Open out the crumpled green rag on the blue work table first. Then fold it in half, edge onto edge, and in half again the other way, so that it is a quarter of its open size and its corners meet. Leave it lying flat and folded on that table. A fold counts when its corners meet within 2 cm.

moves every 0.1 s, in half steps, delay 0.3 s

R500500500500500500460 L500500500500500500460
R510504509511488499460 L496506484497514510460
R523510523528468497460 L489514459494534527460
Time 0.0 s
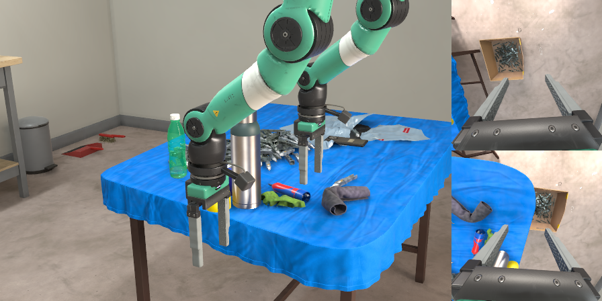C518 R548631590500600500448500415080e579526559 L488631494500600500448500415080e525526472

R528510533541450495461 L482516445492554541466
R521504537547440497500 L477508448491562547500
R501492540548438499500 L472496465491564547500
R488484536545438502500 L471484479491564547500
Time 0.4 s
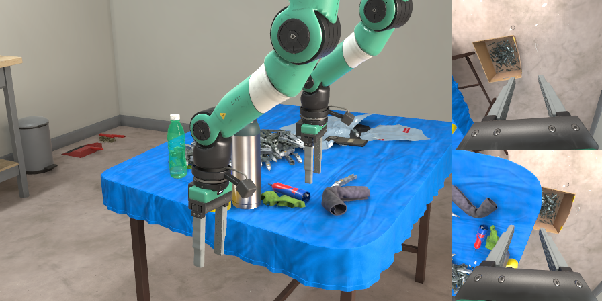C518 R552632593500599513463513408040e582527556 L487633488487599498435490425036e531527468

R470476531543436504500 L471474494491566545500
R459468526540436505500 L473466507489566545500
R445462518540434507500 L476458518489566545500
R437456509539434509500 L479454529489566545500
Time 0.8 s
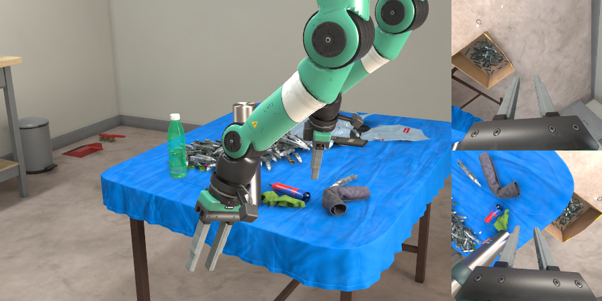C518 R550630600489592539500539408030e588528550 L482631483459591504417465458031e541527462

R430452499537434508500 L481448538489566545500
R426450489535434510500 L484444548489566545500
R421446480535434510500 L490440556491564545500
R419444471535434510500 L495438561491564545500
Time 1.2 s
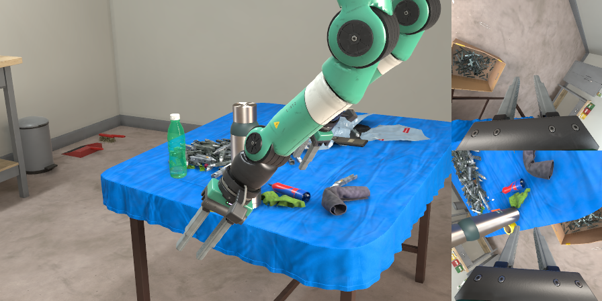C518 R539622602466579551533560427030e593527547 L478623488440578520420440496031e548527459

R417442462535434510500 L500436566491562547500
R419442456532434511500 L505436570491562547500
R424444447533434509500 L510434574493562548500
R425444441533434509500 L514436575493562548500
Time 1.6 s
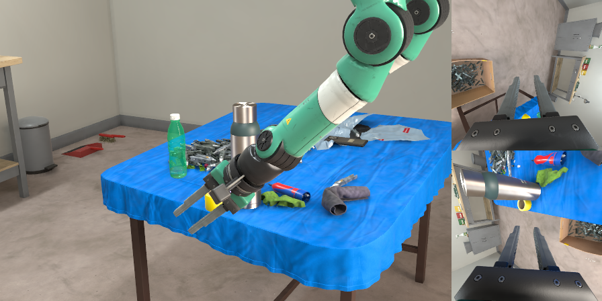C518 R524612597441566547553575461030e596527545 L476612499433562541446421529031e552526457

R431446437533434507500 L520438574492562550500
R435448436531434507500 L523438571492562550500
R442452434532436505500 L526440568492562552500
R448454433532436505500 L529444565493560552500
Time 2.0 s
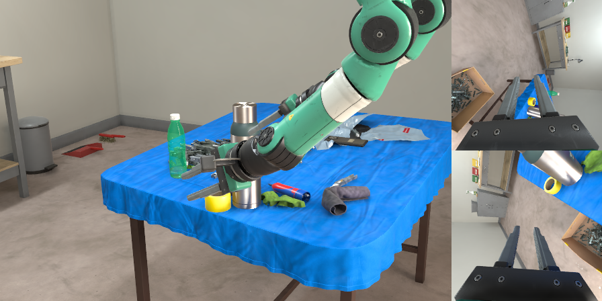C518 R511602586422554531557582502030e597527545 L479600513438545564487413548031e554525458

R454458435534436504500 L531448561493560552500
R461462439535438502500 L532452555494560550500
R466466443537438500500 L534456547494560550500
R474472447538440498500 L535460539496560551500
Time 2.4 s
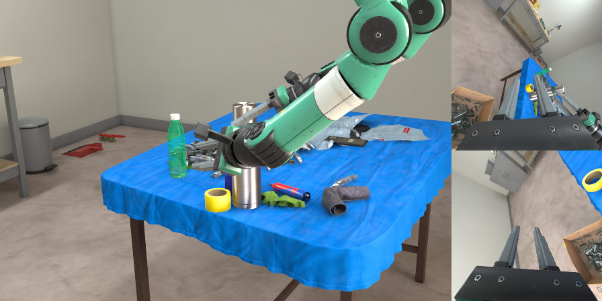C518 R501594574413548507547579540030e597527545 L484589525454531583534420549031e552526460

R478476454538440496500 L535466531496562551500
R482480462539442494500 L533470524496562551500
R486484469540444493500 L533476516497562549500
R491486474542444491500 L531480507497562547500
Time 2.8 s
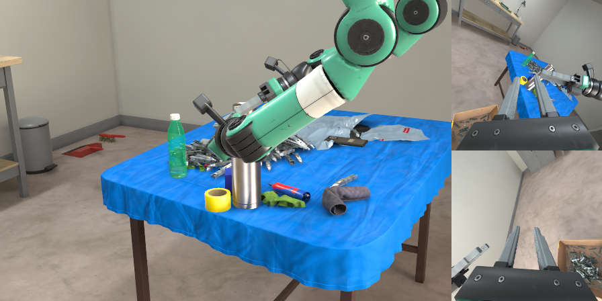C518 R496589564415550485525564572030e594527547 L491582532480523595573439531031e546527462

R492488483543446489500 L530482498495564546500
R492488491544448490500 L526484489496566545500
R490486497545450488500 L522486481496568543500
R489482503548452486500 L516486473497570539500
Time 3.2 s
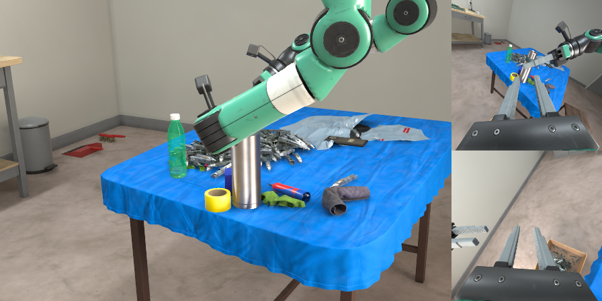C518 R494586559426561472499541591030e590528549 L497578534511524596594466498031e537528464

R487476511548454486500 L509482467498570537500
R485470517548456486500 L501480461496570534500
R487472517538468490500 L497482466497556526500
L495488480498532516500
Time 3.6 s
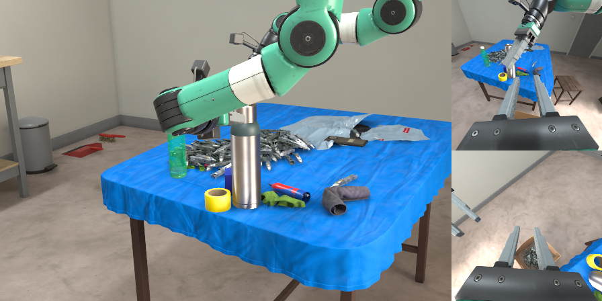C518 R492583559440575471472514595030e583527552 L501575529543533584590490458031e525527467

R499496504507494498500
hold
hold
hold
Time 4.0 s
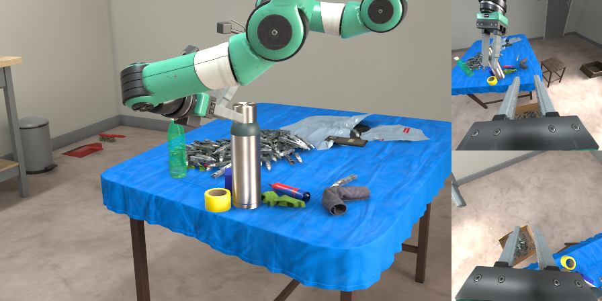C518 R490579561448582476458500591030e579527554 L500573525557541571578500437031e518525469

B501500498
B503500491
B505501481
B508501472
B511501463
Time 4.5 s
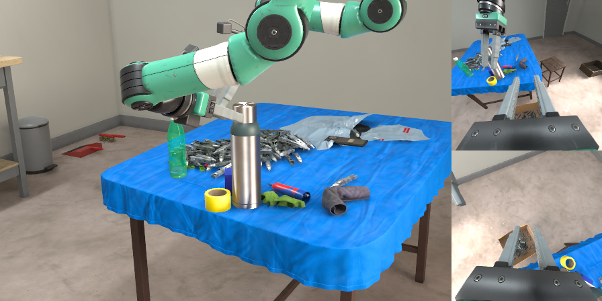C518 R490579562448582476459500591030e578527554 L500573525558541571577500437031e517525469

B513502455
B515502447
B518502440
B520502433
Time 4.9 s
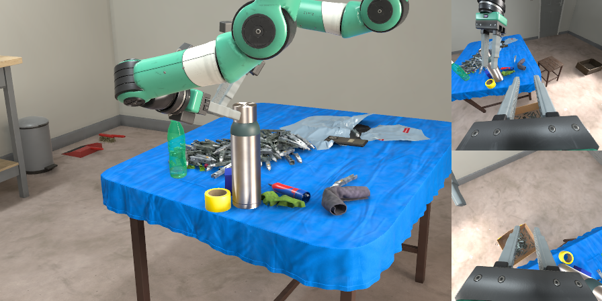C518 R492579570446582481467500594030e579527554 L499573533564541565571500430031e509525476

B521502428
B522502424
R500500500 B523502421
B524502418
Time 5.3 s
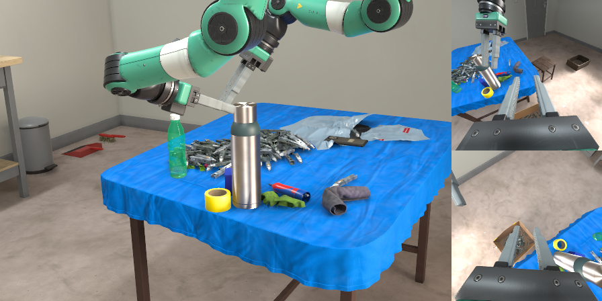C518 R498579585443582491485500599030e581527554 L497573548575541552557500418031e497525491

B524501417
B524501417
B524502418
B524502419
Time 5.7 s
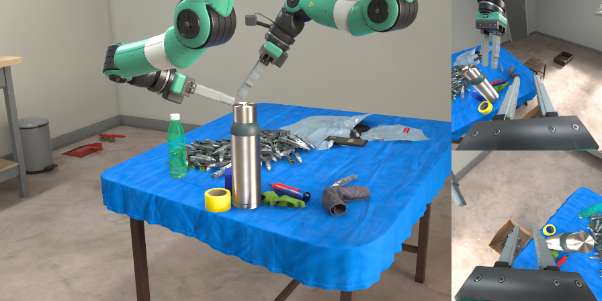C518 R509579603443582505509500600030e583527553 L500573567585541533536500407031e486525512

B523502422
B521502427
B520502432
B518502438
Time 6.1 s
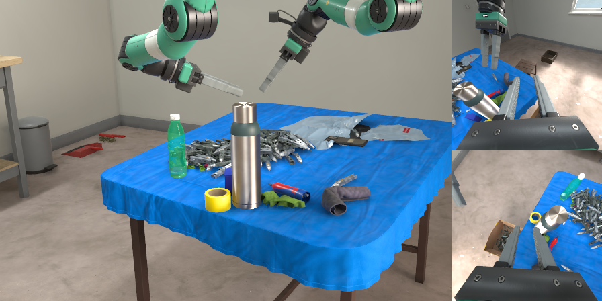C518 R525579618445582519532500595030e584527552 L507573585590541512513500401031e481525535

B516502444
B514501452
B512501460
B509501469
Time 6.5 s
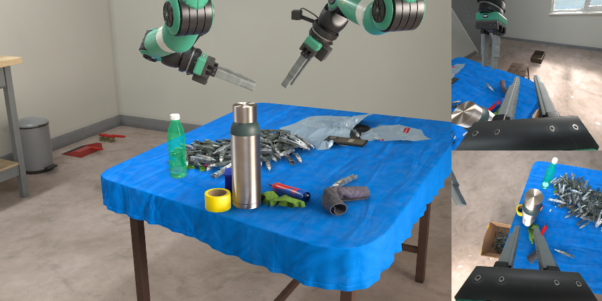C518 R541579628450582529550500586030e585527551 L517573599591541494493500400031e480525554

B506501478
B504501487
hold
hold
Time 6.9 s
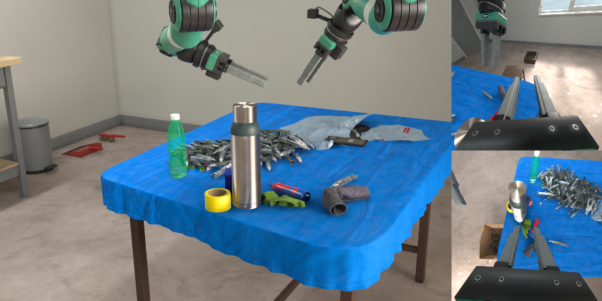C518 R550579631454582534560500580030e586527550 L523573605590541484482500402031e482525564

hold
hold
hold
R500504500 L500504500
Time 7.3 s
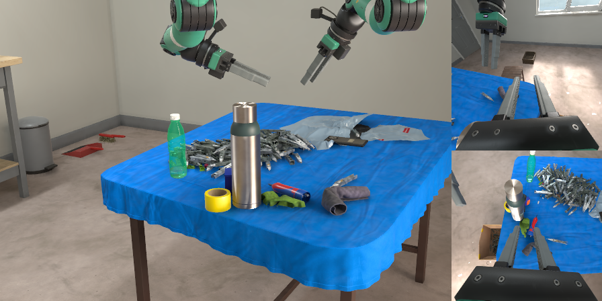C518 R551579632454582535561500579030e586527550 L524573606589541482481500402031e482525564

R500510500e500510500 L500510500e500510500
R500518500e500520500 L500518500e500520500
R500528500e500532500 L500528500e501532499
R500538500e500540500 L500538500e500540500
R500546500e500546500 L500546500e500546500
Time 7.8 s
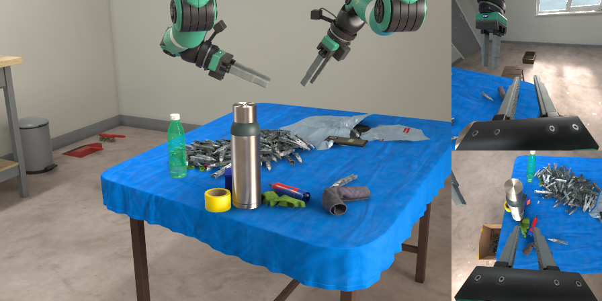C518 R551581632454582535561500579030e586528551 L524575606589541482481500402031e482526565

R500554500e500548500 L500554500e500548503
R500558500e500548500 L500558500e499548504
R500558500e500548500 L500558500e499548504
R500552500e500548500 L500552500e499548501
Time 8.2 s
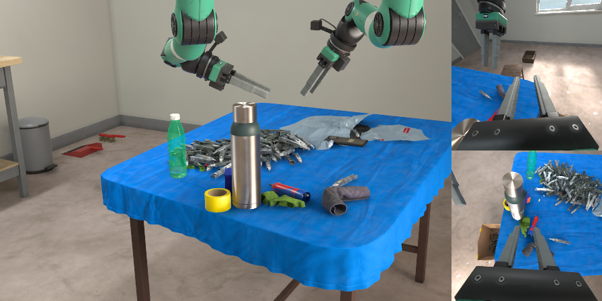C518 R551589632454582535561500579030e586536551 L524583606590541482481500402031e482534565

R500548500e500548500 L500548500e500548500
R500548500e500548500 L500548500e500548500
R500550500e500548500 L500550500e500548500
R500548500e500548500 L500548500e500548500
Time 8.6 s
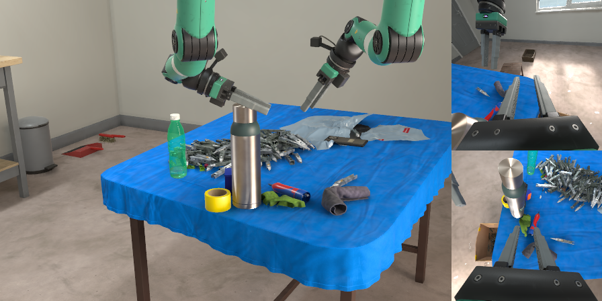C518 R551599632454582535561500579030e586545551 L524593606590541482481500402031e482543565

R500544500e500548500 L499546501e500548500
R500546500e500548500 L500548500e500548500
R500548500e500548500 L500548500e500548500
R500548500e500548500 L500546500e500548500
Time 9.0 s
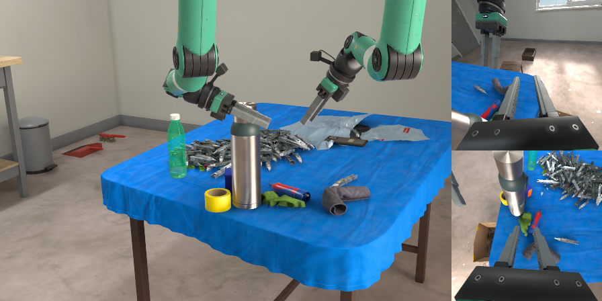C518 R551608632454582535561500579030e586554551 L524602606590541482481500402031e482552565

R500548500e500548500 L500548500e500548500
R500548500e500548500 L500548500e500548500
R500548500e500548500 L500548500e500548500
R500546500e500548500 L500546500e500548500
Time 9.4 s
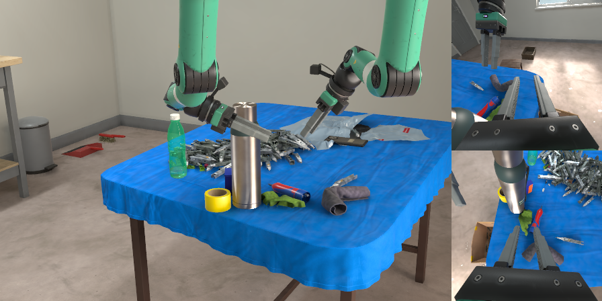C518 R551617632454582535561500579030e586563551 L524611606590541482481500402031e482560565

R500548500e500548500 L500548500e500548500
R500546500e500548500 L500546500e500548500
R500548500e500548500 L500548500e500548500
R500548500e500548500 L500548500e500548500
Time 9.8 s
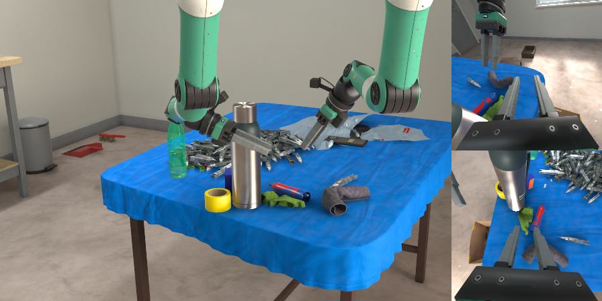C518 R551626632454582535561500579030e586571551 L524619606590541482481500402031e482569565

R500550500e500548500 L500550500e500548500
R500548500e500548500 L500548500e500548500
R500546500e500548500 L500546500e500548500
R500546500e500548500 L500546500e500548500
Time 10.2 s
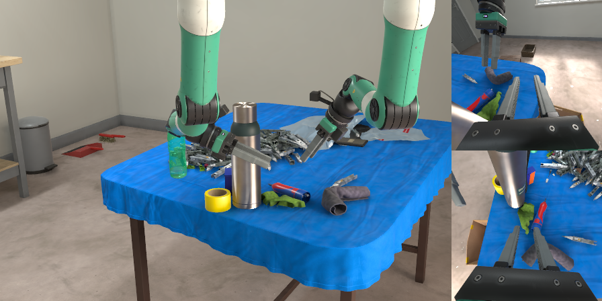C518 R551635632454582535561500579030e586580551 L524628606590541482481500402031e482578565

R500546500e500548500 L500546500e500548500
R500546500e500548500 L500546500e500548500
R500546500e500548500 L500546500e500548500
R500546500e500548500 L500546500e500548500
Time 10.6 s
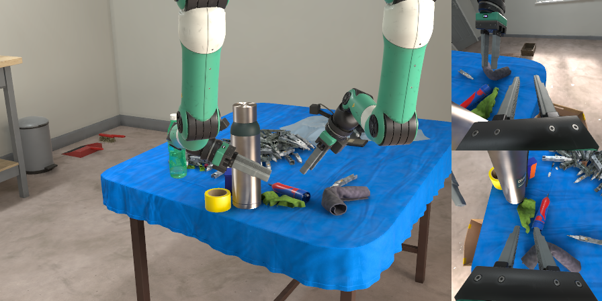C518 R551643632454582535561500579030e586589551 L524637606590541482481500402031e482587565

R500542500e500548500 L500542500e501548499
R500534500e500546500 L500536500e501548496
R500526500e500536500 L500526500e501536496
R500516500e500520500 L500516500e501522499
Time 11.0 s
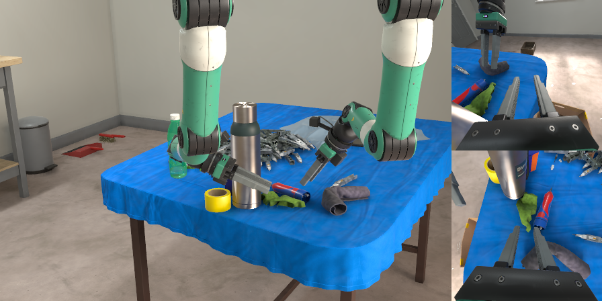C518 R551652632454582535561500579030e586598551 L524645606590541482481500402031e482596565

L500506500
hold
hold
R495532511500492500496
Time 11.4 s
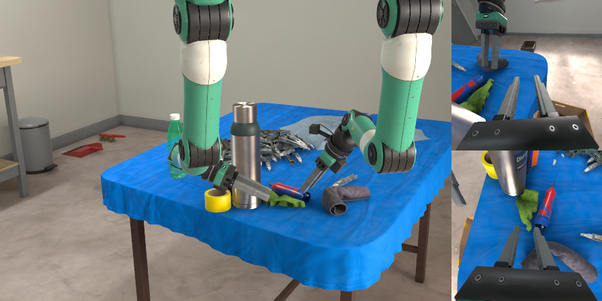C518 R551655632454582535561500579030e586603550 L524649606590541482481500402031e482601564

R491562521500484500500
R492574523500486500500
R496562513
R500546503
R501532499
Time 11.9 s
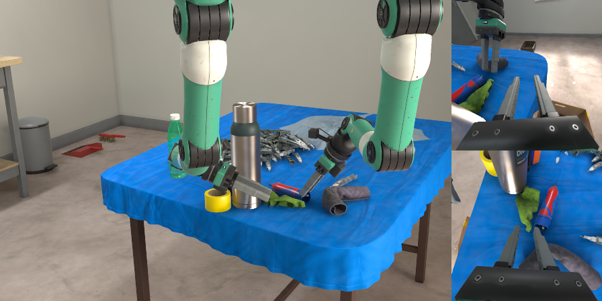C518 R550662634452582532556500583026e586601556 L524649606590541482481500402031e482601564

R500516500
R500506500
hold
hold
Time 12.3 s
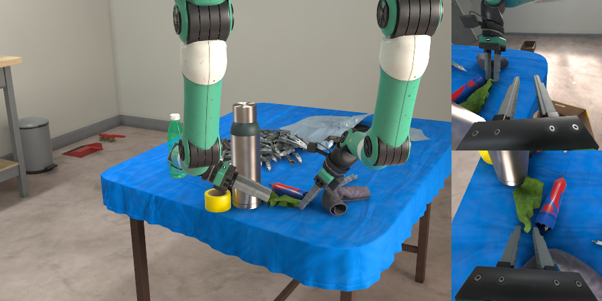C518 R550670635452582531555500584026e585601559 L524649606590541482481500402031e482601564

R500504500
R500506500
hold
hold
R500504500
R500502500499500499474
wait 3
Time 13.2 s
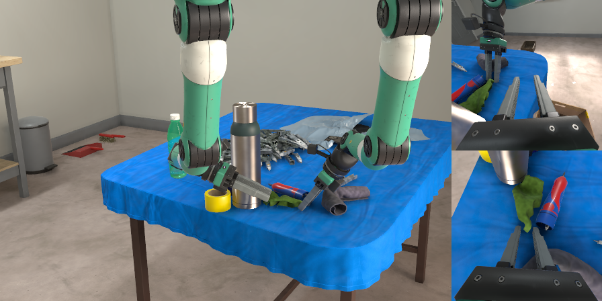C518 R550670635452582531555500584026e585601559 L524649606590541482481500402031e482601564

hold
hold
R497498497499502501500
R498482493490518510500
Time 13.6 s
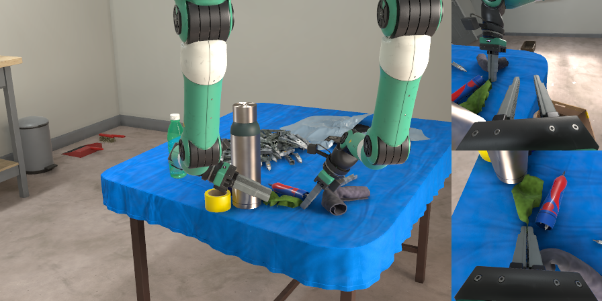C518 R550670635452582531555500584002e585601559 L524649606590541482481500402031e482601564

R500460489481536520500 L500500497
R503446486475548526500
R502442483472552529500
R502442483472552529500 L501498499
R502442483471552530500 L501498499
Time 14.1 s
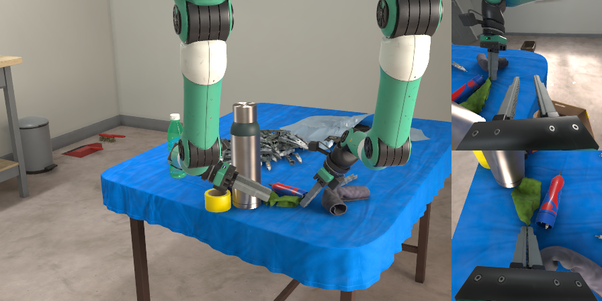C518 R550666634450581532565511575002e586602555 L524649606590541482481500402031e482601564

R502442483471552530500
R501442484471552530500 L500500497
R501444482472552529500
R501448479471552528500 L500498497500500500510
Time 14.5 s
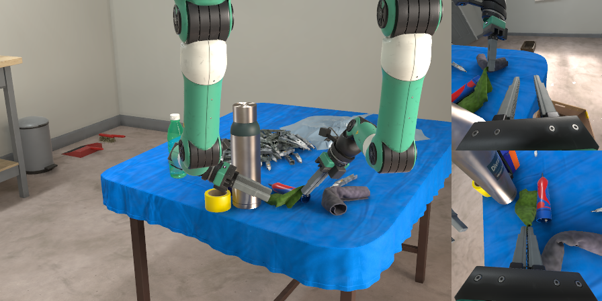C518 R550655631447577535582535546002e587603548 L524649606590541482481500402031e482601564

R502450474470552529500
R502452472471552530500 L501498499
R503454465474548527500 L501500499
R505456457475546526500 L503500497
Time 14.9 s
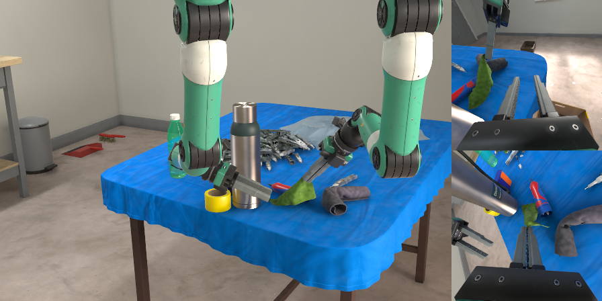C518 R551645627446574539583555510002e587603542 L524648605590541482481500402031e482601563

R506458450476544525500
R504462446476542525500 L500498497
R504468443476540525500 L500498497
R506470442476540525500 L500498497
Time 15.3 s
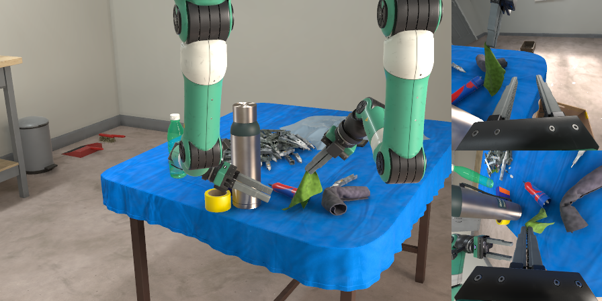C518 R552636620446572544570567475002e587603533 L524648605590541482481500402041e482601563

R506470442478540523500
R507470443478540523500 L503500497
R506472442476540522500
R506474445478538520500 L501498496
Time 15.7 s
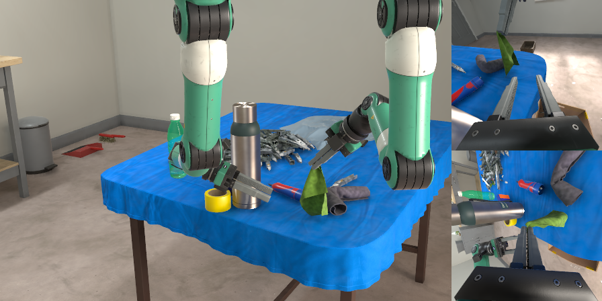C518 R553630610448571548549571449002e588601521 L524648604590541482481500402041e483601562

R503482462486526514500
hold
R500498497
L500500503
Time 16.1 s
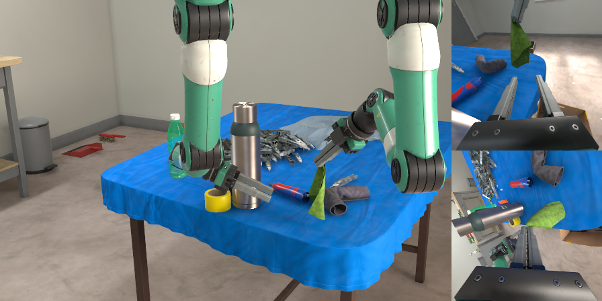C518 R554624599451571551525567430002e589598510 L524648604590541482481500402041e483601561

hold
hold
hold
hold
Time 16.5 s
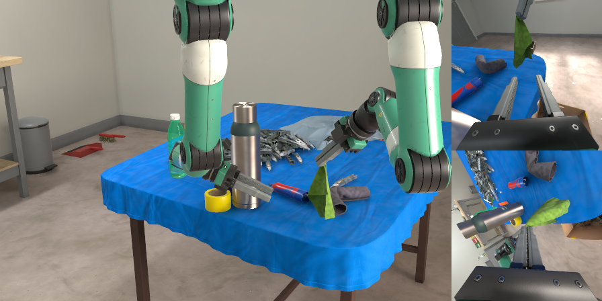C518 R554624598451570551522567429002e589597509 L524648604590541482481500402041e483601561

hold
hold
hold
hold
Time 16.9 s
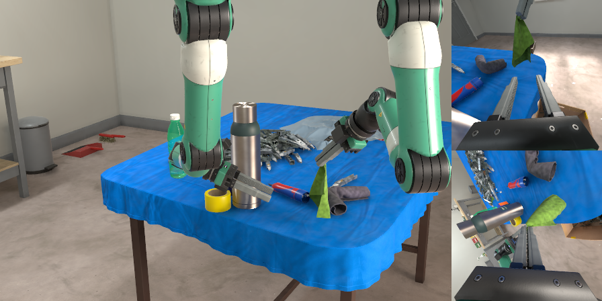C518 R554624598451570551522567429002e589597509 L524648604590541482481500402041e483601562

hold
hold
hold
hold
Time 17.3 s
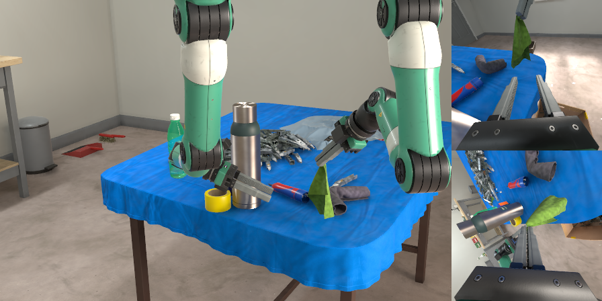C518 R554624598451570551522567429002e589597509 L524648604590541482481500402041e483601562

hold
hold
hold
hold
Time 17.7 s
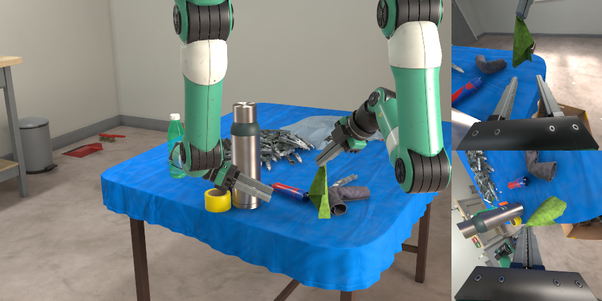C518 R554624598451570551522567429002e589597509 L524648604590541482481500402041e483601562

hold
hold
hold
hold
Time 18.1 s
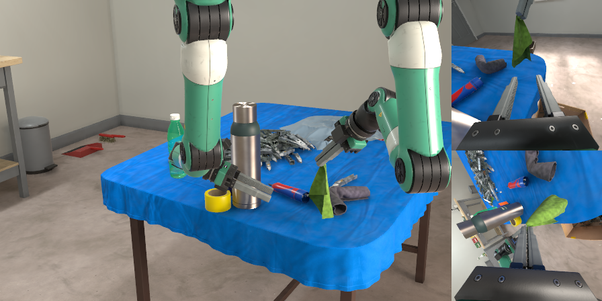C518 R554624598451570551522567429002e589597509 L524648604590541482481500402041e483601562

hold
hold
hold
hold
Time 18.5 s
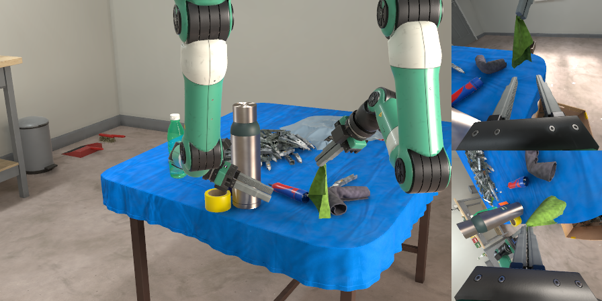C518 R554624598451570551522567429002e589597509 L524648604590541482481500402041e483601562

hold
hold
hold
hold
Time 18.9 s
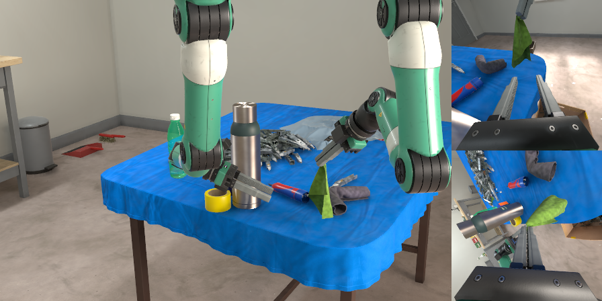C518 R554624598451570551522567429002e589597509 L524648604590541482481500402041e483601562

hold
hold
hold
hold
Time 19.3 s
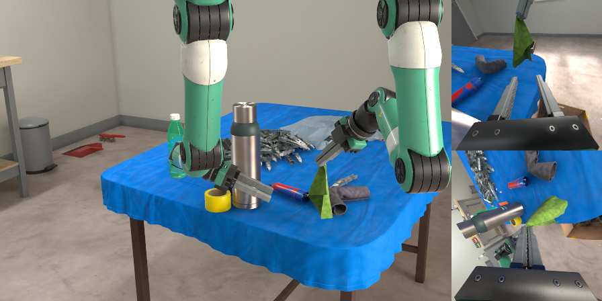C518 R554624598451570551522567429002e589597509 L524648604590541482481500402041e483601562

hold
hold
hold
L539512485502506504494
L580522469502514510500
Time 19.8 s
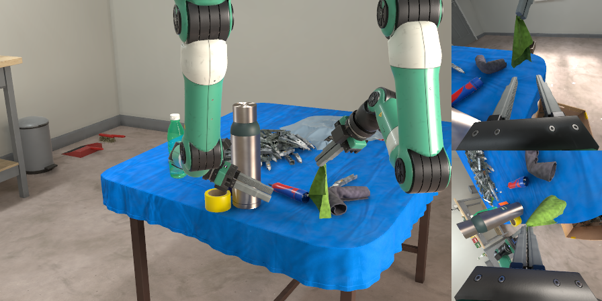C518 R554624598451570551522567429002e589597509 L524648604590541482481500402041e483601562

L608530457502518513500
R501500501499500501500 L607530455505518513500
L591530463504514510500
R500500500 L576530470503508506500
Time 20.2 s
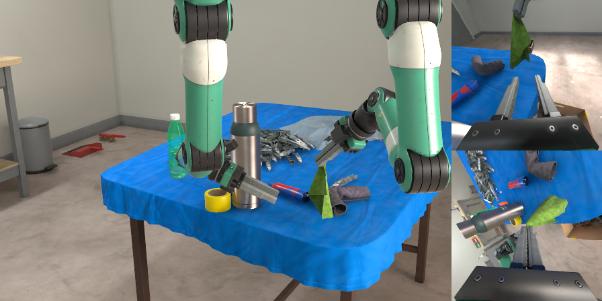C518 R554624598451571551522567429002e589597509 L533650601587544478475500403035e486602559

L565532476
L553530479
L535522486500500500500
hold
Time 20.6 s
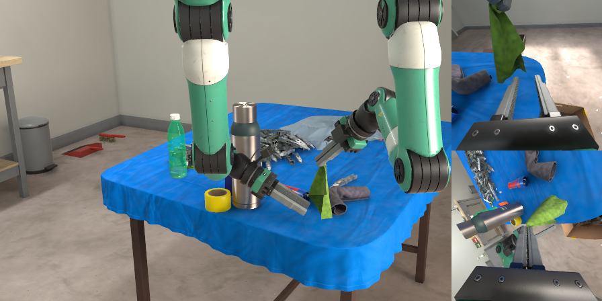C518 R554624598450570551522567429002e589597510 L550656594582550472467500405035e490602558

L503502500
L500500500500500500466
hold
hold
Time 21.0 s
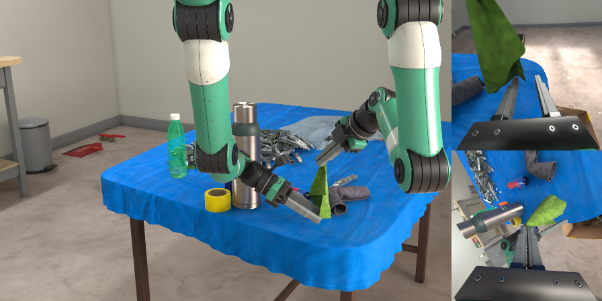C518 R554624598450570551522567429002e589597510 L556659592582550472467500406035e491602558

hold
hold
hold
hold
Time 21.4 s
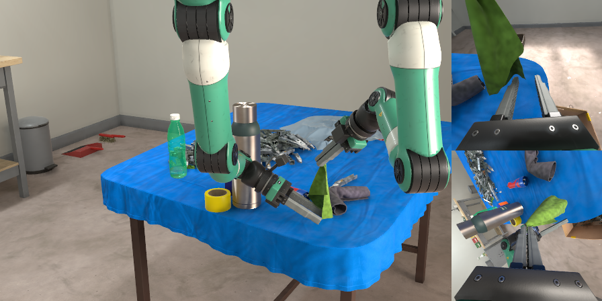C518 R554624598450570551522567429002e589597510 L556659592582550472467500406035e491602558

hold
hold
hold
hold
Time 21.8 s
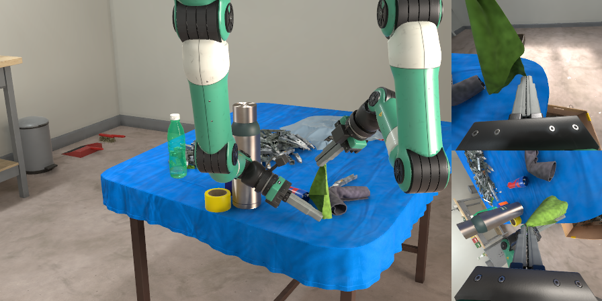C518 R554624598450570551522567429002e589597510 L556659592582550472467500406000e491602558

hold
hold
hold
hold
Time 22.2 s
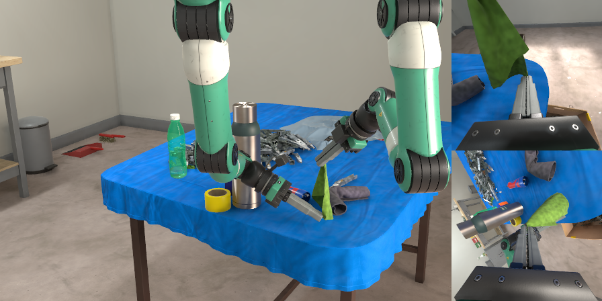C518 R554624598450570551522567429002e589597510 L556659592582550472467500406000e491602558

hold
hold
hold
hold
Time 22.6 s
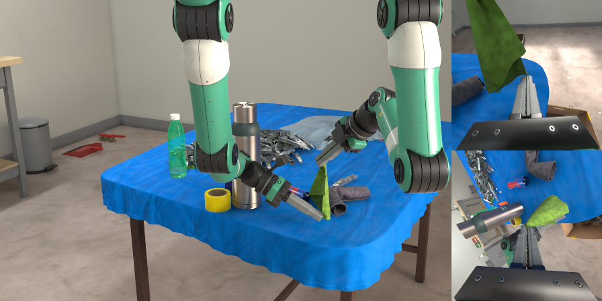C518 R554624598450570551522567429002e589597510 L556659592582550472467500406000e491602558

hold
hold
hold
hold
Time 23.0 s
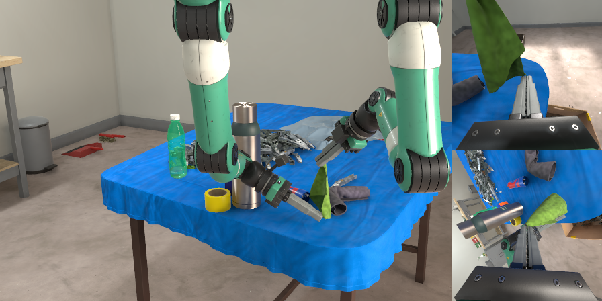C518 R554624598450570551522567429002e589597510 L556659592582550472467500406000e491602558

hold
hold
hold
hold
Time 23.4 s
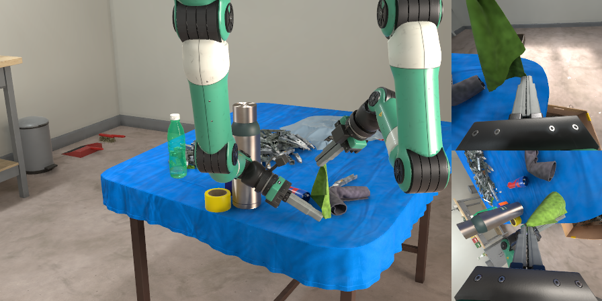C518 R554624598450570551522567429002e589597510 L556659592582550472467500406000e491602558

hold
hold
hold
hold
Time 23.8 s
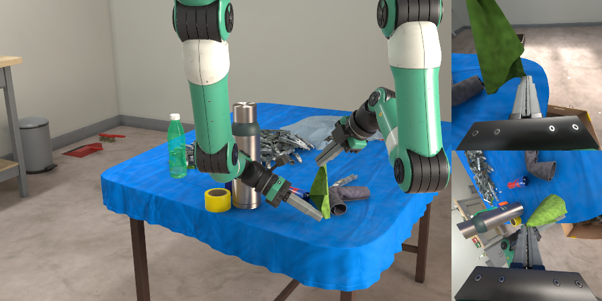C518 R554624598450570551522567429002e589597510 L556659592582550472467500406000e491602558

hold
hold
hold
L500500500500500500530
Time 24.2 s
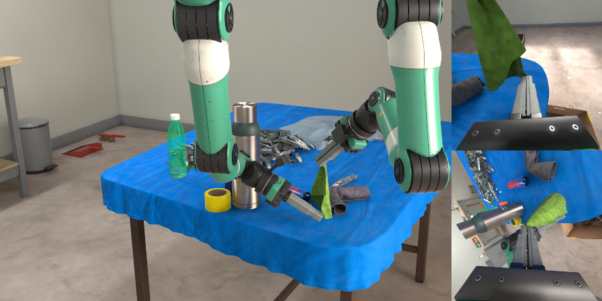C518 R554624598450570551522567429002e589597510 L556659592582550472467500406000e491602558

hold
hold
hold
hold
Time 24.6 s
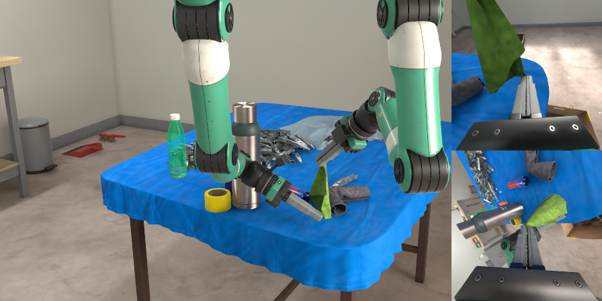C518 R554624598450570551522567429002e589597510 L556659592582550472467500406008e491602558

hold
hold
hold
hold
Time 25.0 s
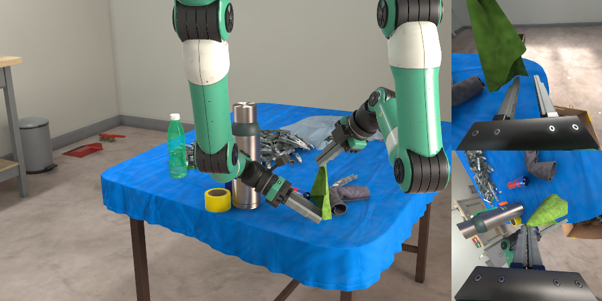C518 R554624598450570551522567429002e589597510 L556659592582550472467500406030e491602558

hold
hold
hold
hold
hold
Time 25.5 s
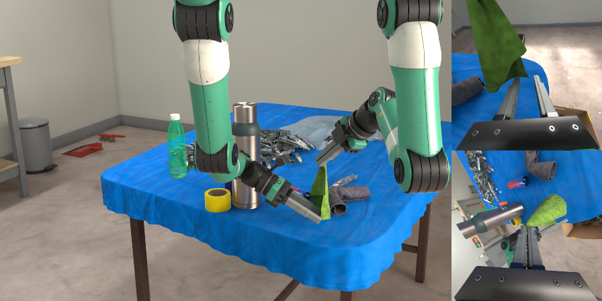C518 R554624598450570551522567429002e589597510 L556659592582550472467500406030e491602558

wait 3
R500500500500502500500 L496496502
R500500500496508504500 L472482509
R500500500490516510500 L449468518500500500512
R499500501483524517500 L444466521
R499500501481528520500 L455474515
R500500500478532523500 L472484509
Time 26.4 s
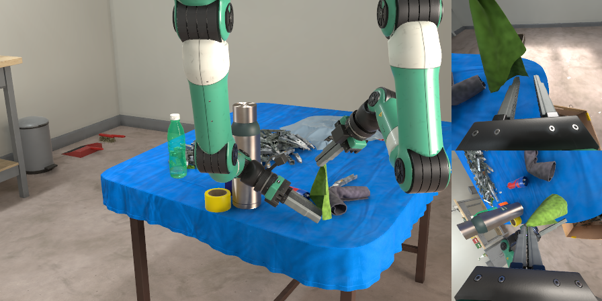C518 R554624598451570551519566427002e589597509 L553657593582550472467500406030e490602557

R501500499476532525500 L480488506
R500500500476534525500 L486490506
R500500500475534523500 L486492506
R500500500475534523500 L487492505
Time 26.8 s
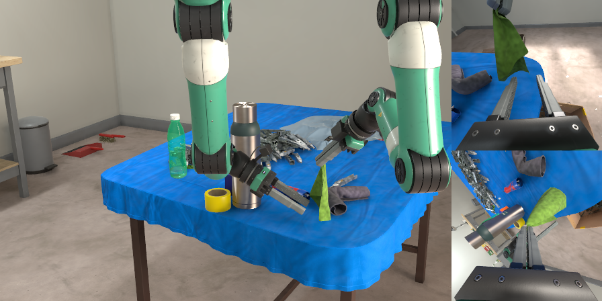C518 R554624598451570551496557418002e589597509 L545653596582550472467500405042e488602557

R500500500476534525500 L487492505
R500500500476534525500 L487492505
R500500500475534526500 L486492506
R500500500475534526500 L487492505
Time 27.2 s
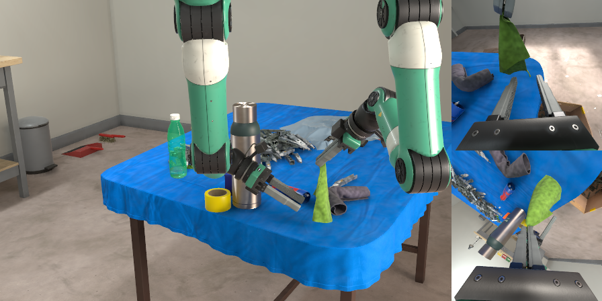C518 R554624598451571551470541414002e589597510 L543651596582550472467500406042e488602558

R500500500478532523500 L487492505
R500500500485522516500
hold
hold
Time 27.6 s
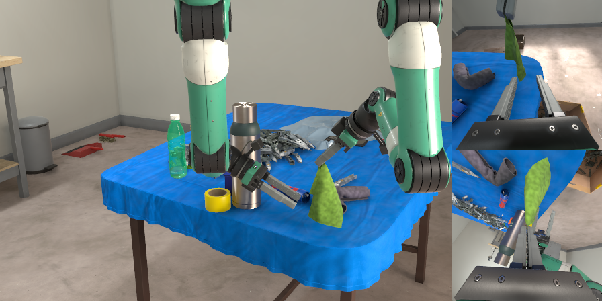C518 R554624598451571551447521418002e589597510 L540650597582550472467500405042e488602558

L500500500
hold
hold
hold
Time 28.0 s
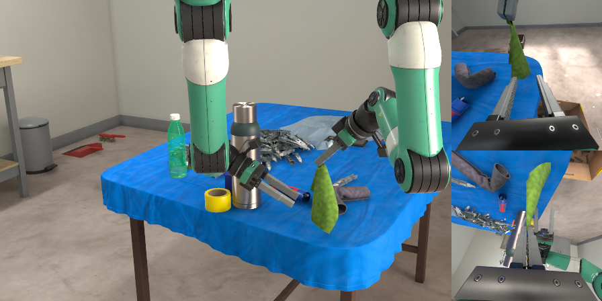C518 R554624598451571551440515421002e589597510 L539649598582550472467500406042e487602558

hold
hold
hold
hold
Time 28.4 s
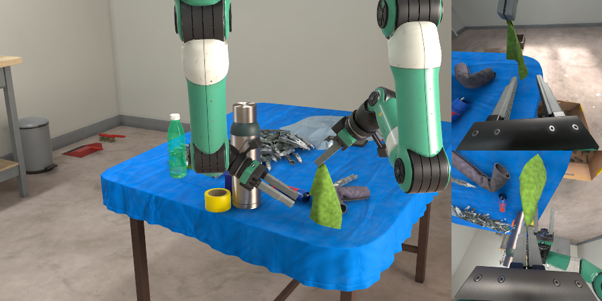C518 R554624598451571551440515421002e589597510 L539649598582550472467500406042e487602558

hold
hold
hold
hold
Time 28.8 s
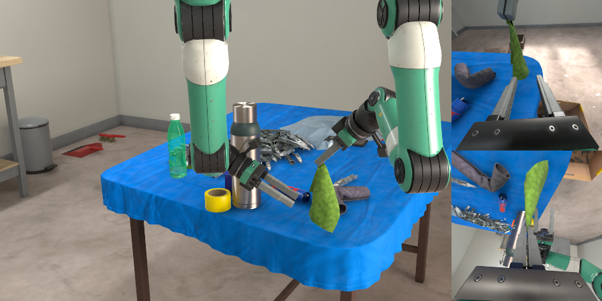C518 R554624598451571551440515421002e589597510 L539649598582550472467500406042e487602558

hold
hold
hold
hold
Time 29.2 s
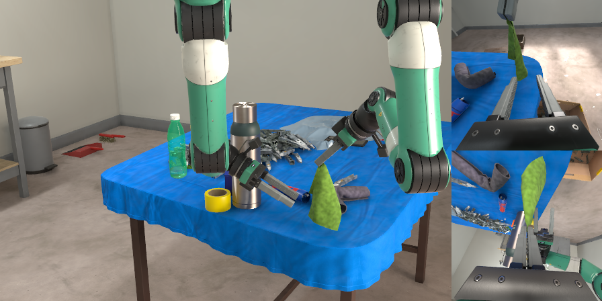C518 R554624598451571551440515421002e589597510 L539649598582550472467500406042e487602558

hold
hold
hold
hold
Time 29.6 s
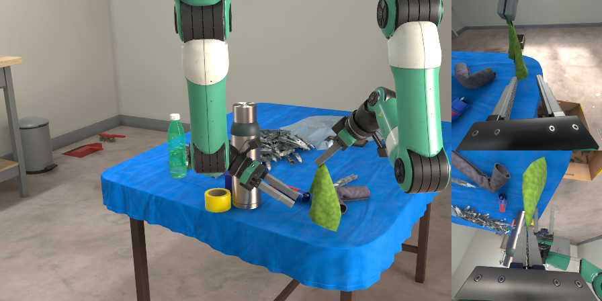C518 R554624598451571551440515421002e589597510 L539649598582550472467500406042e487602558

hold
hold
hold
hold
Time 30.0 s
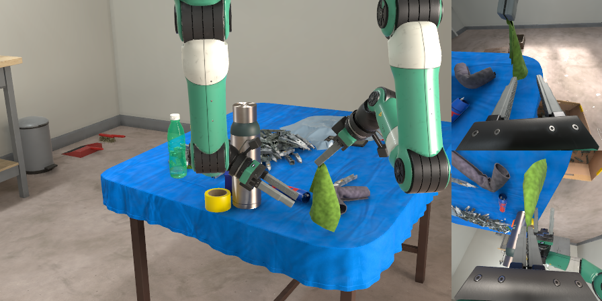C518 R554624598451571551440515421002e589597510 L539649598582550472467500406042e487602558

hold
hold
hold
hold
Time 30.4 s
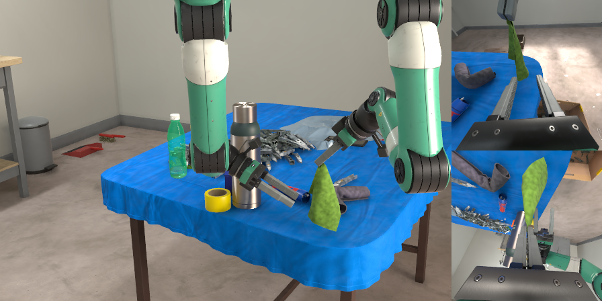C518 R554624598451571551440515421002e589597510 L539649598582550472467500406042e487602558

hold
hold
hold
hold
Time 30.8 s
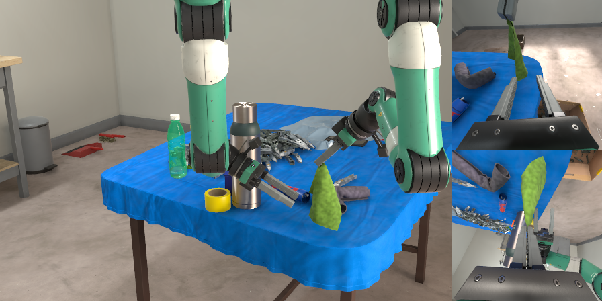C518 R554624598451571551440515421002e589597510 L539649598582550472467500406042e487602558

hold
hold
hold
hold
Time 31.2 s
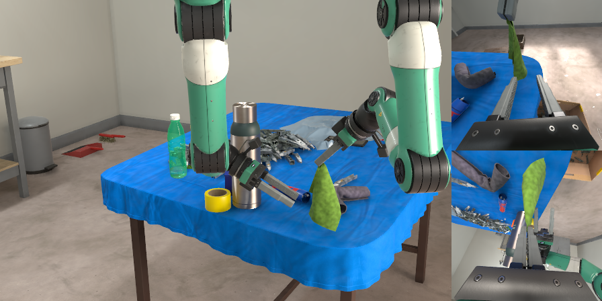C518 R554624598451571551440515421002e589597510 L539649598582550472467500406042e487602558

hold
hold
hold
hold
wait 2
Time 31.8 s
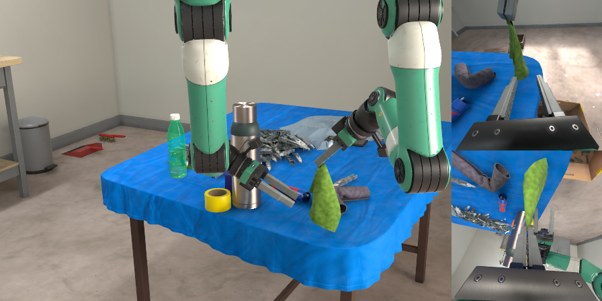C518 R554624598451571551440515421002e589597510 L539649598582550472467500406042e487602558

hold
hold
hold
hold
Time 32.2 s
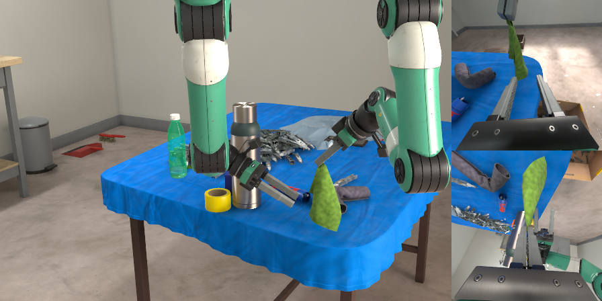C518 R554624598451571551440515421002e589597510 L539649598582550472467500406042e487602558

L515520519
L529542536
L542548534
L544542517
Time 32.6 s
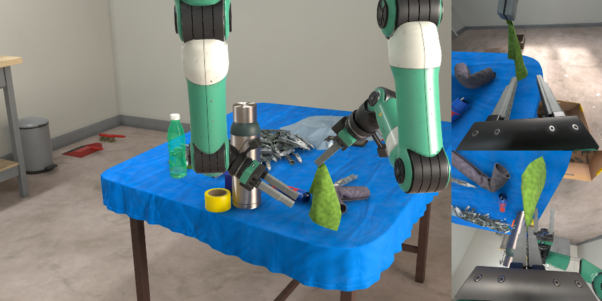C518 R554624598451571551440515421002e589597510 L539649598582550472467500406042e488602559

L544534498
L541530489
L528518491
L513508495
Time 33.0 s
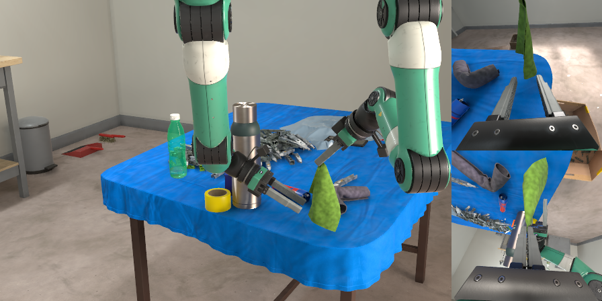C518 R554624598451571551440515421002e589597510 L547657603582549471467500406042e490600568

hold
L500500500500500500460
L500500500500500500460
L500500500500500500460
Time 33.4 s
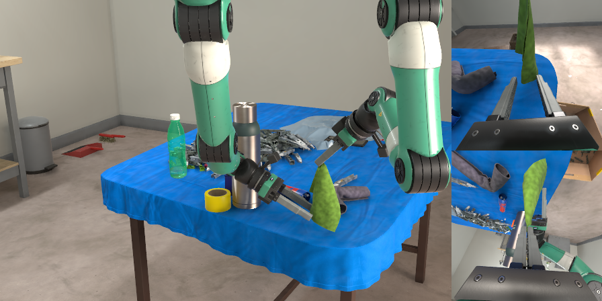C518 R554624598451571551440515421002e589597510 L551661601582550471467500406042e491600568

L499500501500500500468
hold
L500500500
hold
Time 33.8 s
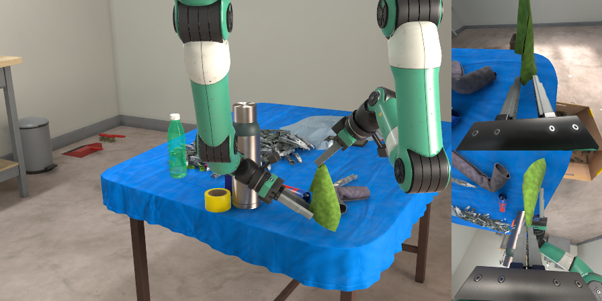C518 R554624598451571551440515421002e589597510 L551661601582550471467500406011e491600568

hold
hold
hold
hold
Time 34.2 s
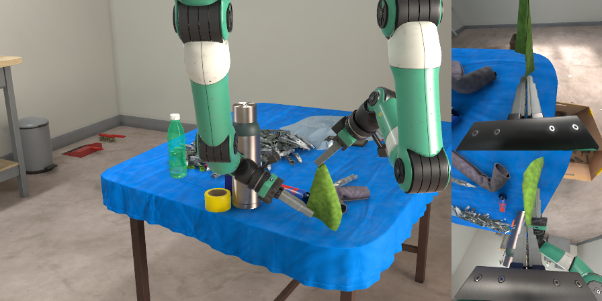C518 R554624598451571551440515421002e589597510 L551661601582550471467500406002e491600568

hold
hold
R505506489486518514500 L491488497503498508500
R512514479474534527500 L484478493505496515500
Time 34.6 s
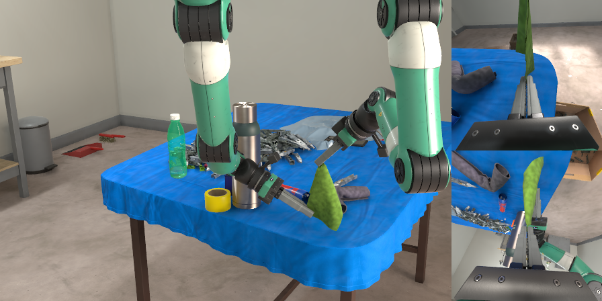C518 R554624598451571551440515421002e589597510 L551661601582550471467500406002e491600568

R515520470464546538500 L480470489506496522500
R516520471464548540500 L479470488505496521500
R516520471464548540500 L479470491505496521500
R516520471464548540500 L479470491506496520500
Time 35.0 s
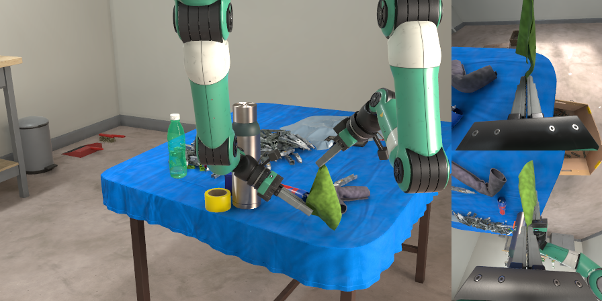C518 R555625596450570550430500429002e586596506 L550658601579556474468500405002e490601561

R515522470463546539500 L480472489506496522500
R516522471463546539500 L479472491506496522500
R516522471463546539500 L479474491505496521500
R516524471463548539500 L479474491506498520500
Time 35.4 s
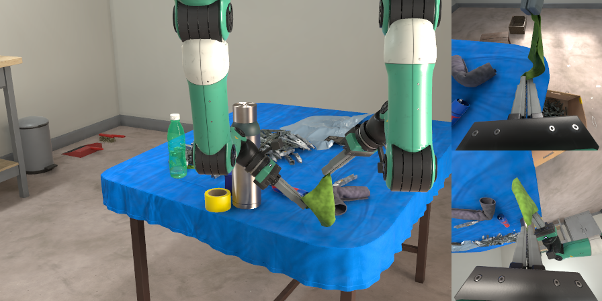C518 R558629590447568550416466457002e576592501 L546652599571567478471500404002e489603554

R516524471463546539500 L479476491506498520500
R516526471463546539500 L479476491506496522500
R516526471463546539500 L479478491506496522500
R516528471463548539500 L479478491505496521500
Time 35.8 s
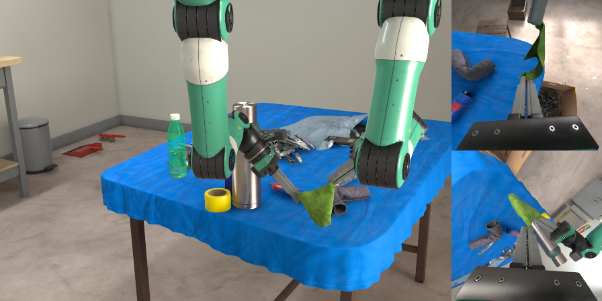C518 R561633585445567550421439493002e562590504 L542647597561577483473500404002e489603550

R518528470463548539500 L479478491505496521500
R516526471464544538500 L480478492505496521500
R511518480475528526500 L486486495
R505510489488512513500 L494494497
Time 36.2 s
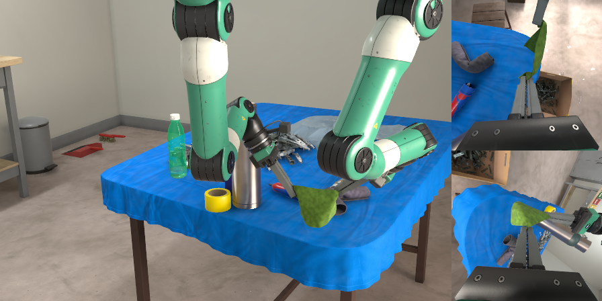C518 R564638580444564552442424530002e548589519 L538643595550585487476500403002e489603548

hold
hold
hold
hold
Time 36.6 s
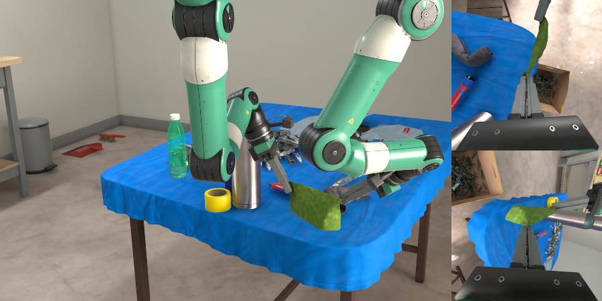C518 R565641577443562553461422549002e546590528 L535641594544589490477500403002e489603548

hold
hold
hold
hold
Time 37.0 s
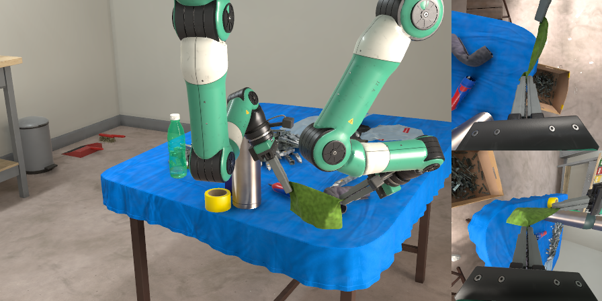C518 R566641577443563553460422549002e546590528 L535641594544589490477500403002e489603548

hold
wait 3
R500504497499502499500 L499504499
R498522490496506496500 L493522493500500503500
R498544484493508490500 L487544490502500504500
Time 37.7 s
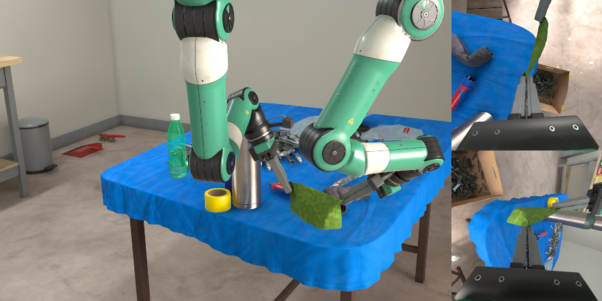C518 R566641577443563553460422549002e546590528 L535641594544589490477500403002e489603548

R504556493497498480500 L492554500502498504500
R514556508505484469500 L500554517502498504500
R528544529516468460500 L518542536502496504500
R532532547525456457500 L527532550
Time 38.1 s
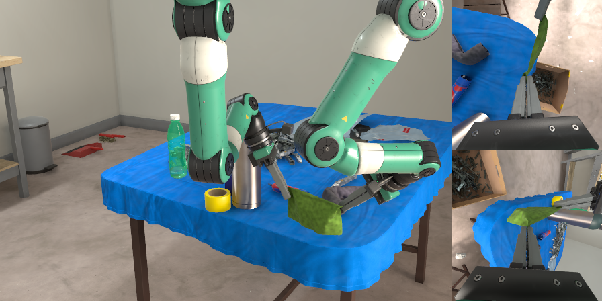C518 R565647575448567553458426552002e543589530 L534647593542590490477500403002e488603545

R532528559534442453500 L532530559503496503500
R532532562540430447500 L532534559503496503500
R532540559544420440500 L531542557502494504500
R531546554544414437500 L528546555502494504500
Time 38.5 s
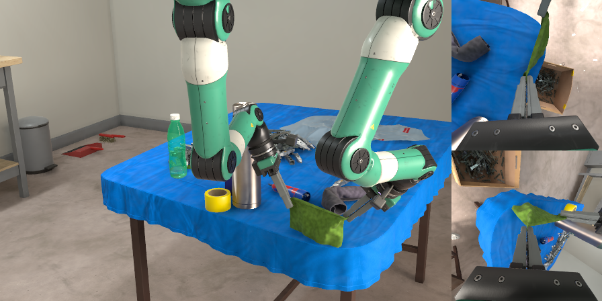C518 R570655582452573549429435527002e557592513 L538655601541591491479499402002e490603552

R529546550541418440500 L528546552503494503500
R529542547536424445500 L527542550503494503500
R529538547530432451500 L525536549
R529534547527436457522 L524532548502496504522
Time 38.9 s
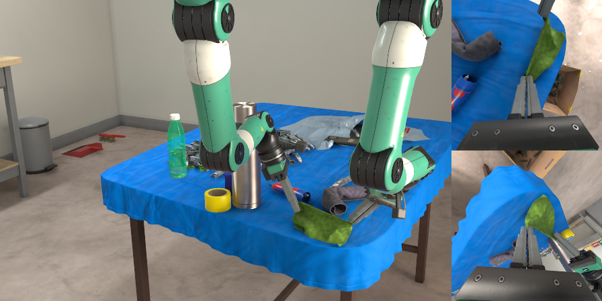C518 R576663592456577546411466470002e571598516 L544663611539592492482499402002e495601562

R522522535519454468500 L518520536
hold
hold
hold
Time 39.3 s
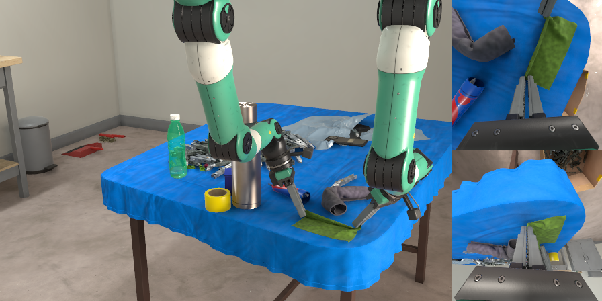C518 R581669601459580543425497434005e578601524 L548669619537593493484499401020e500598571

hold
R500500500501498499500
R506488494512472484500 L496488502
R513474490530436465500 L490474502
R517464485541410451500 L487464502
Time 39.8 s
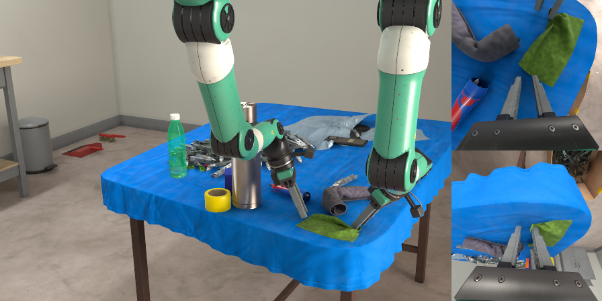C518 R581669601460581543427500432024e579601524 L548669620537593494484500401024e500598571

R514466486546402447500 L486466500
R510472487546400447500 L490472499
R505478491547400448500 L493478499
R503484494548398447500 L496484499
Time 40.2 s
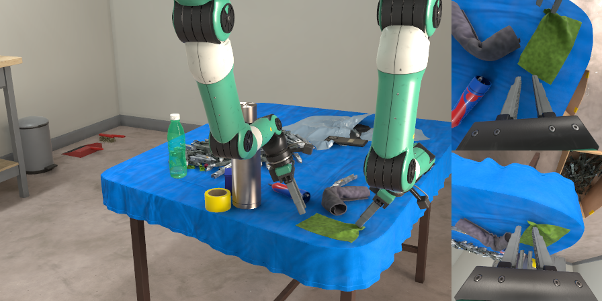C518 R583665599461582542462527412024e577601523 L547665620537593494484500401024e499598570

R503486494550398448492 L496486499500500500491
R503486494548398449500 L494486497
R501488496548398449500 L494486497
R500490497547398448500 L496488499
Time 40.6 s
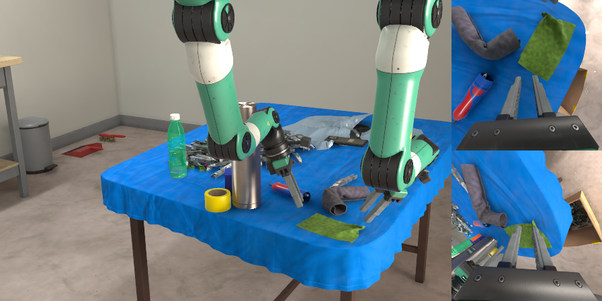C518 R584661597461582542532555423024e575601522 L545661620537593494484500401024e498599569

R500490497548400447500 L496490499
R498490496548400447500 L497492497
R498492496548398449500 L497492497
R499494499548398449500 L496494496
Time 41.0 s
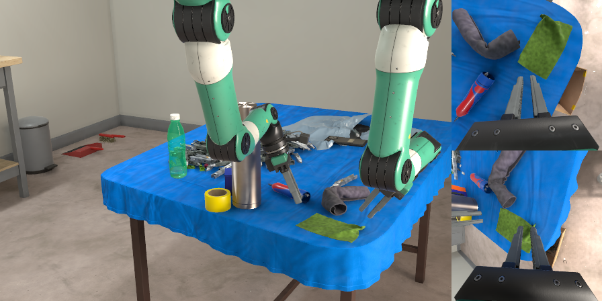C518 R585658597461582542584551479016e575600522 L544658619537593494484500401015e498599568

R500494500547400451500 L496494496
R500496500535428461500 L497496497
R500498500518462481500
R500498500506488494500
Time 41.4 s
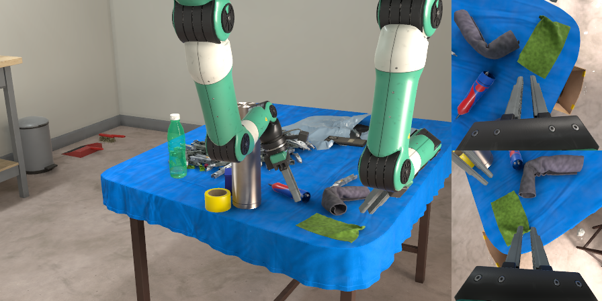C518 R584657596461582542586517548016e574600522 L544657619537593494484500401015e497599568

hold
R500500500
R499502499500500500506 L501500499500500500521
R489508492500494500500 L511506494500510497500
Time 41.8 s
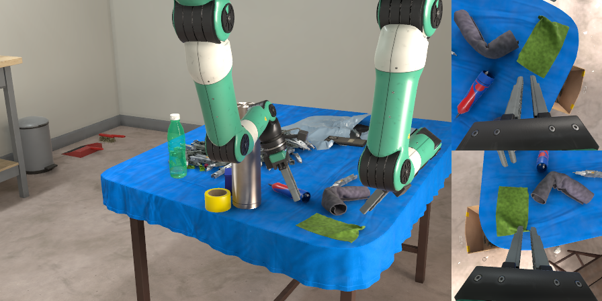C518 R584656596461582542573500568016e574600522 L543656619537593494484500401015e497599568

R475516479500484500500 L524516487498522493500
R465522472500476500500 L534522482497532492500
R461524468500474500500 L536524479496534490500
R463524470500474500500 L536524479497534489500
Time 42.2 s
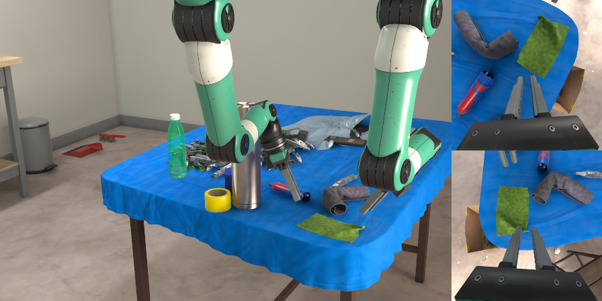C518 R583657595460582541571500570022e574600521 L545657618537592493481500402029e498599568

R463526470499474501500 L533526479497534489500
R471528475499478501500 L528528482498528493500
R480532483500486500500 L521532490498518496500
R489536492500492500500 L511536494500510497500
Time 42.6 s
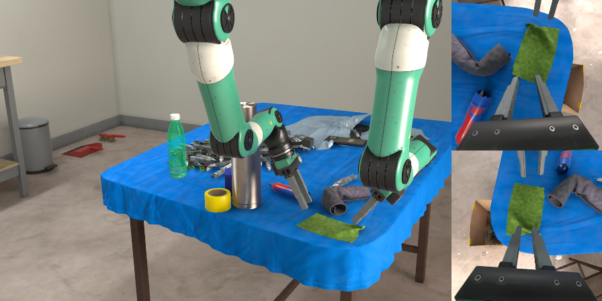C518 R576662590454582534559500581022e574599519 L551662614541590482460500408036e501597573

R494538494 L503538497
R499526499 L494526500500494500500
L487514499500486500500
R500506500 L480504495500482500500
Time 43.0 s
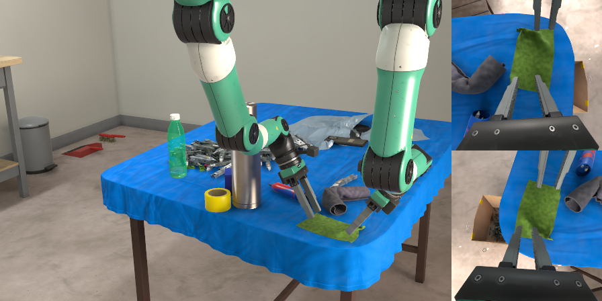C518 R573668587451582530551500586022e575600519 L555668612541588476450500414036e503595577

L474504492500480500500
L473504491499480501500
R501504501499502499493 L474502492500480503490
R513478507499506499500 L477476498502482504490
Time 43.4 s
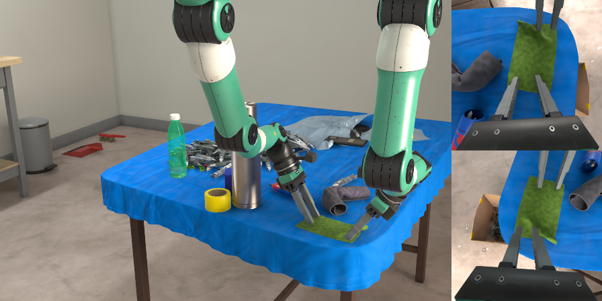C518 R573670587450581530551500586021e575600519 L553670612543588480457501410036e500597573

R530444518499510499500 L480442509502484507490
R554426533501518499500 L481424526503484511489
R575432546501522499500 L477430536503482514500
R563456538500520500500 L479456530503486511500
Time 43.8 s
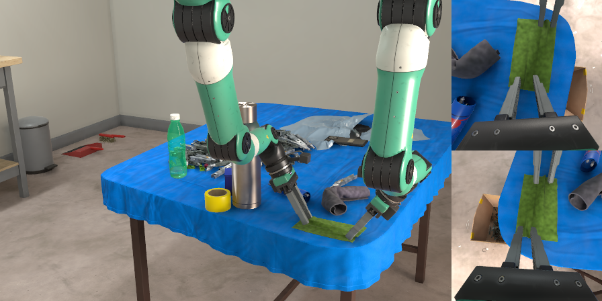C518 R574668587451582530553500585014e575600520 L548668611544589485468500405026e497600567

R536478520 L489478517502492507500
hold
R500500500
hold
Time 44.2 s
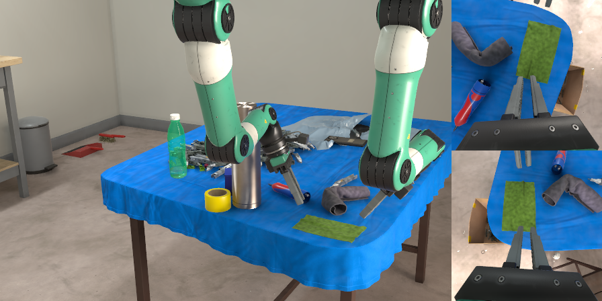C518 R585657594455582536563500578014e576601526 L545657617539592491477501403015e497599567

hold
hold
R495512509500496500500 L511514503500516500500
R488524516500492500500 L523526505500530503500
R485534522500490500500 L533534509502540504500
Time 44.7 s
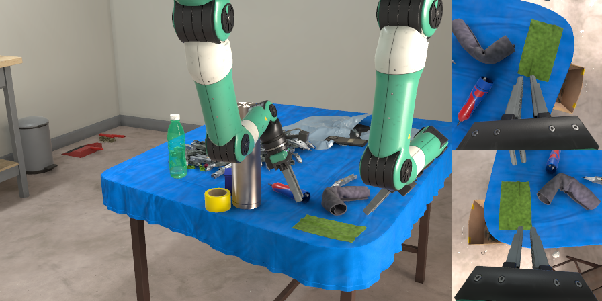C518 R586656594455582536563500578014e576601526 L545656617538592491477500403015e497599568

R485534522500490500500 L533534509502540504500
R486536517500490500500 L528536508503538503500
R490536516500492500500 L523538505501532501500
R493540510 L514540503501520501500
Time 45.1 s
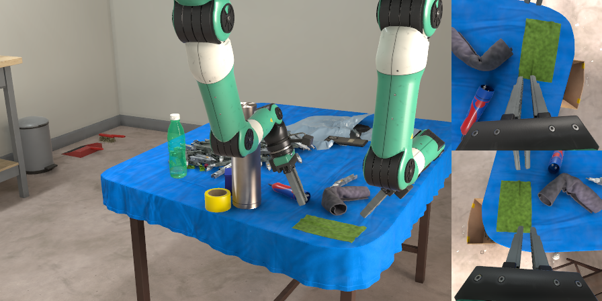C518 R583661597454582534559500580014e579602528 L549661618534593485460500408015e502595575

R496538504 L507540501
R499528499 L500528500
hold
L500504500500498500497
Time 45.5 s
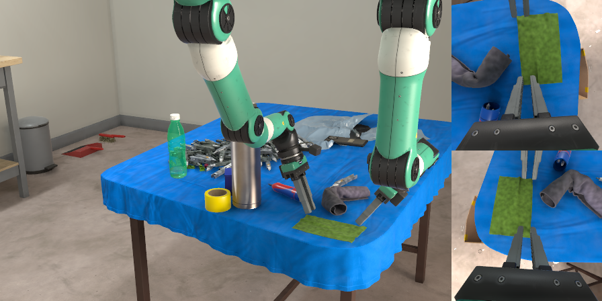C518 R582668600452582532556501583014e582603531 L553668619530593480444500417015e507591582

R500506500500500497495 L500504500501500501495
hold
L500504500500500500505
hold
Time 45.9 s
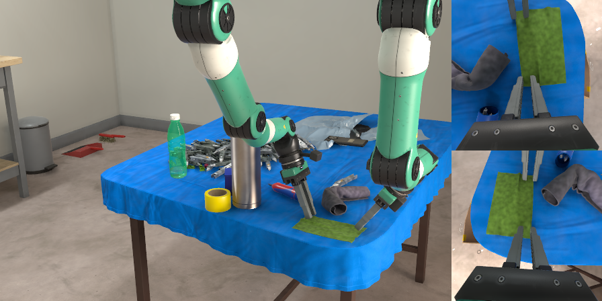C518 R581670600452581532556500583014e582603531 L553670619530593480444500417015e508590583

R500506500500500500497 L500504500500498500504
hold
R501506499500500500495 L500504500503500500490
hold
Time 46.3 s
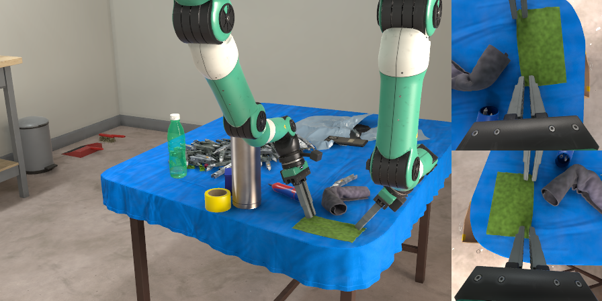C518 R582670600452582532555500583004e582603531 L553670619530593479444499417004e508590583

hold
hold
hold
hold
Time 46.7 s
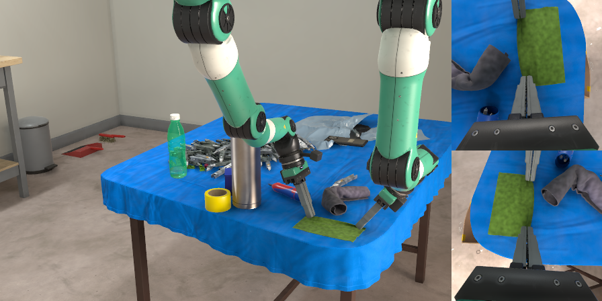C518 R582670600451581532555500583001e582603531 L553670619530593480444500417001e508590582

R497490494 L497488494
R493472487 L493470487
R484460476499500499500 L484460476
R477464467 L478464468
R472478460 L474478461
R469492457 L472492457
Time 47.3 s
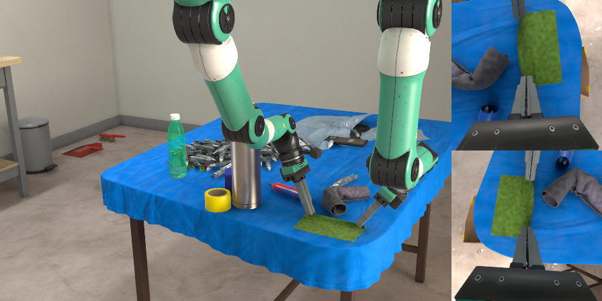C518 R580666598452582532555500583001e580602528 L552666617530593481444501417001e505593578

R472508460 L472508460497500500500
R475520465 L475520465
R480528472 L481528474
R485530478500500500515 L485530478500500500515
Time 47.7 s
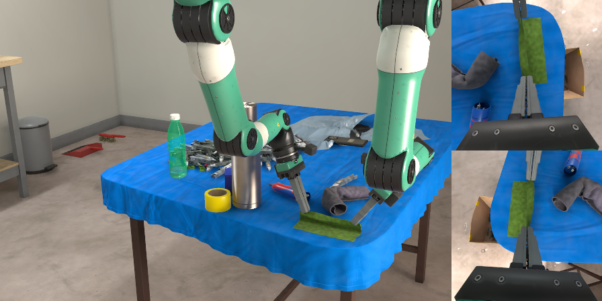C518 R575663590452582532555500583001e576600520 L547664610530593481444501417001e501598570

R491522486 L491522486
hold
hold
R499500499 L500500500
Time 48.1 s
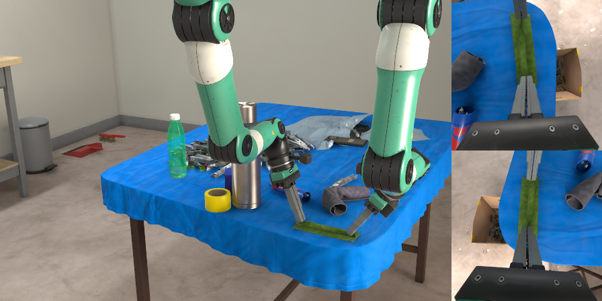C518 R572668586452582532555500583007e574599517 L544669605530593480444500417016e498600566

R493500487 L493498490
R488496478 L484494482
R494478475 L478476482
R507456481 L479456493
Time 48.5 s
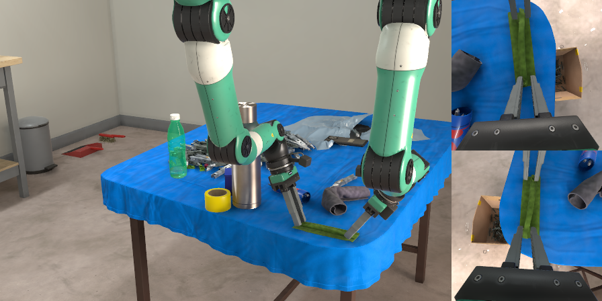C518 R572669585452582532555500583016e574599516 L544669605530593480444500417016e498600565

R531440488 L479438513
R548436493 L478434523
R541454495 L483452520
hold
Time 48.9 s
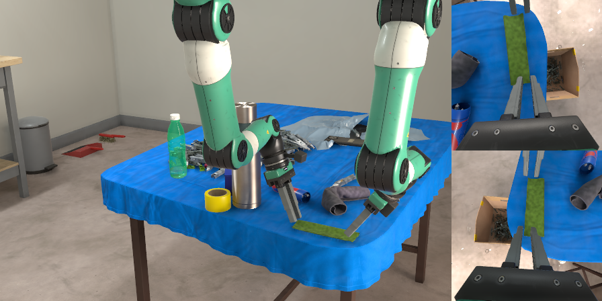C518 R573662581452582532556500583016e569597514 L540662603530593480444501417016e496601562

L499494501
hold
hold
R486500512500476497510 L490496499497486492524
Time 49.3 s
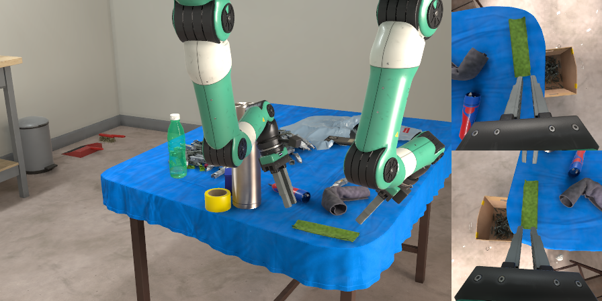C518 R578656581452582532556500583016e567598518 L538656606530593480444500417016e496600564

R471500522500452497500 L477492495494474483500
R458498532500434494500 L469488492492464476500
R457498533500432494500 L467486494494464475500
R458498532500432494500 L470486494494464475500
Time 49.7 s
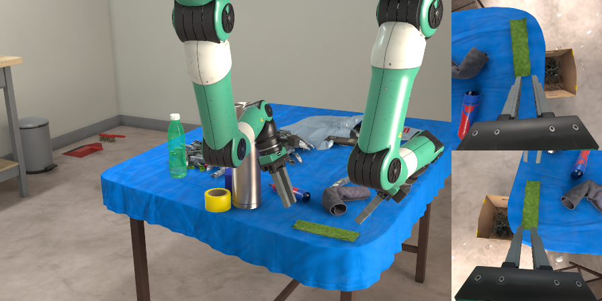C518 R576656582450583525544499590025e572599519 L536655606536591481451501413036e494601562

R458500532500432494500 L470486494491464475500
R458500532500430494500 L470488494491464475500
R457500531500430494500 L472488495492464476500
R460502531498432496500 L476490493492464476500
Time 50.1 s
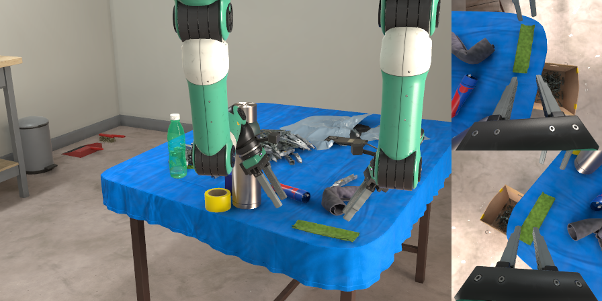C518 R568656588447585502502499600026e584603530 L530652604554583488472503404040e489603553

R458506529500432497500 L479490493492464476500
R451514536501432496500 L480492495494474483500
R442522544504432496500 L483494495
R436532550506434494500 L489496497500496497500
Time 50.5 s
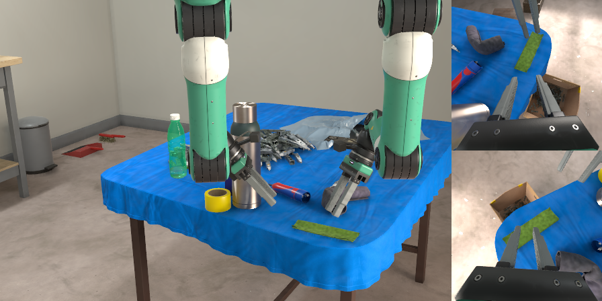C518 R560657594454586479459500591026e587603548 L525650603568573498496501400040e487603545

R439536549507436496500 L494498500
R453538535506450497500
R469538523504468498500
R486540512501484499500
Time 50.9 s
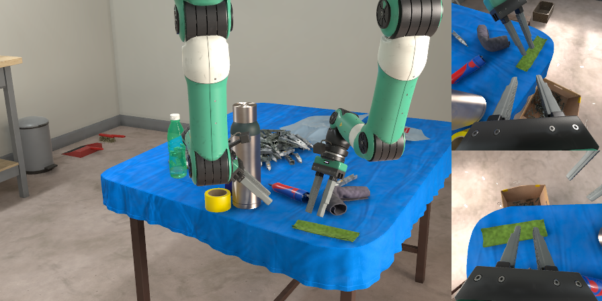C518 R549662602469588465425500566026e581598567 L523649603571571501502500400040e488603543

R496538504501494499495
R499526501
R500512500501502501497
R500508500501502501490
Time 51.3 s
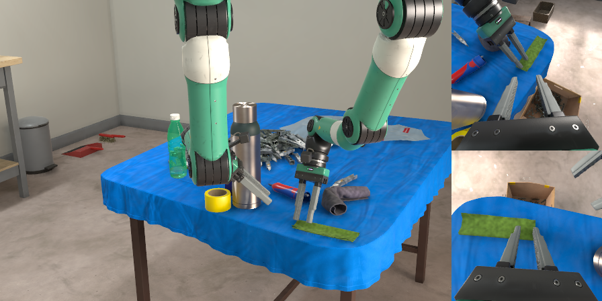C518 R545669605476589461415500553022e576593576 L523649603571571501502500400040e488603543

R501508499500502500496
hold
R501508499501500499497
R501508499501500499495
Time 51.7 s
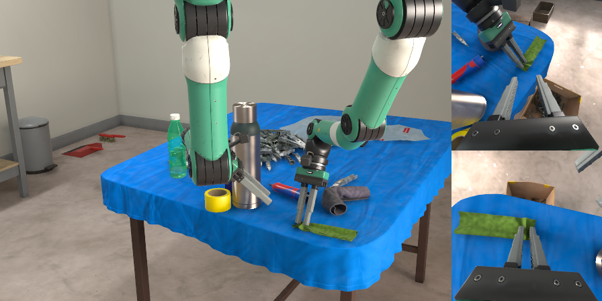C518 R545670606475589461416500554012e576592577 L523649603571571501502500400040e488603543

hold
hold
R501508496501502499497
hold
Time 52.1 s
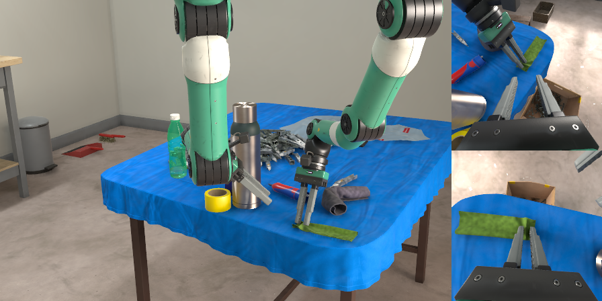C518 R545670606475589461415500553010e576592577 L523649603571571501502500400040e488603543

hold
R501508496500500500500
R501508496500500500495
hold
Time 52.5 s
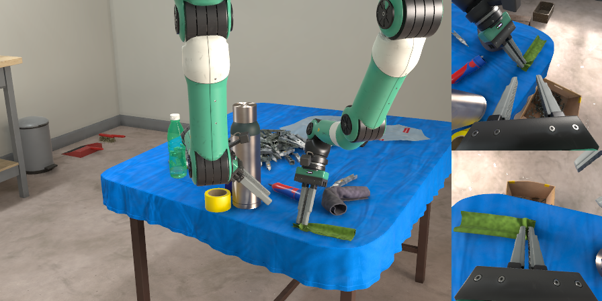C518 R545670606475589462416500554006e576593577 L523649603571571501502500400040e488603543

hold
hold
hold
hold
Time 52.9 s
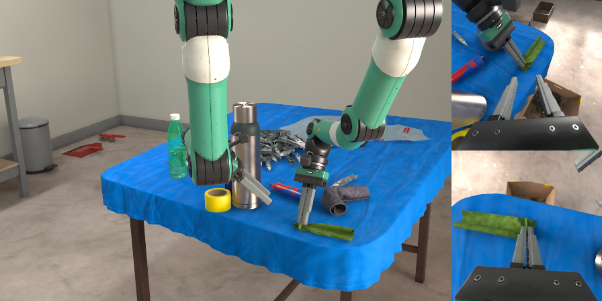C518 R545670606475589462416500554002e576592577 L523649603571571501502500400040e488603543

R508486491501500501500
R517464485502500504500
R528448480503500508500
R538448475504500510500
R546456469505500513500
R549464466506500514500
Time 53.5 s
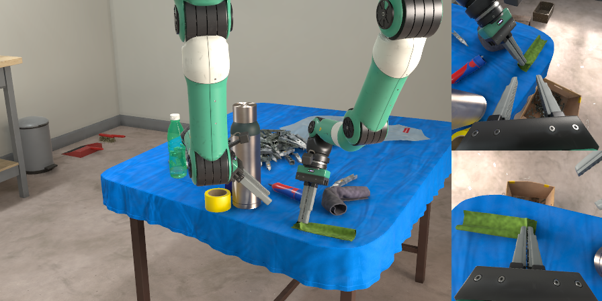C518 R547666604474589463416497553002e579596571 L523649603571571501502500400040e488603543

R535476475
hold
hold
R500500500
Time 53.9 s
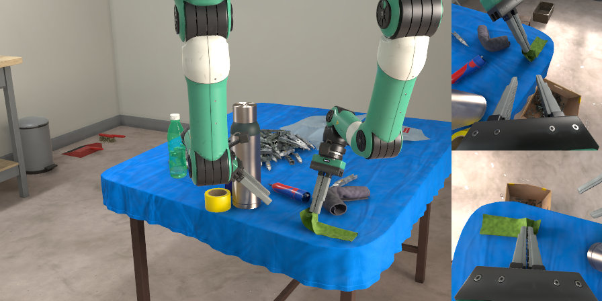C518 R555658599467588467416488553002e584600561 L523649603571570501502500400040e488603543

hold
hold
hold
R521506487503500506500
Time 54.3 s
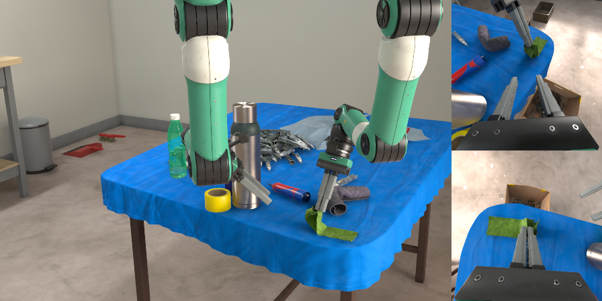C518 R556657598466588466416488553002e584600561 L523649603571571501502500400040e488603543

R539512474506500508500
R552516463509502511500
R550520465509500511500
R540524472507500507500
R535530478506500506500
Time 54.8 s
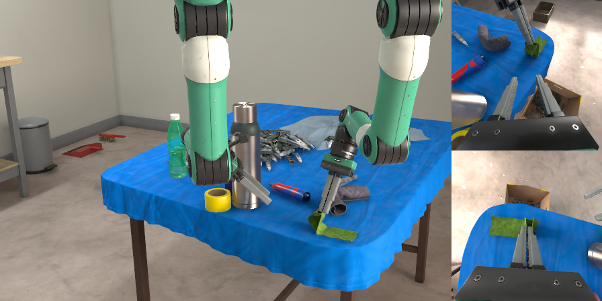C518 R560659596463587469417484553002e587602555 L523649603571570501502500400040e488603543

R529532481
R526532481503502503540
R515524487497512497540
R504512490490524493540
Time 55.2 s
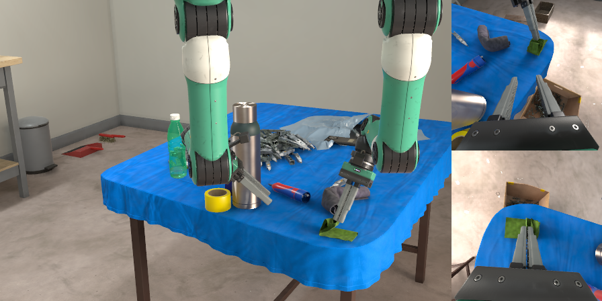C518 R567663590458587473418477553002e588603549 L523649603571571501502500400040e488603543

R497504492486532489540
R494500492483534489528
R496500493483534489500
R496500493483534489500
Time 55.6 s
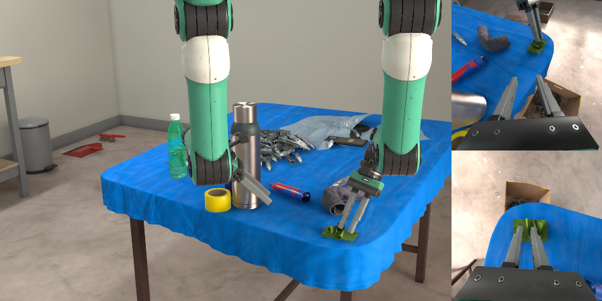C518 R570667588457586474423480561031e588603546 L523649603571571501502500400040e488603543

R496500493483536489500
R497500492484534490500
R511502486489522495500
R526502481
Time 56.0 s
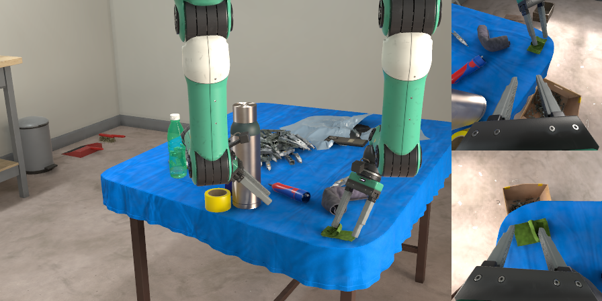C518 R569667587458587474437493578052e588603545 L523649603571571501502500400040e488603543

R536502477
R536504477
R529510478
R522514485
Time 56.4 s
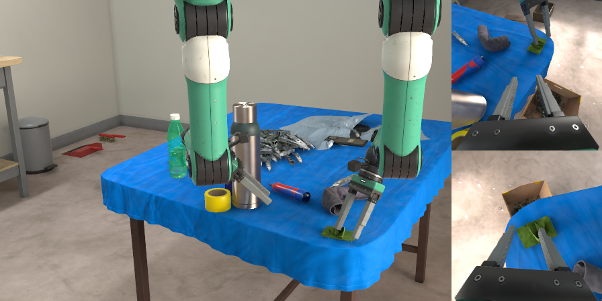C518 R572667584457586474448500585052e588603543 L523649603571571501502500400040e488603543

R513510493
hold
hold
hold
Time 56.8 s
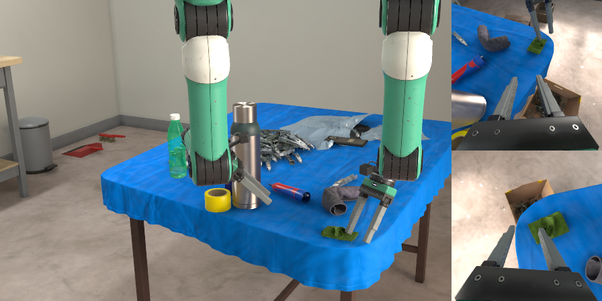C518 R577669580457586474448500585052e588603541 L523649603571571501502500400040e488603543

R501478499500520497500
R503458500501538496488
R506448500501550496500
R507452501501552499500
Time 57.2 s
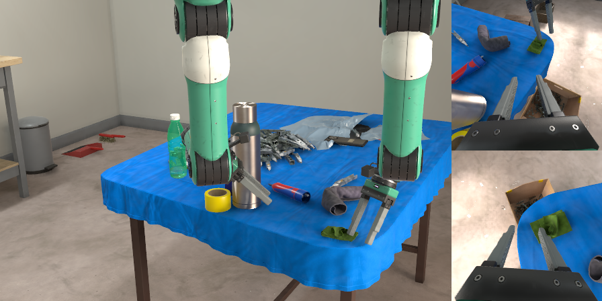C518 R577668580457587475450500587052e588603540 L523649603571571501502500400040e488603543

R507462504501554501500
R507472504502554507500
R509478505500552508500
R510480507502552510500
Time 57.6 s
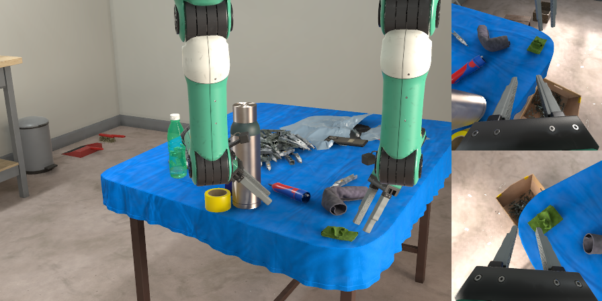C518 R579659581453588491480500598040e584603532 L523649603571571501502500400040e488603543

R511480508500552508500
R511480508500552508500
R511480508500552508500
R511482508500550508500
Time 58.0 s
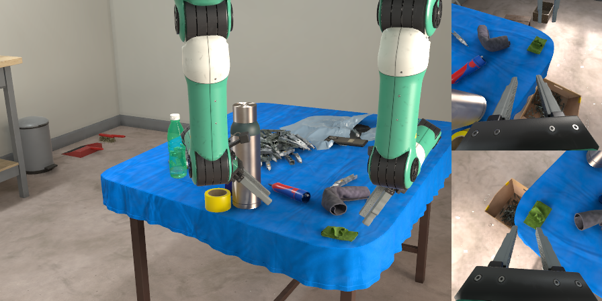C518 R580655582448585508514499599040e579602528 L523649603571571501502500400040e488603543

R507488504502534507500
hold
hold
hold
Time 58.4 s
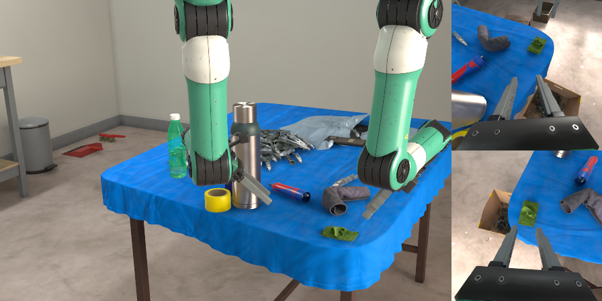C518 R582652583448582524543500590040e574601525 L523649603571571501502500400040e488603543

R500500500
R499500501500496500475
R496504504506480497500
R492508509511460497500
R490512513517448497500
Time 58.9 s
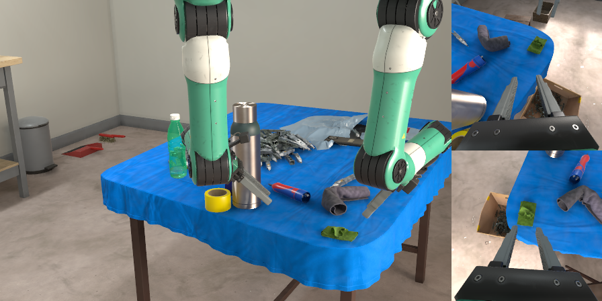C518 R582652583448582525544500590040e573601525 L523649603571571501502500400040e488603543

R489512514518444498500
R488510513517444497500
R488510513517444497500
R488510513517444497500
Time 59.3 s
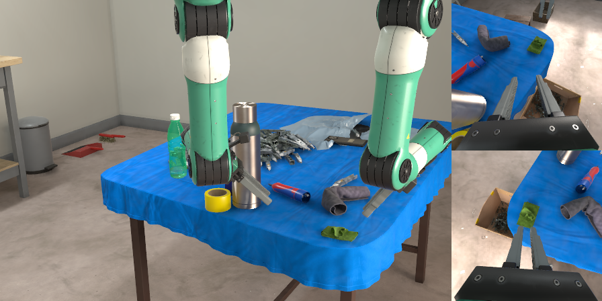C518 R581654585444581518521492597015e579602529 L523649603571571501502500400040e488603543

R489512514518442498500
R488512513520442497500
R488510513518444495500
R488510513517444497500
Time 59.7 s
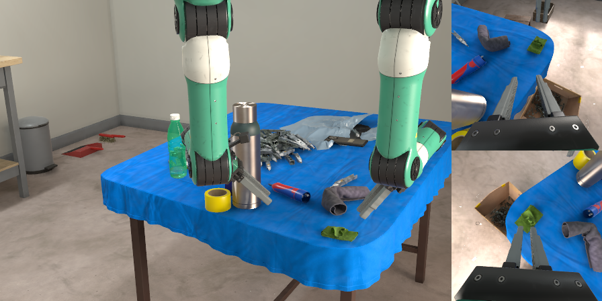C518 R579656587441581506485481597015e584603534 L523649603571571501502500400040e488603543

R489510514517444497500
R489512514518444498500
R487512510517446497500
R486516509517450497500
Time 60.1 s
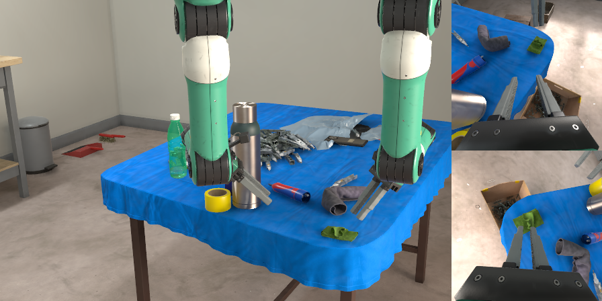C518 R576658590443582494451472582015e588603541 L523649603571571501502500400040e488603543

R485518507514458497500
R483524503510474498500
R482530499
R480534495
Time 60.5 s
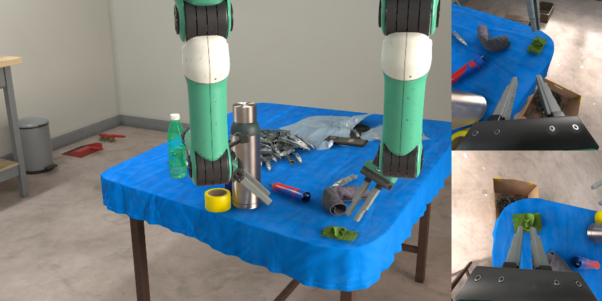C518 R574660592448584485426465558015e589603546 L523649603571571501502500400040e488603543

R481532493
R487522496
R494510497500500500485
hold
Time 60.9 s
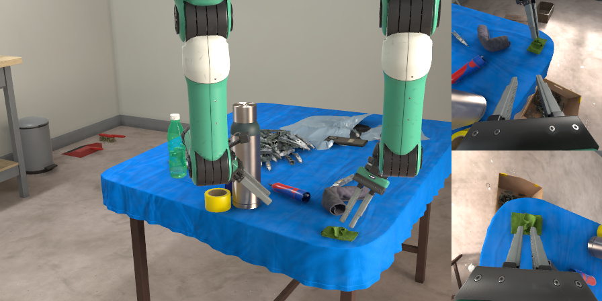C518 R570666591450585483422464551015e589603545 L523649603571571501502500400040e488603543

hold
hold
hold
hold
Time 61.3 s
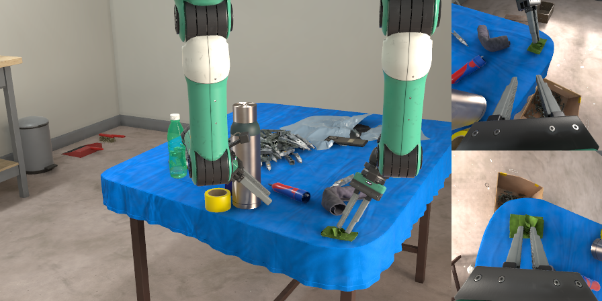C518 R569668591450585483422464551002e588603545 L523649603571571501502500400040e488603543

R500498500
R504484504
R509470508
R514462511
R517466508
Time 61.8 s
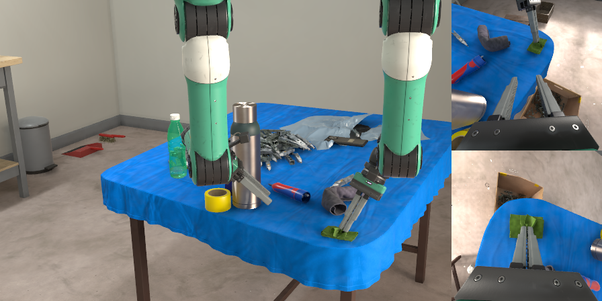C518 R569667591450585483422464551002e588603545 L523649603571571501502500400040e488603543

R513478504
hold
hold
hold
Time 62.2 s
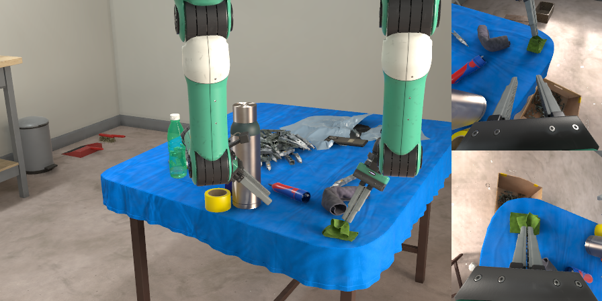C518 R572661593450585483422464551002e589603546 L523649603571571501502500400040e488603543

hold
hold
hold
R498502490
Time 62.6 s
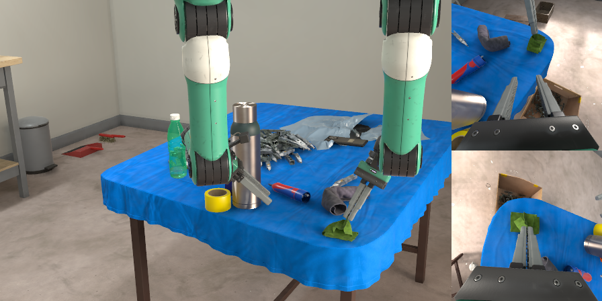C518 R572661593450585483422464551002e589603546 L523649603571571501502500400040e488603543

R498504482
R502512480
R507520487
R510526496
R513524501
R513524504
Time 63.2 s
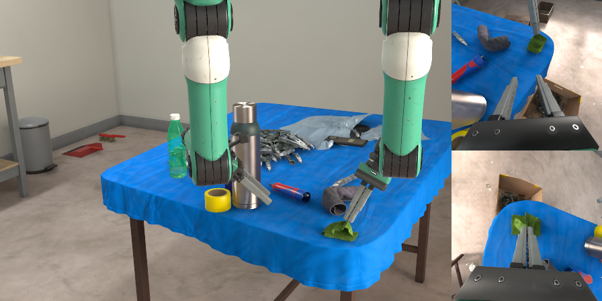C518 R572662590450585483422464551002e588603544 L523649603571571501502500400040e488603543

R511522505
R507514504
hold
hold
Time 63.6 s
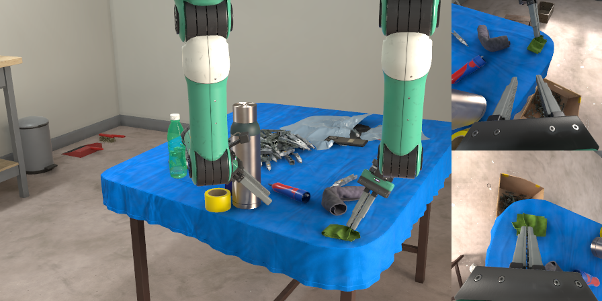C518 R574667590449584483422464551002e589603545 L523649603571571501502500400040e488603543

hold
L541512495500518506460
L583524488503534511500
L614532485503546514500
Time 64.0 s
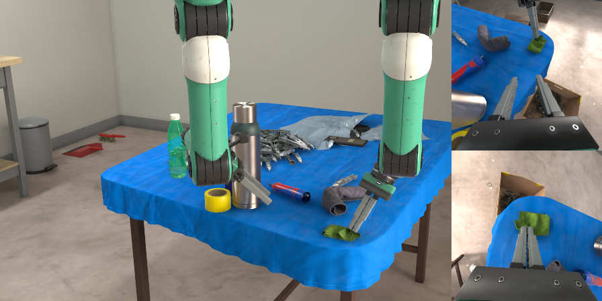C518 R575668590450585483422464551002e589603546 L523649603571571501502500400040e488603543

L616532483505546515500
L613532483505546515500
L611532485503544514500
L602536486503538511500
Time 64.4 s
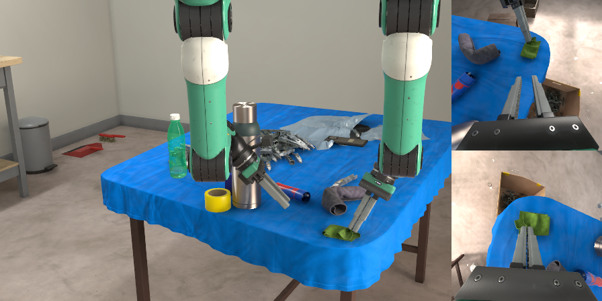C518 R575668590450585483422464551002e589603546 L540654600563576486477501403007e489603551

L585538490503530508500
L559542493
L540542496
L520540500
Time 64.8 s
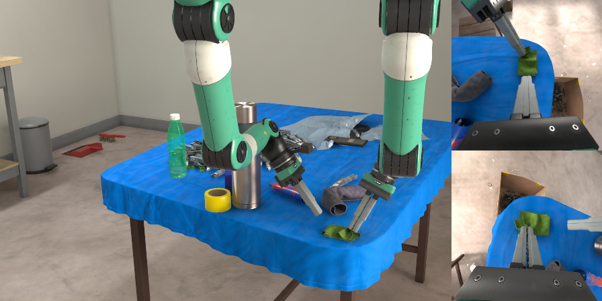C518 R575668590450585483422464551002e589603546 L559661598552581473454500411000e498600563

R500500500500500500510 L508534500
L501522501
hold
R500500500500500500497
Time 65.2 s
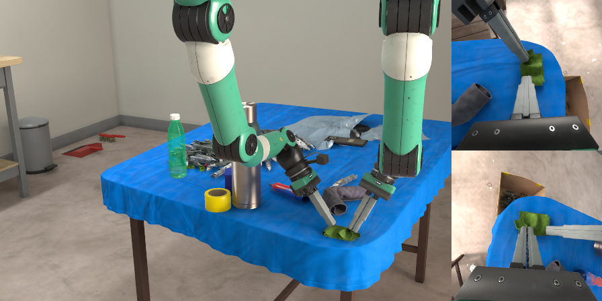C518 R575668590450585483422464551002e589603546 L564668597550582472452500413000e502599567

hold
hold
R500498500500502500515
R510484501499504501500
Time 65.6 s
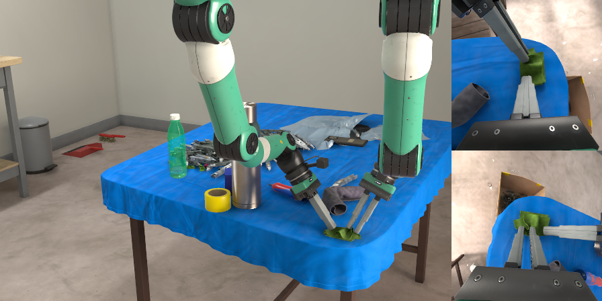C518 R575668590450585483422464551007e589603546 L564669598551582472452500412000e502598568

R518470501496510502500
R521470498490532502500
R517480491483554503500
R511492486479570505500
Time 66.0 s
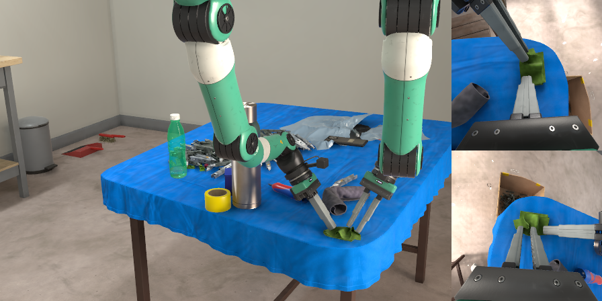C518 R577665590449584483423464553022e590603546 L564669598551582472452500412000e502598568

R511496483478574506500
R509496481478576506500
R508496480478576506500 L499502499
R508496480477576503500
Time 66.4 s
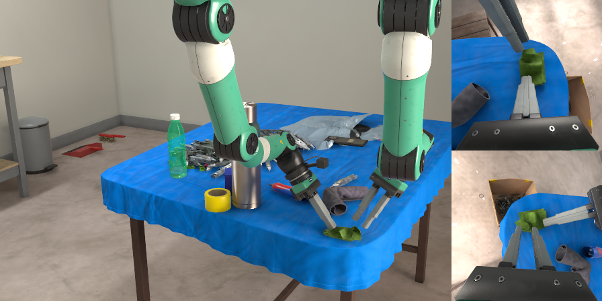C518 R580663589443582495451470582022e588603540 L564669598551582472452500412000e502598568

R508496483477574503500
R509496481478574506500
R509498481478576506500
R508498480478576506500
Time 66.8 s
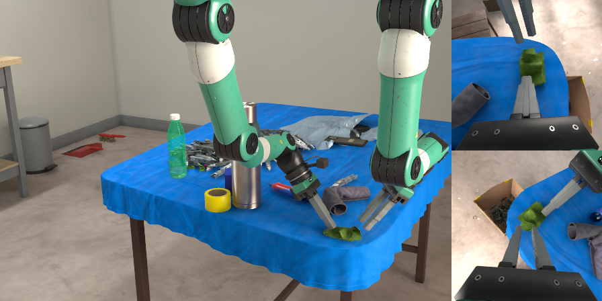C518 R581662585442581512496483598022e581603532 L564669598551582472452500412000e502598568

R508496483479570505500
R505498489486548503500
R503498494
hold
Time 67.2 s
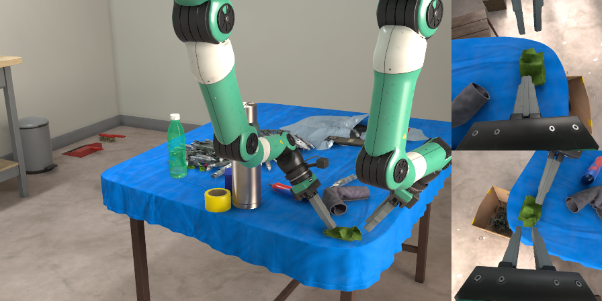C518 R583661582448581527543497590022e572601526 L564669598551582472452500412000e502598568

hold
hold
R490508507503490508478
R482516513509482517500
R476520519512476522500
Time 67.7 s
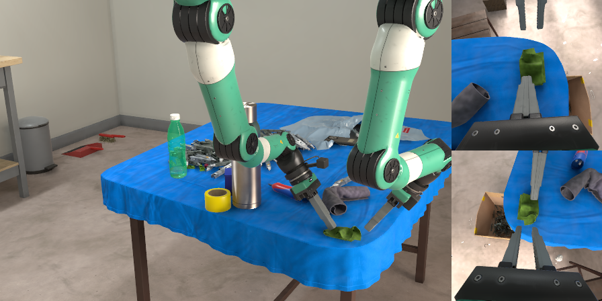C518 R583661581450582530552500586022e570600525 L564669598551582472452500412000e502598568

R478522517512478522500
R481522515507484515500
R485524510
R487526507
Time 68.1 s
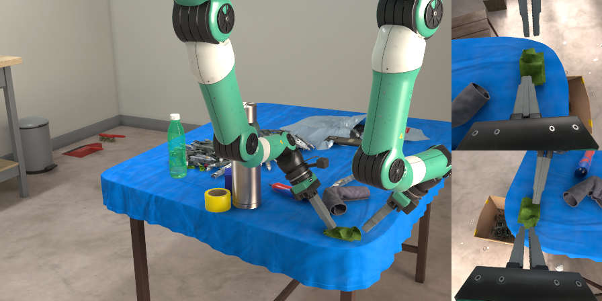C518 R580664583439575528542500591000e576602529 L564669598551582472452500412000e502598568

R492528506
R496518504
R497508500500502500500
R493506496500508500500
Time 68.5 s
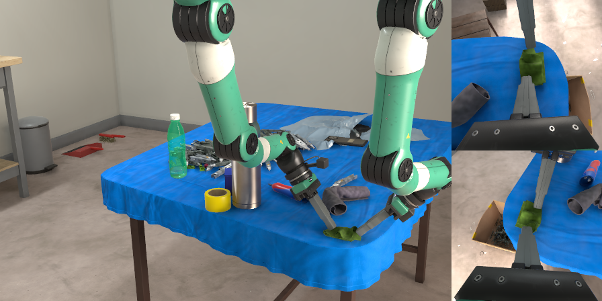C518 R577668585434571526537500593000e579602531 L564669598551582472452500412000e502598568

R489506492500514500500
R483504486499520499500
R478504482499520499500
R477504481499520499500
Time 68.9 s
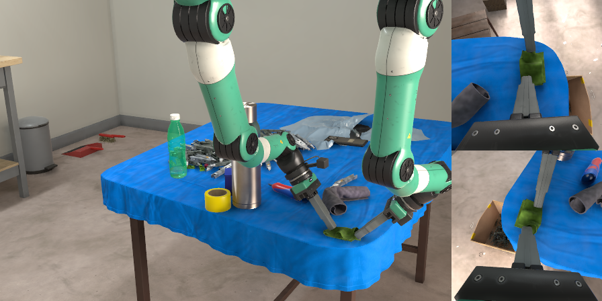C518 R577669585435570528540500592000e577602530 L564669598551582472452500412000e502598568

R481502485500520500500
R488488486
R500472489497506500522
R517462494496500493500
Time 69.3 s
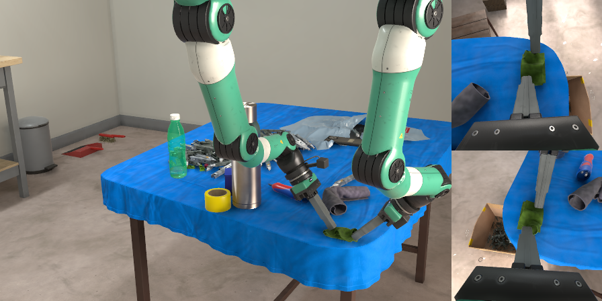C518 R574669583439571536551499586000e570600525 L564669598551582472452500412000e502598568

R531464496491498486500
R541470498487496479500
R547474498485494478500
R532484498490496485500
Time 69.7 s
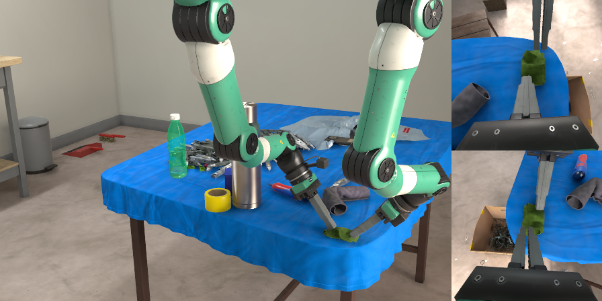C518 R575665582442573538554500584019e567599524 L564669598551582472452500412000e502598568

R516492498
R503498500499500499500
hold
hold
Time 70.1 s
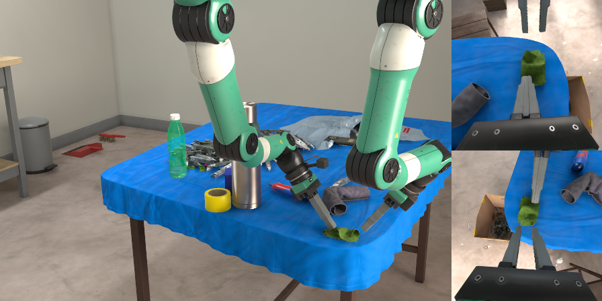C518 R582660581450581530552500586022e569600524 L564669598551582472452500412000e502598568

R465504519507500513496
R433506538515500525500
R416510547518500531500
R426514543516500527500
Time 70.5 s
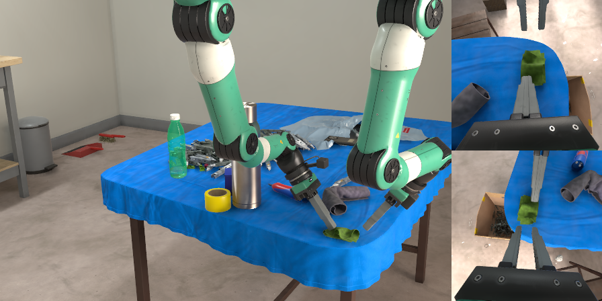C518 R582660581450582530552500586022e570600523 L564669598551582472452500412000e502598568

R446524531512500517500
R466534518
R486536506
R500532500
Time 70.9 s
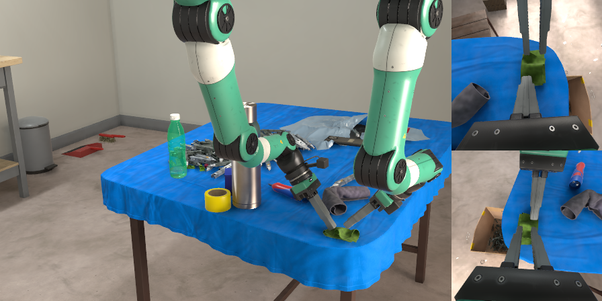C518 R569663589438569537551501586018e574600521 L564669598551582472452500412000e502598568

R510520496
R515510493
R518504490500500500500
R521504487
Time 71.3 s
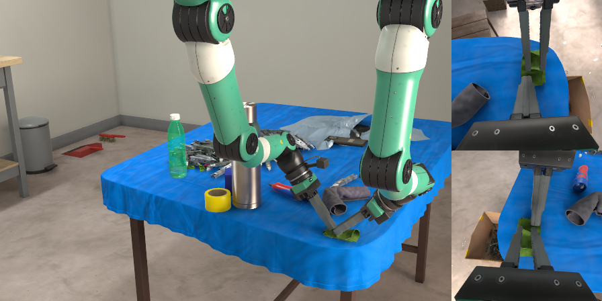C518 R566669590436567538551500586018e575601523 L564669598551582472452500412000e502598568

R521504487
R521504487
R521504487
R521504487
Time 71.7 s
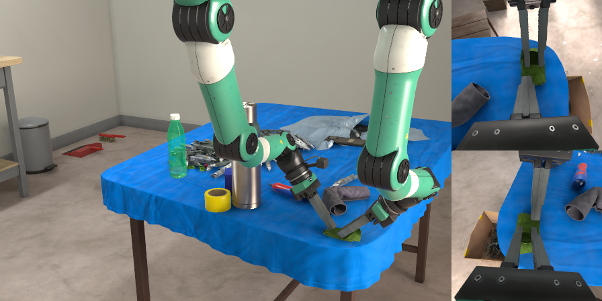C518 R569669589436566539552500586018e574601525 L564669598551582472452500412000e502598568

R515504490
R510502493
R508486491
R513470490497500497504
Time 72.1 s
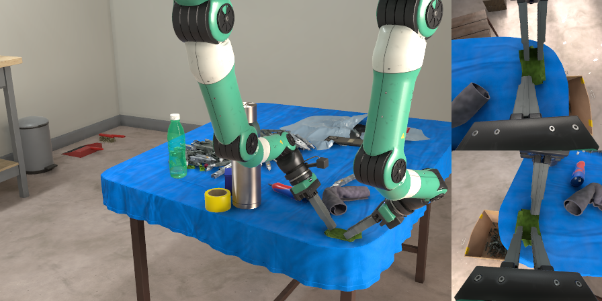C518 R572669587436566539552500586018e573601527 L564669598551582472452500412000e502598568

R522464485493500487500
R532468481487500479500
R539474477482500472500
R540478475482500472500
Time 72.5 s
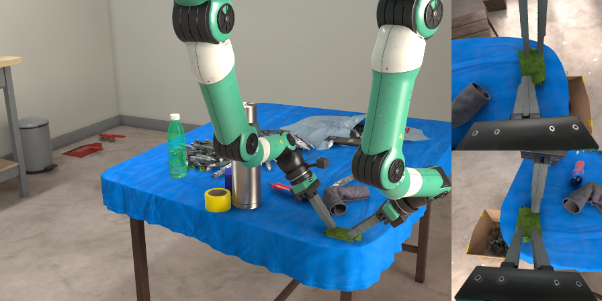C518 R574666586437567538552500586021e571601526 L564669598551582472452500412000e502598568

R528486482488500480500
hold
hold
hold
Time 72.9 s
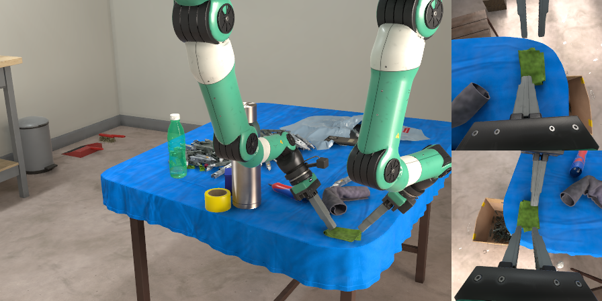C518 R581661581449580531552500586022e569600524 L564669598551582472452500412000e502598568

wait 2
R496506504504492510478
R493512507509484520500
R490516510512478525500
R489516509512476528500
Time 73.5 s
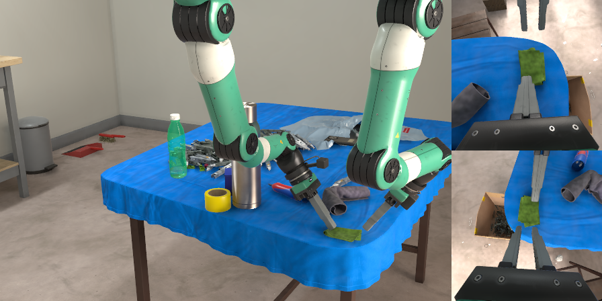C518 R582660581450582530552500586022e570600524 L564669598551582472452500412000e502598568

R489516509512476528500
R489514509512478525500
R489518509509484517500
R487522507504492510500
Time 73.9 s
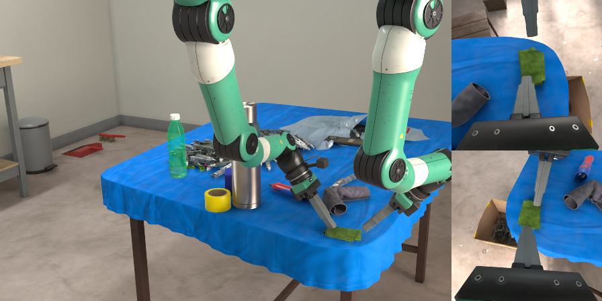C518 R580663583434570527539501592000e578602532 L564669598551582472452500412000e502598568

R487526507
R489526506
R492518503
hold
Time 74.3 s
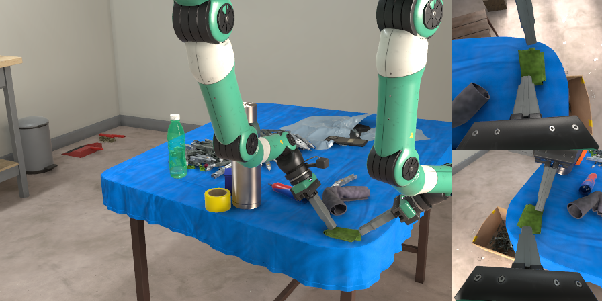C518 R578667584425561525531500595000e583603536 L564669598551582472452500412000e502598568

R493506496499508499500
R489506495499514499500
R484506490499520499500
R480506486499520499500
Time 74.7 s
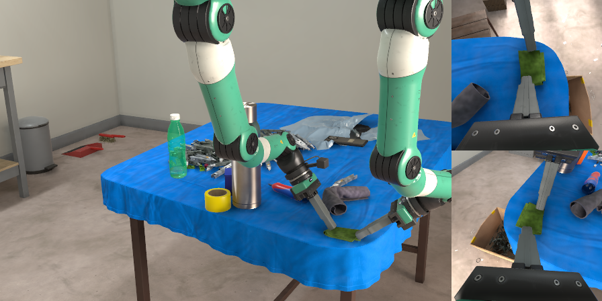C518 R577669585425561525531500595000e583603536 L564669598551582472452500412000e502598568

R480506483499520499500
R481504485497518500500
R486504489497514500500
R491502492497506500522
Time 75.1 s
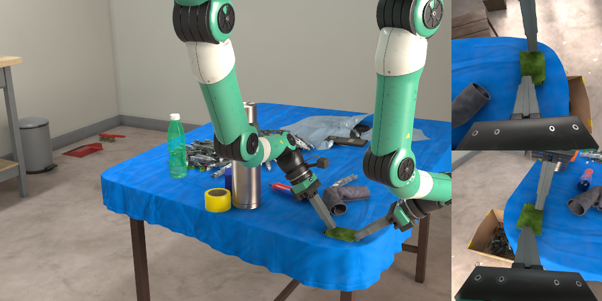C518 R576669584428561534542499591000e577602532 L564669598551582472452500412000e502598568

R500484492499502499500
R510466490496500496500
R522458494491502483500
R531466496484504473500
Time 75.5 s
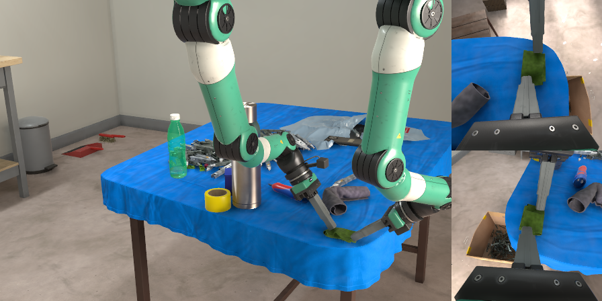C518 R574669582431561538548500587008e573602531 L564669598551582472452500412000e502598568

R535474498481506465500
R537480499479506464500
R525486499485504475500
hold
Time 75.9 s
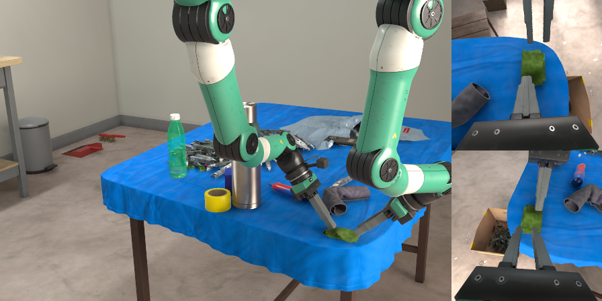C518 R578663581439571535550500587022e569600526 L564669598551582472452500412000e502598568

hold
R500500500
hold
L497498500
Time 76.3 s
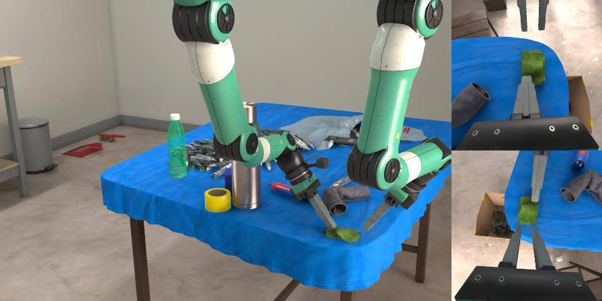C518 R582660581451582530552500586022e569600523 L564669598551582472452500412000e502598568

R503492497 L493480502
R507482496500500500518 L486460503500500500540
R511474494 L469444506500494500500
R515474493 L448440505500488500500
R521474490 L424436507499482501500
R522476488 L415436508499480501500
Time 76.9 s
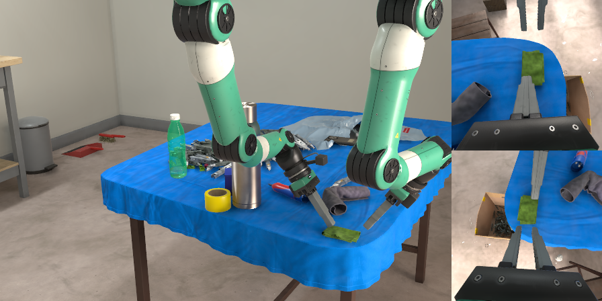C518 R583658580451582530552500585022e569600524 L563665598551582473452500412000e500600565

R515482493 L439454506499484501500
hold
L493496499
hold
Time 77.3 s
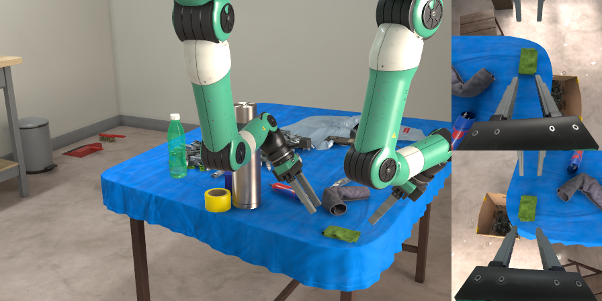C518 R587653579451582530552500585040e569600527 L549653600553582479462501407040e493602558

hold
hold
hold
hold
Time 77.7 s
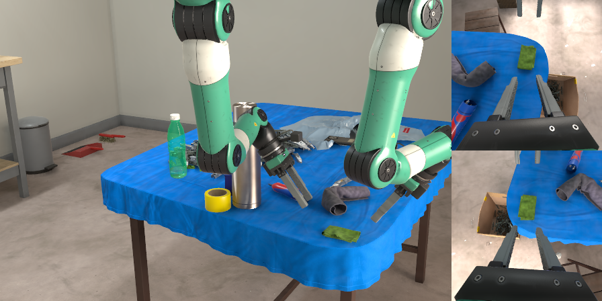C518 R587653579451582530552500586040e569600527 L547652600553582479464500407040e492602557

hold
hold
hold
hold
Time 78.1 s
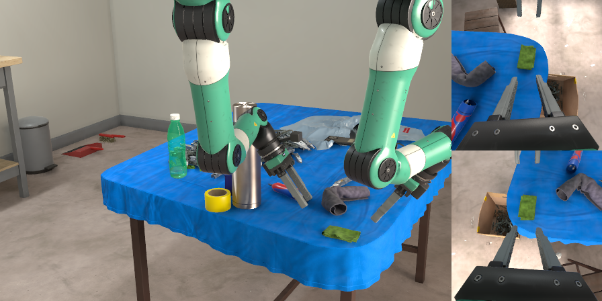C518 R587653579451582530552500586040e569600527 L547652599553582479464500407040e492602557

hold
hold
hold
hold
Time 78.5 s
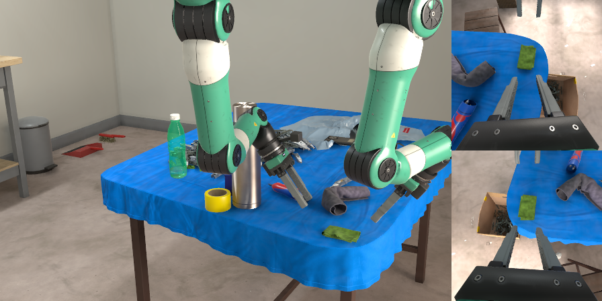C518 R587653579451582530552500586040e569600527 L547652599553582479464500407040e492602557

done
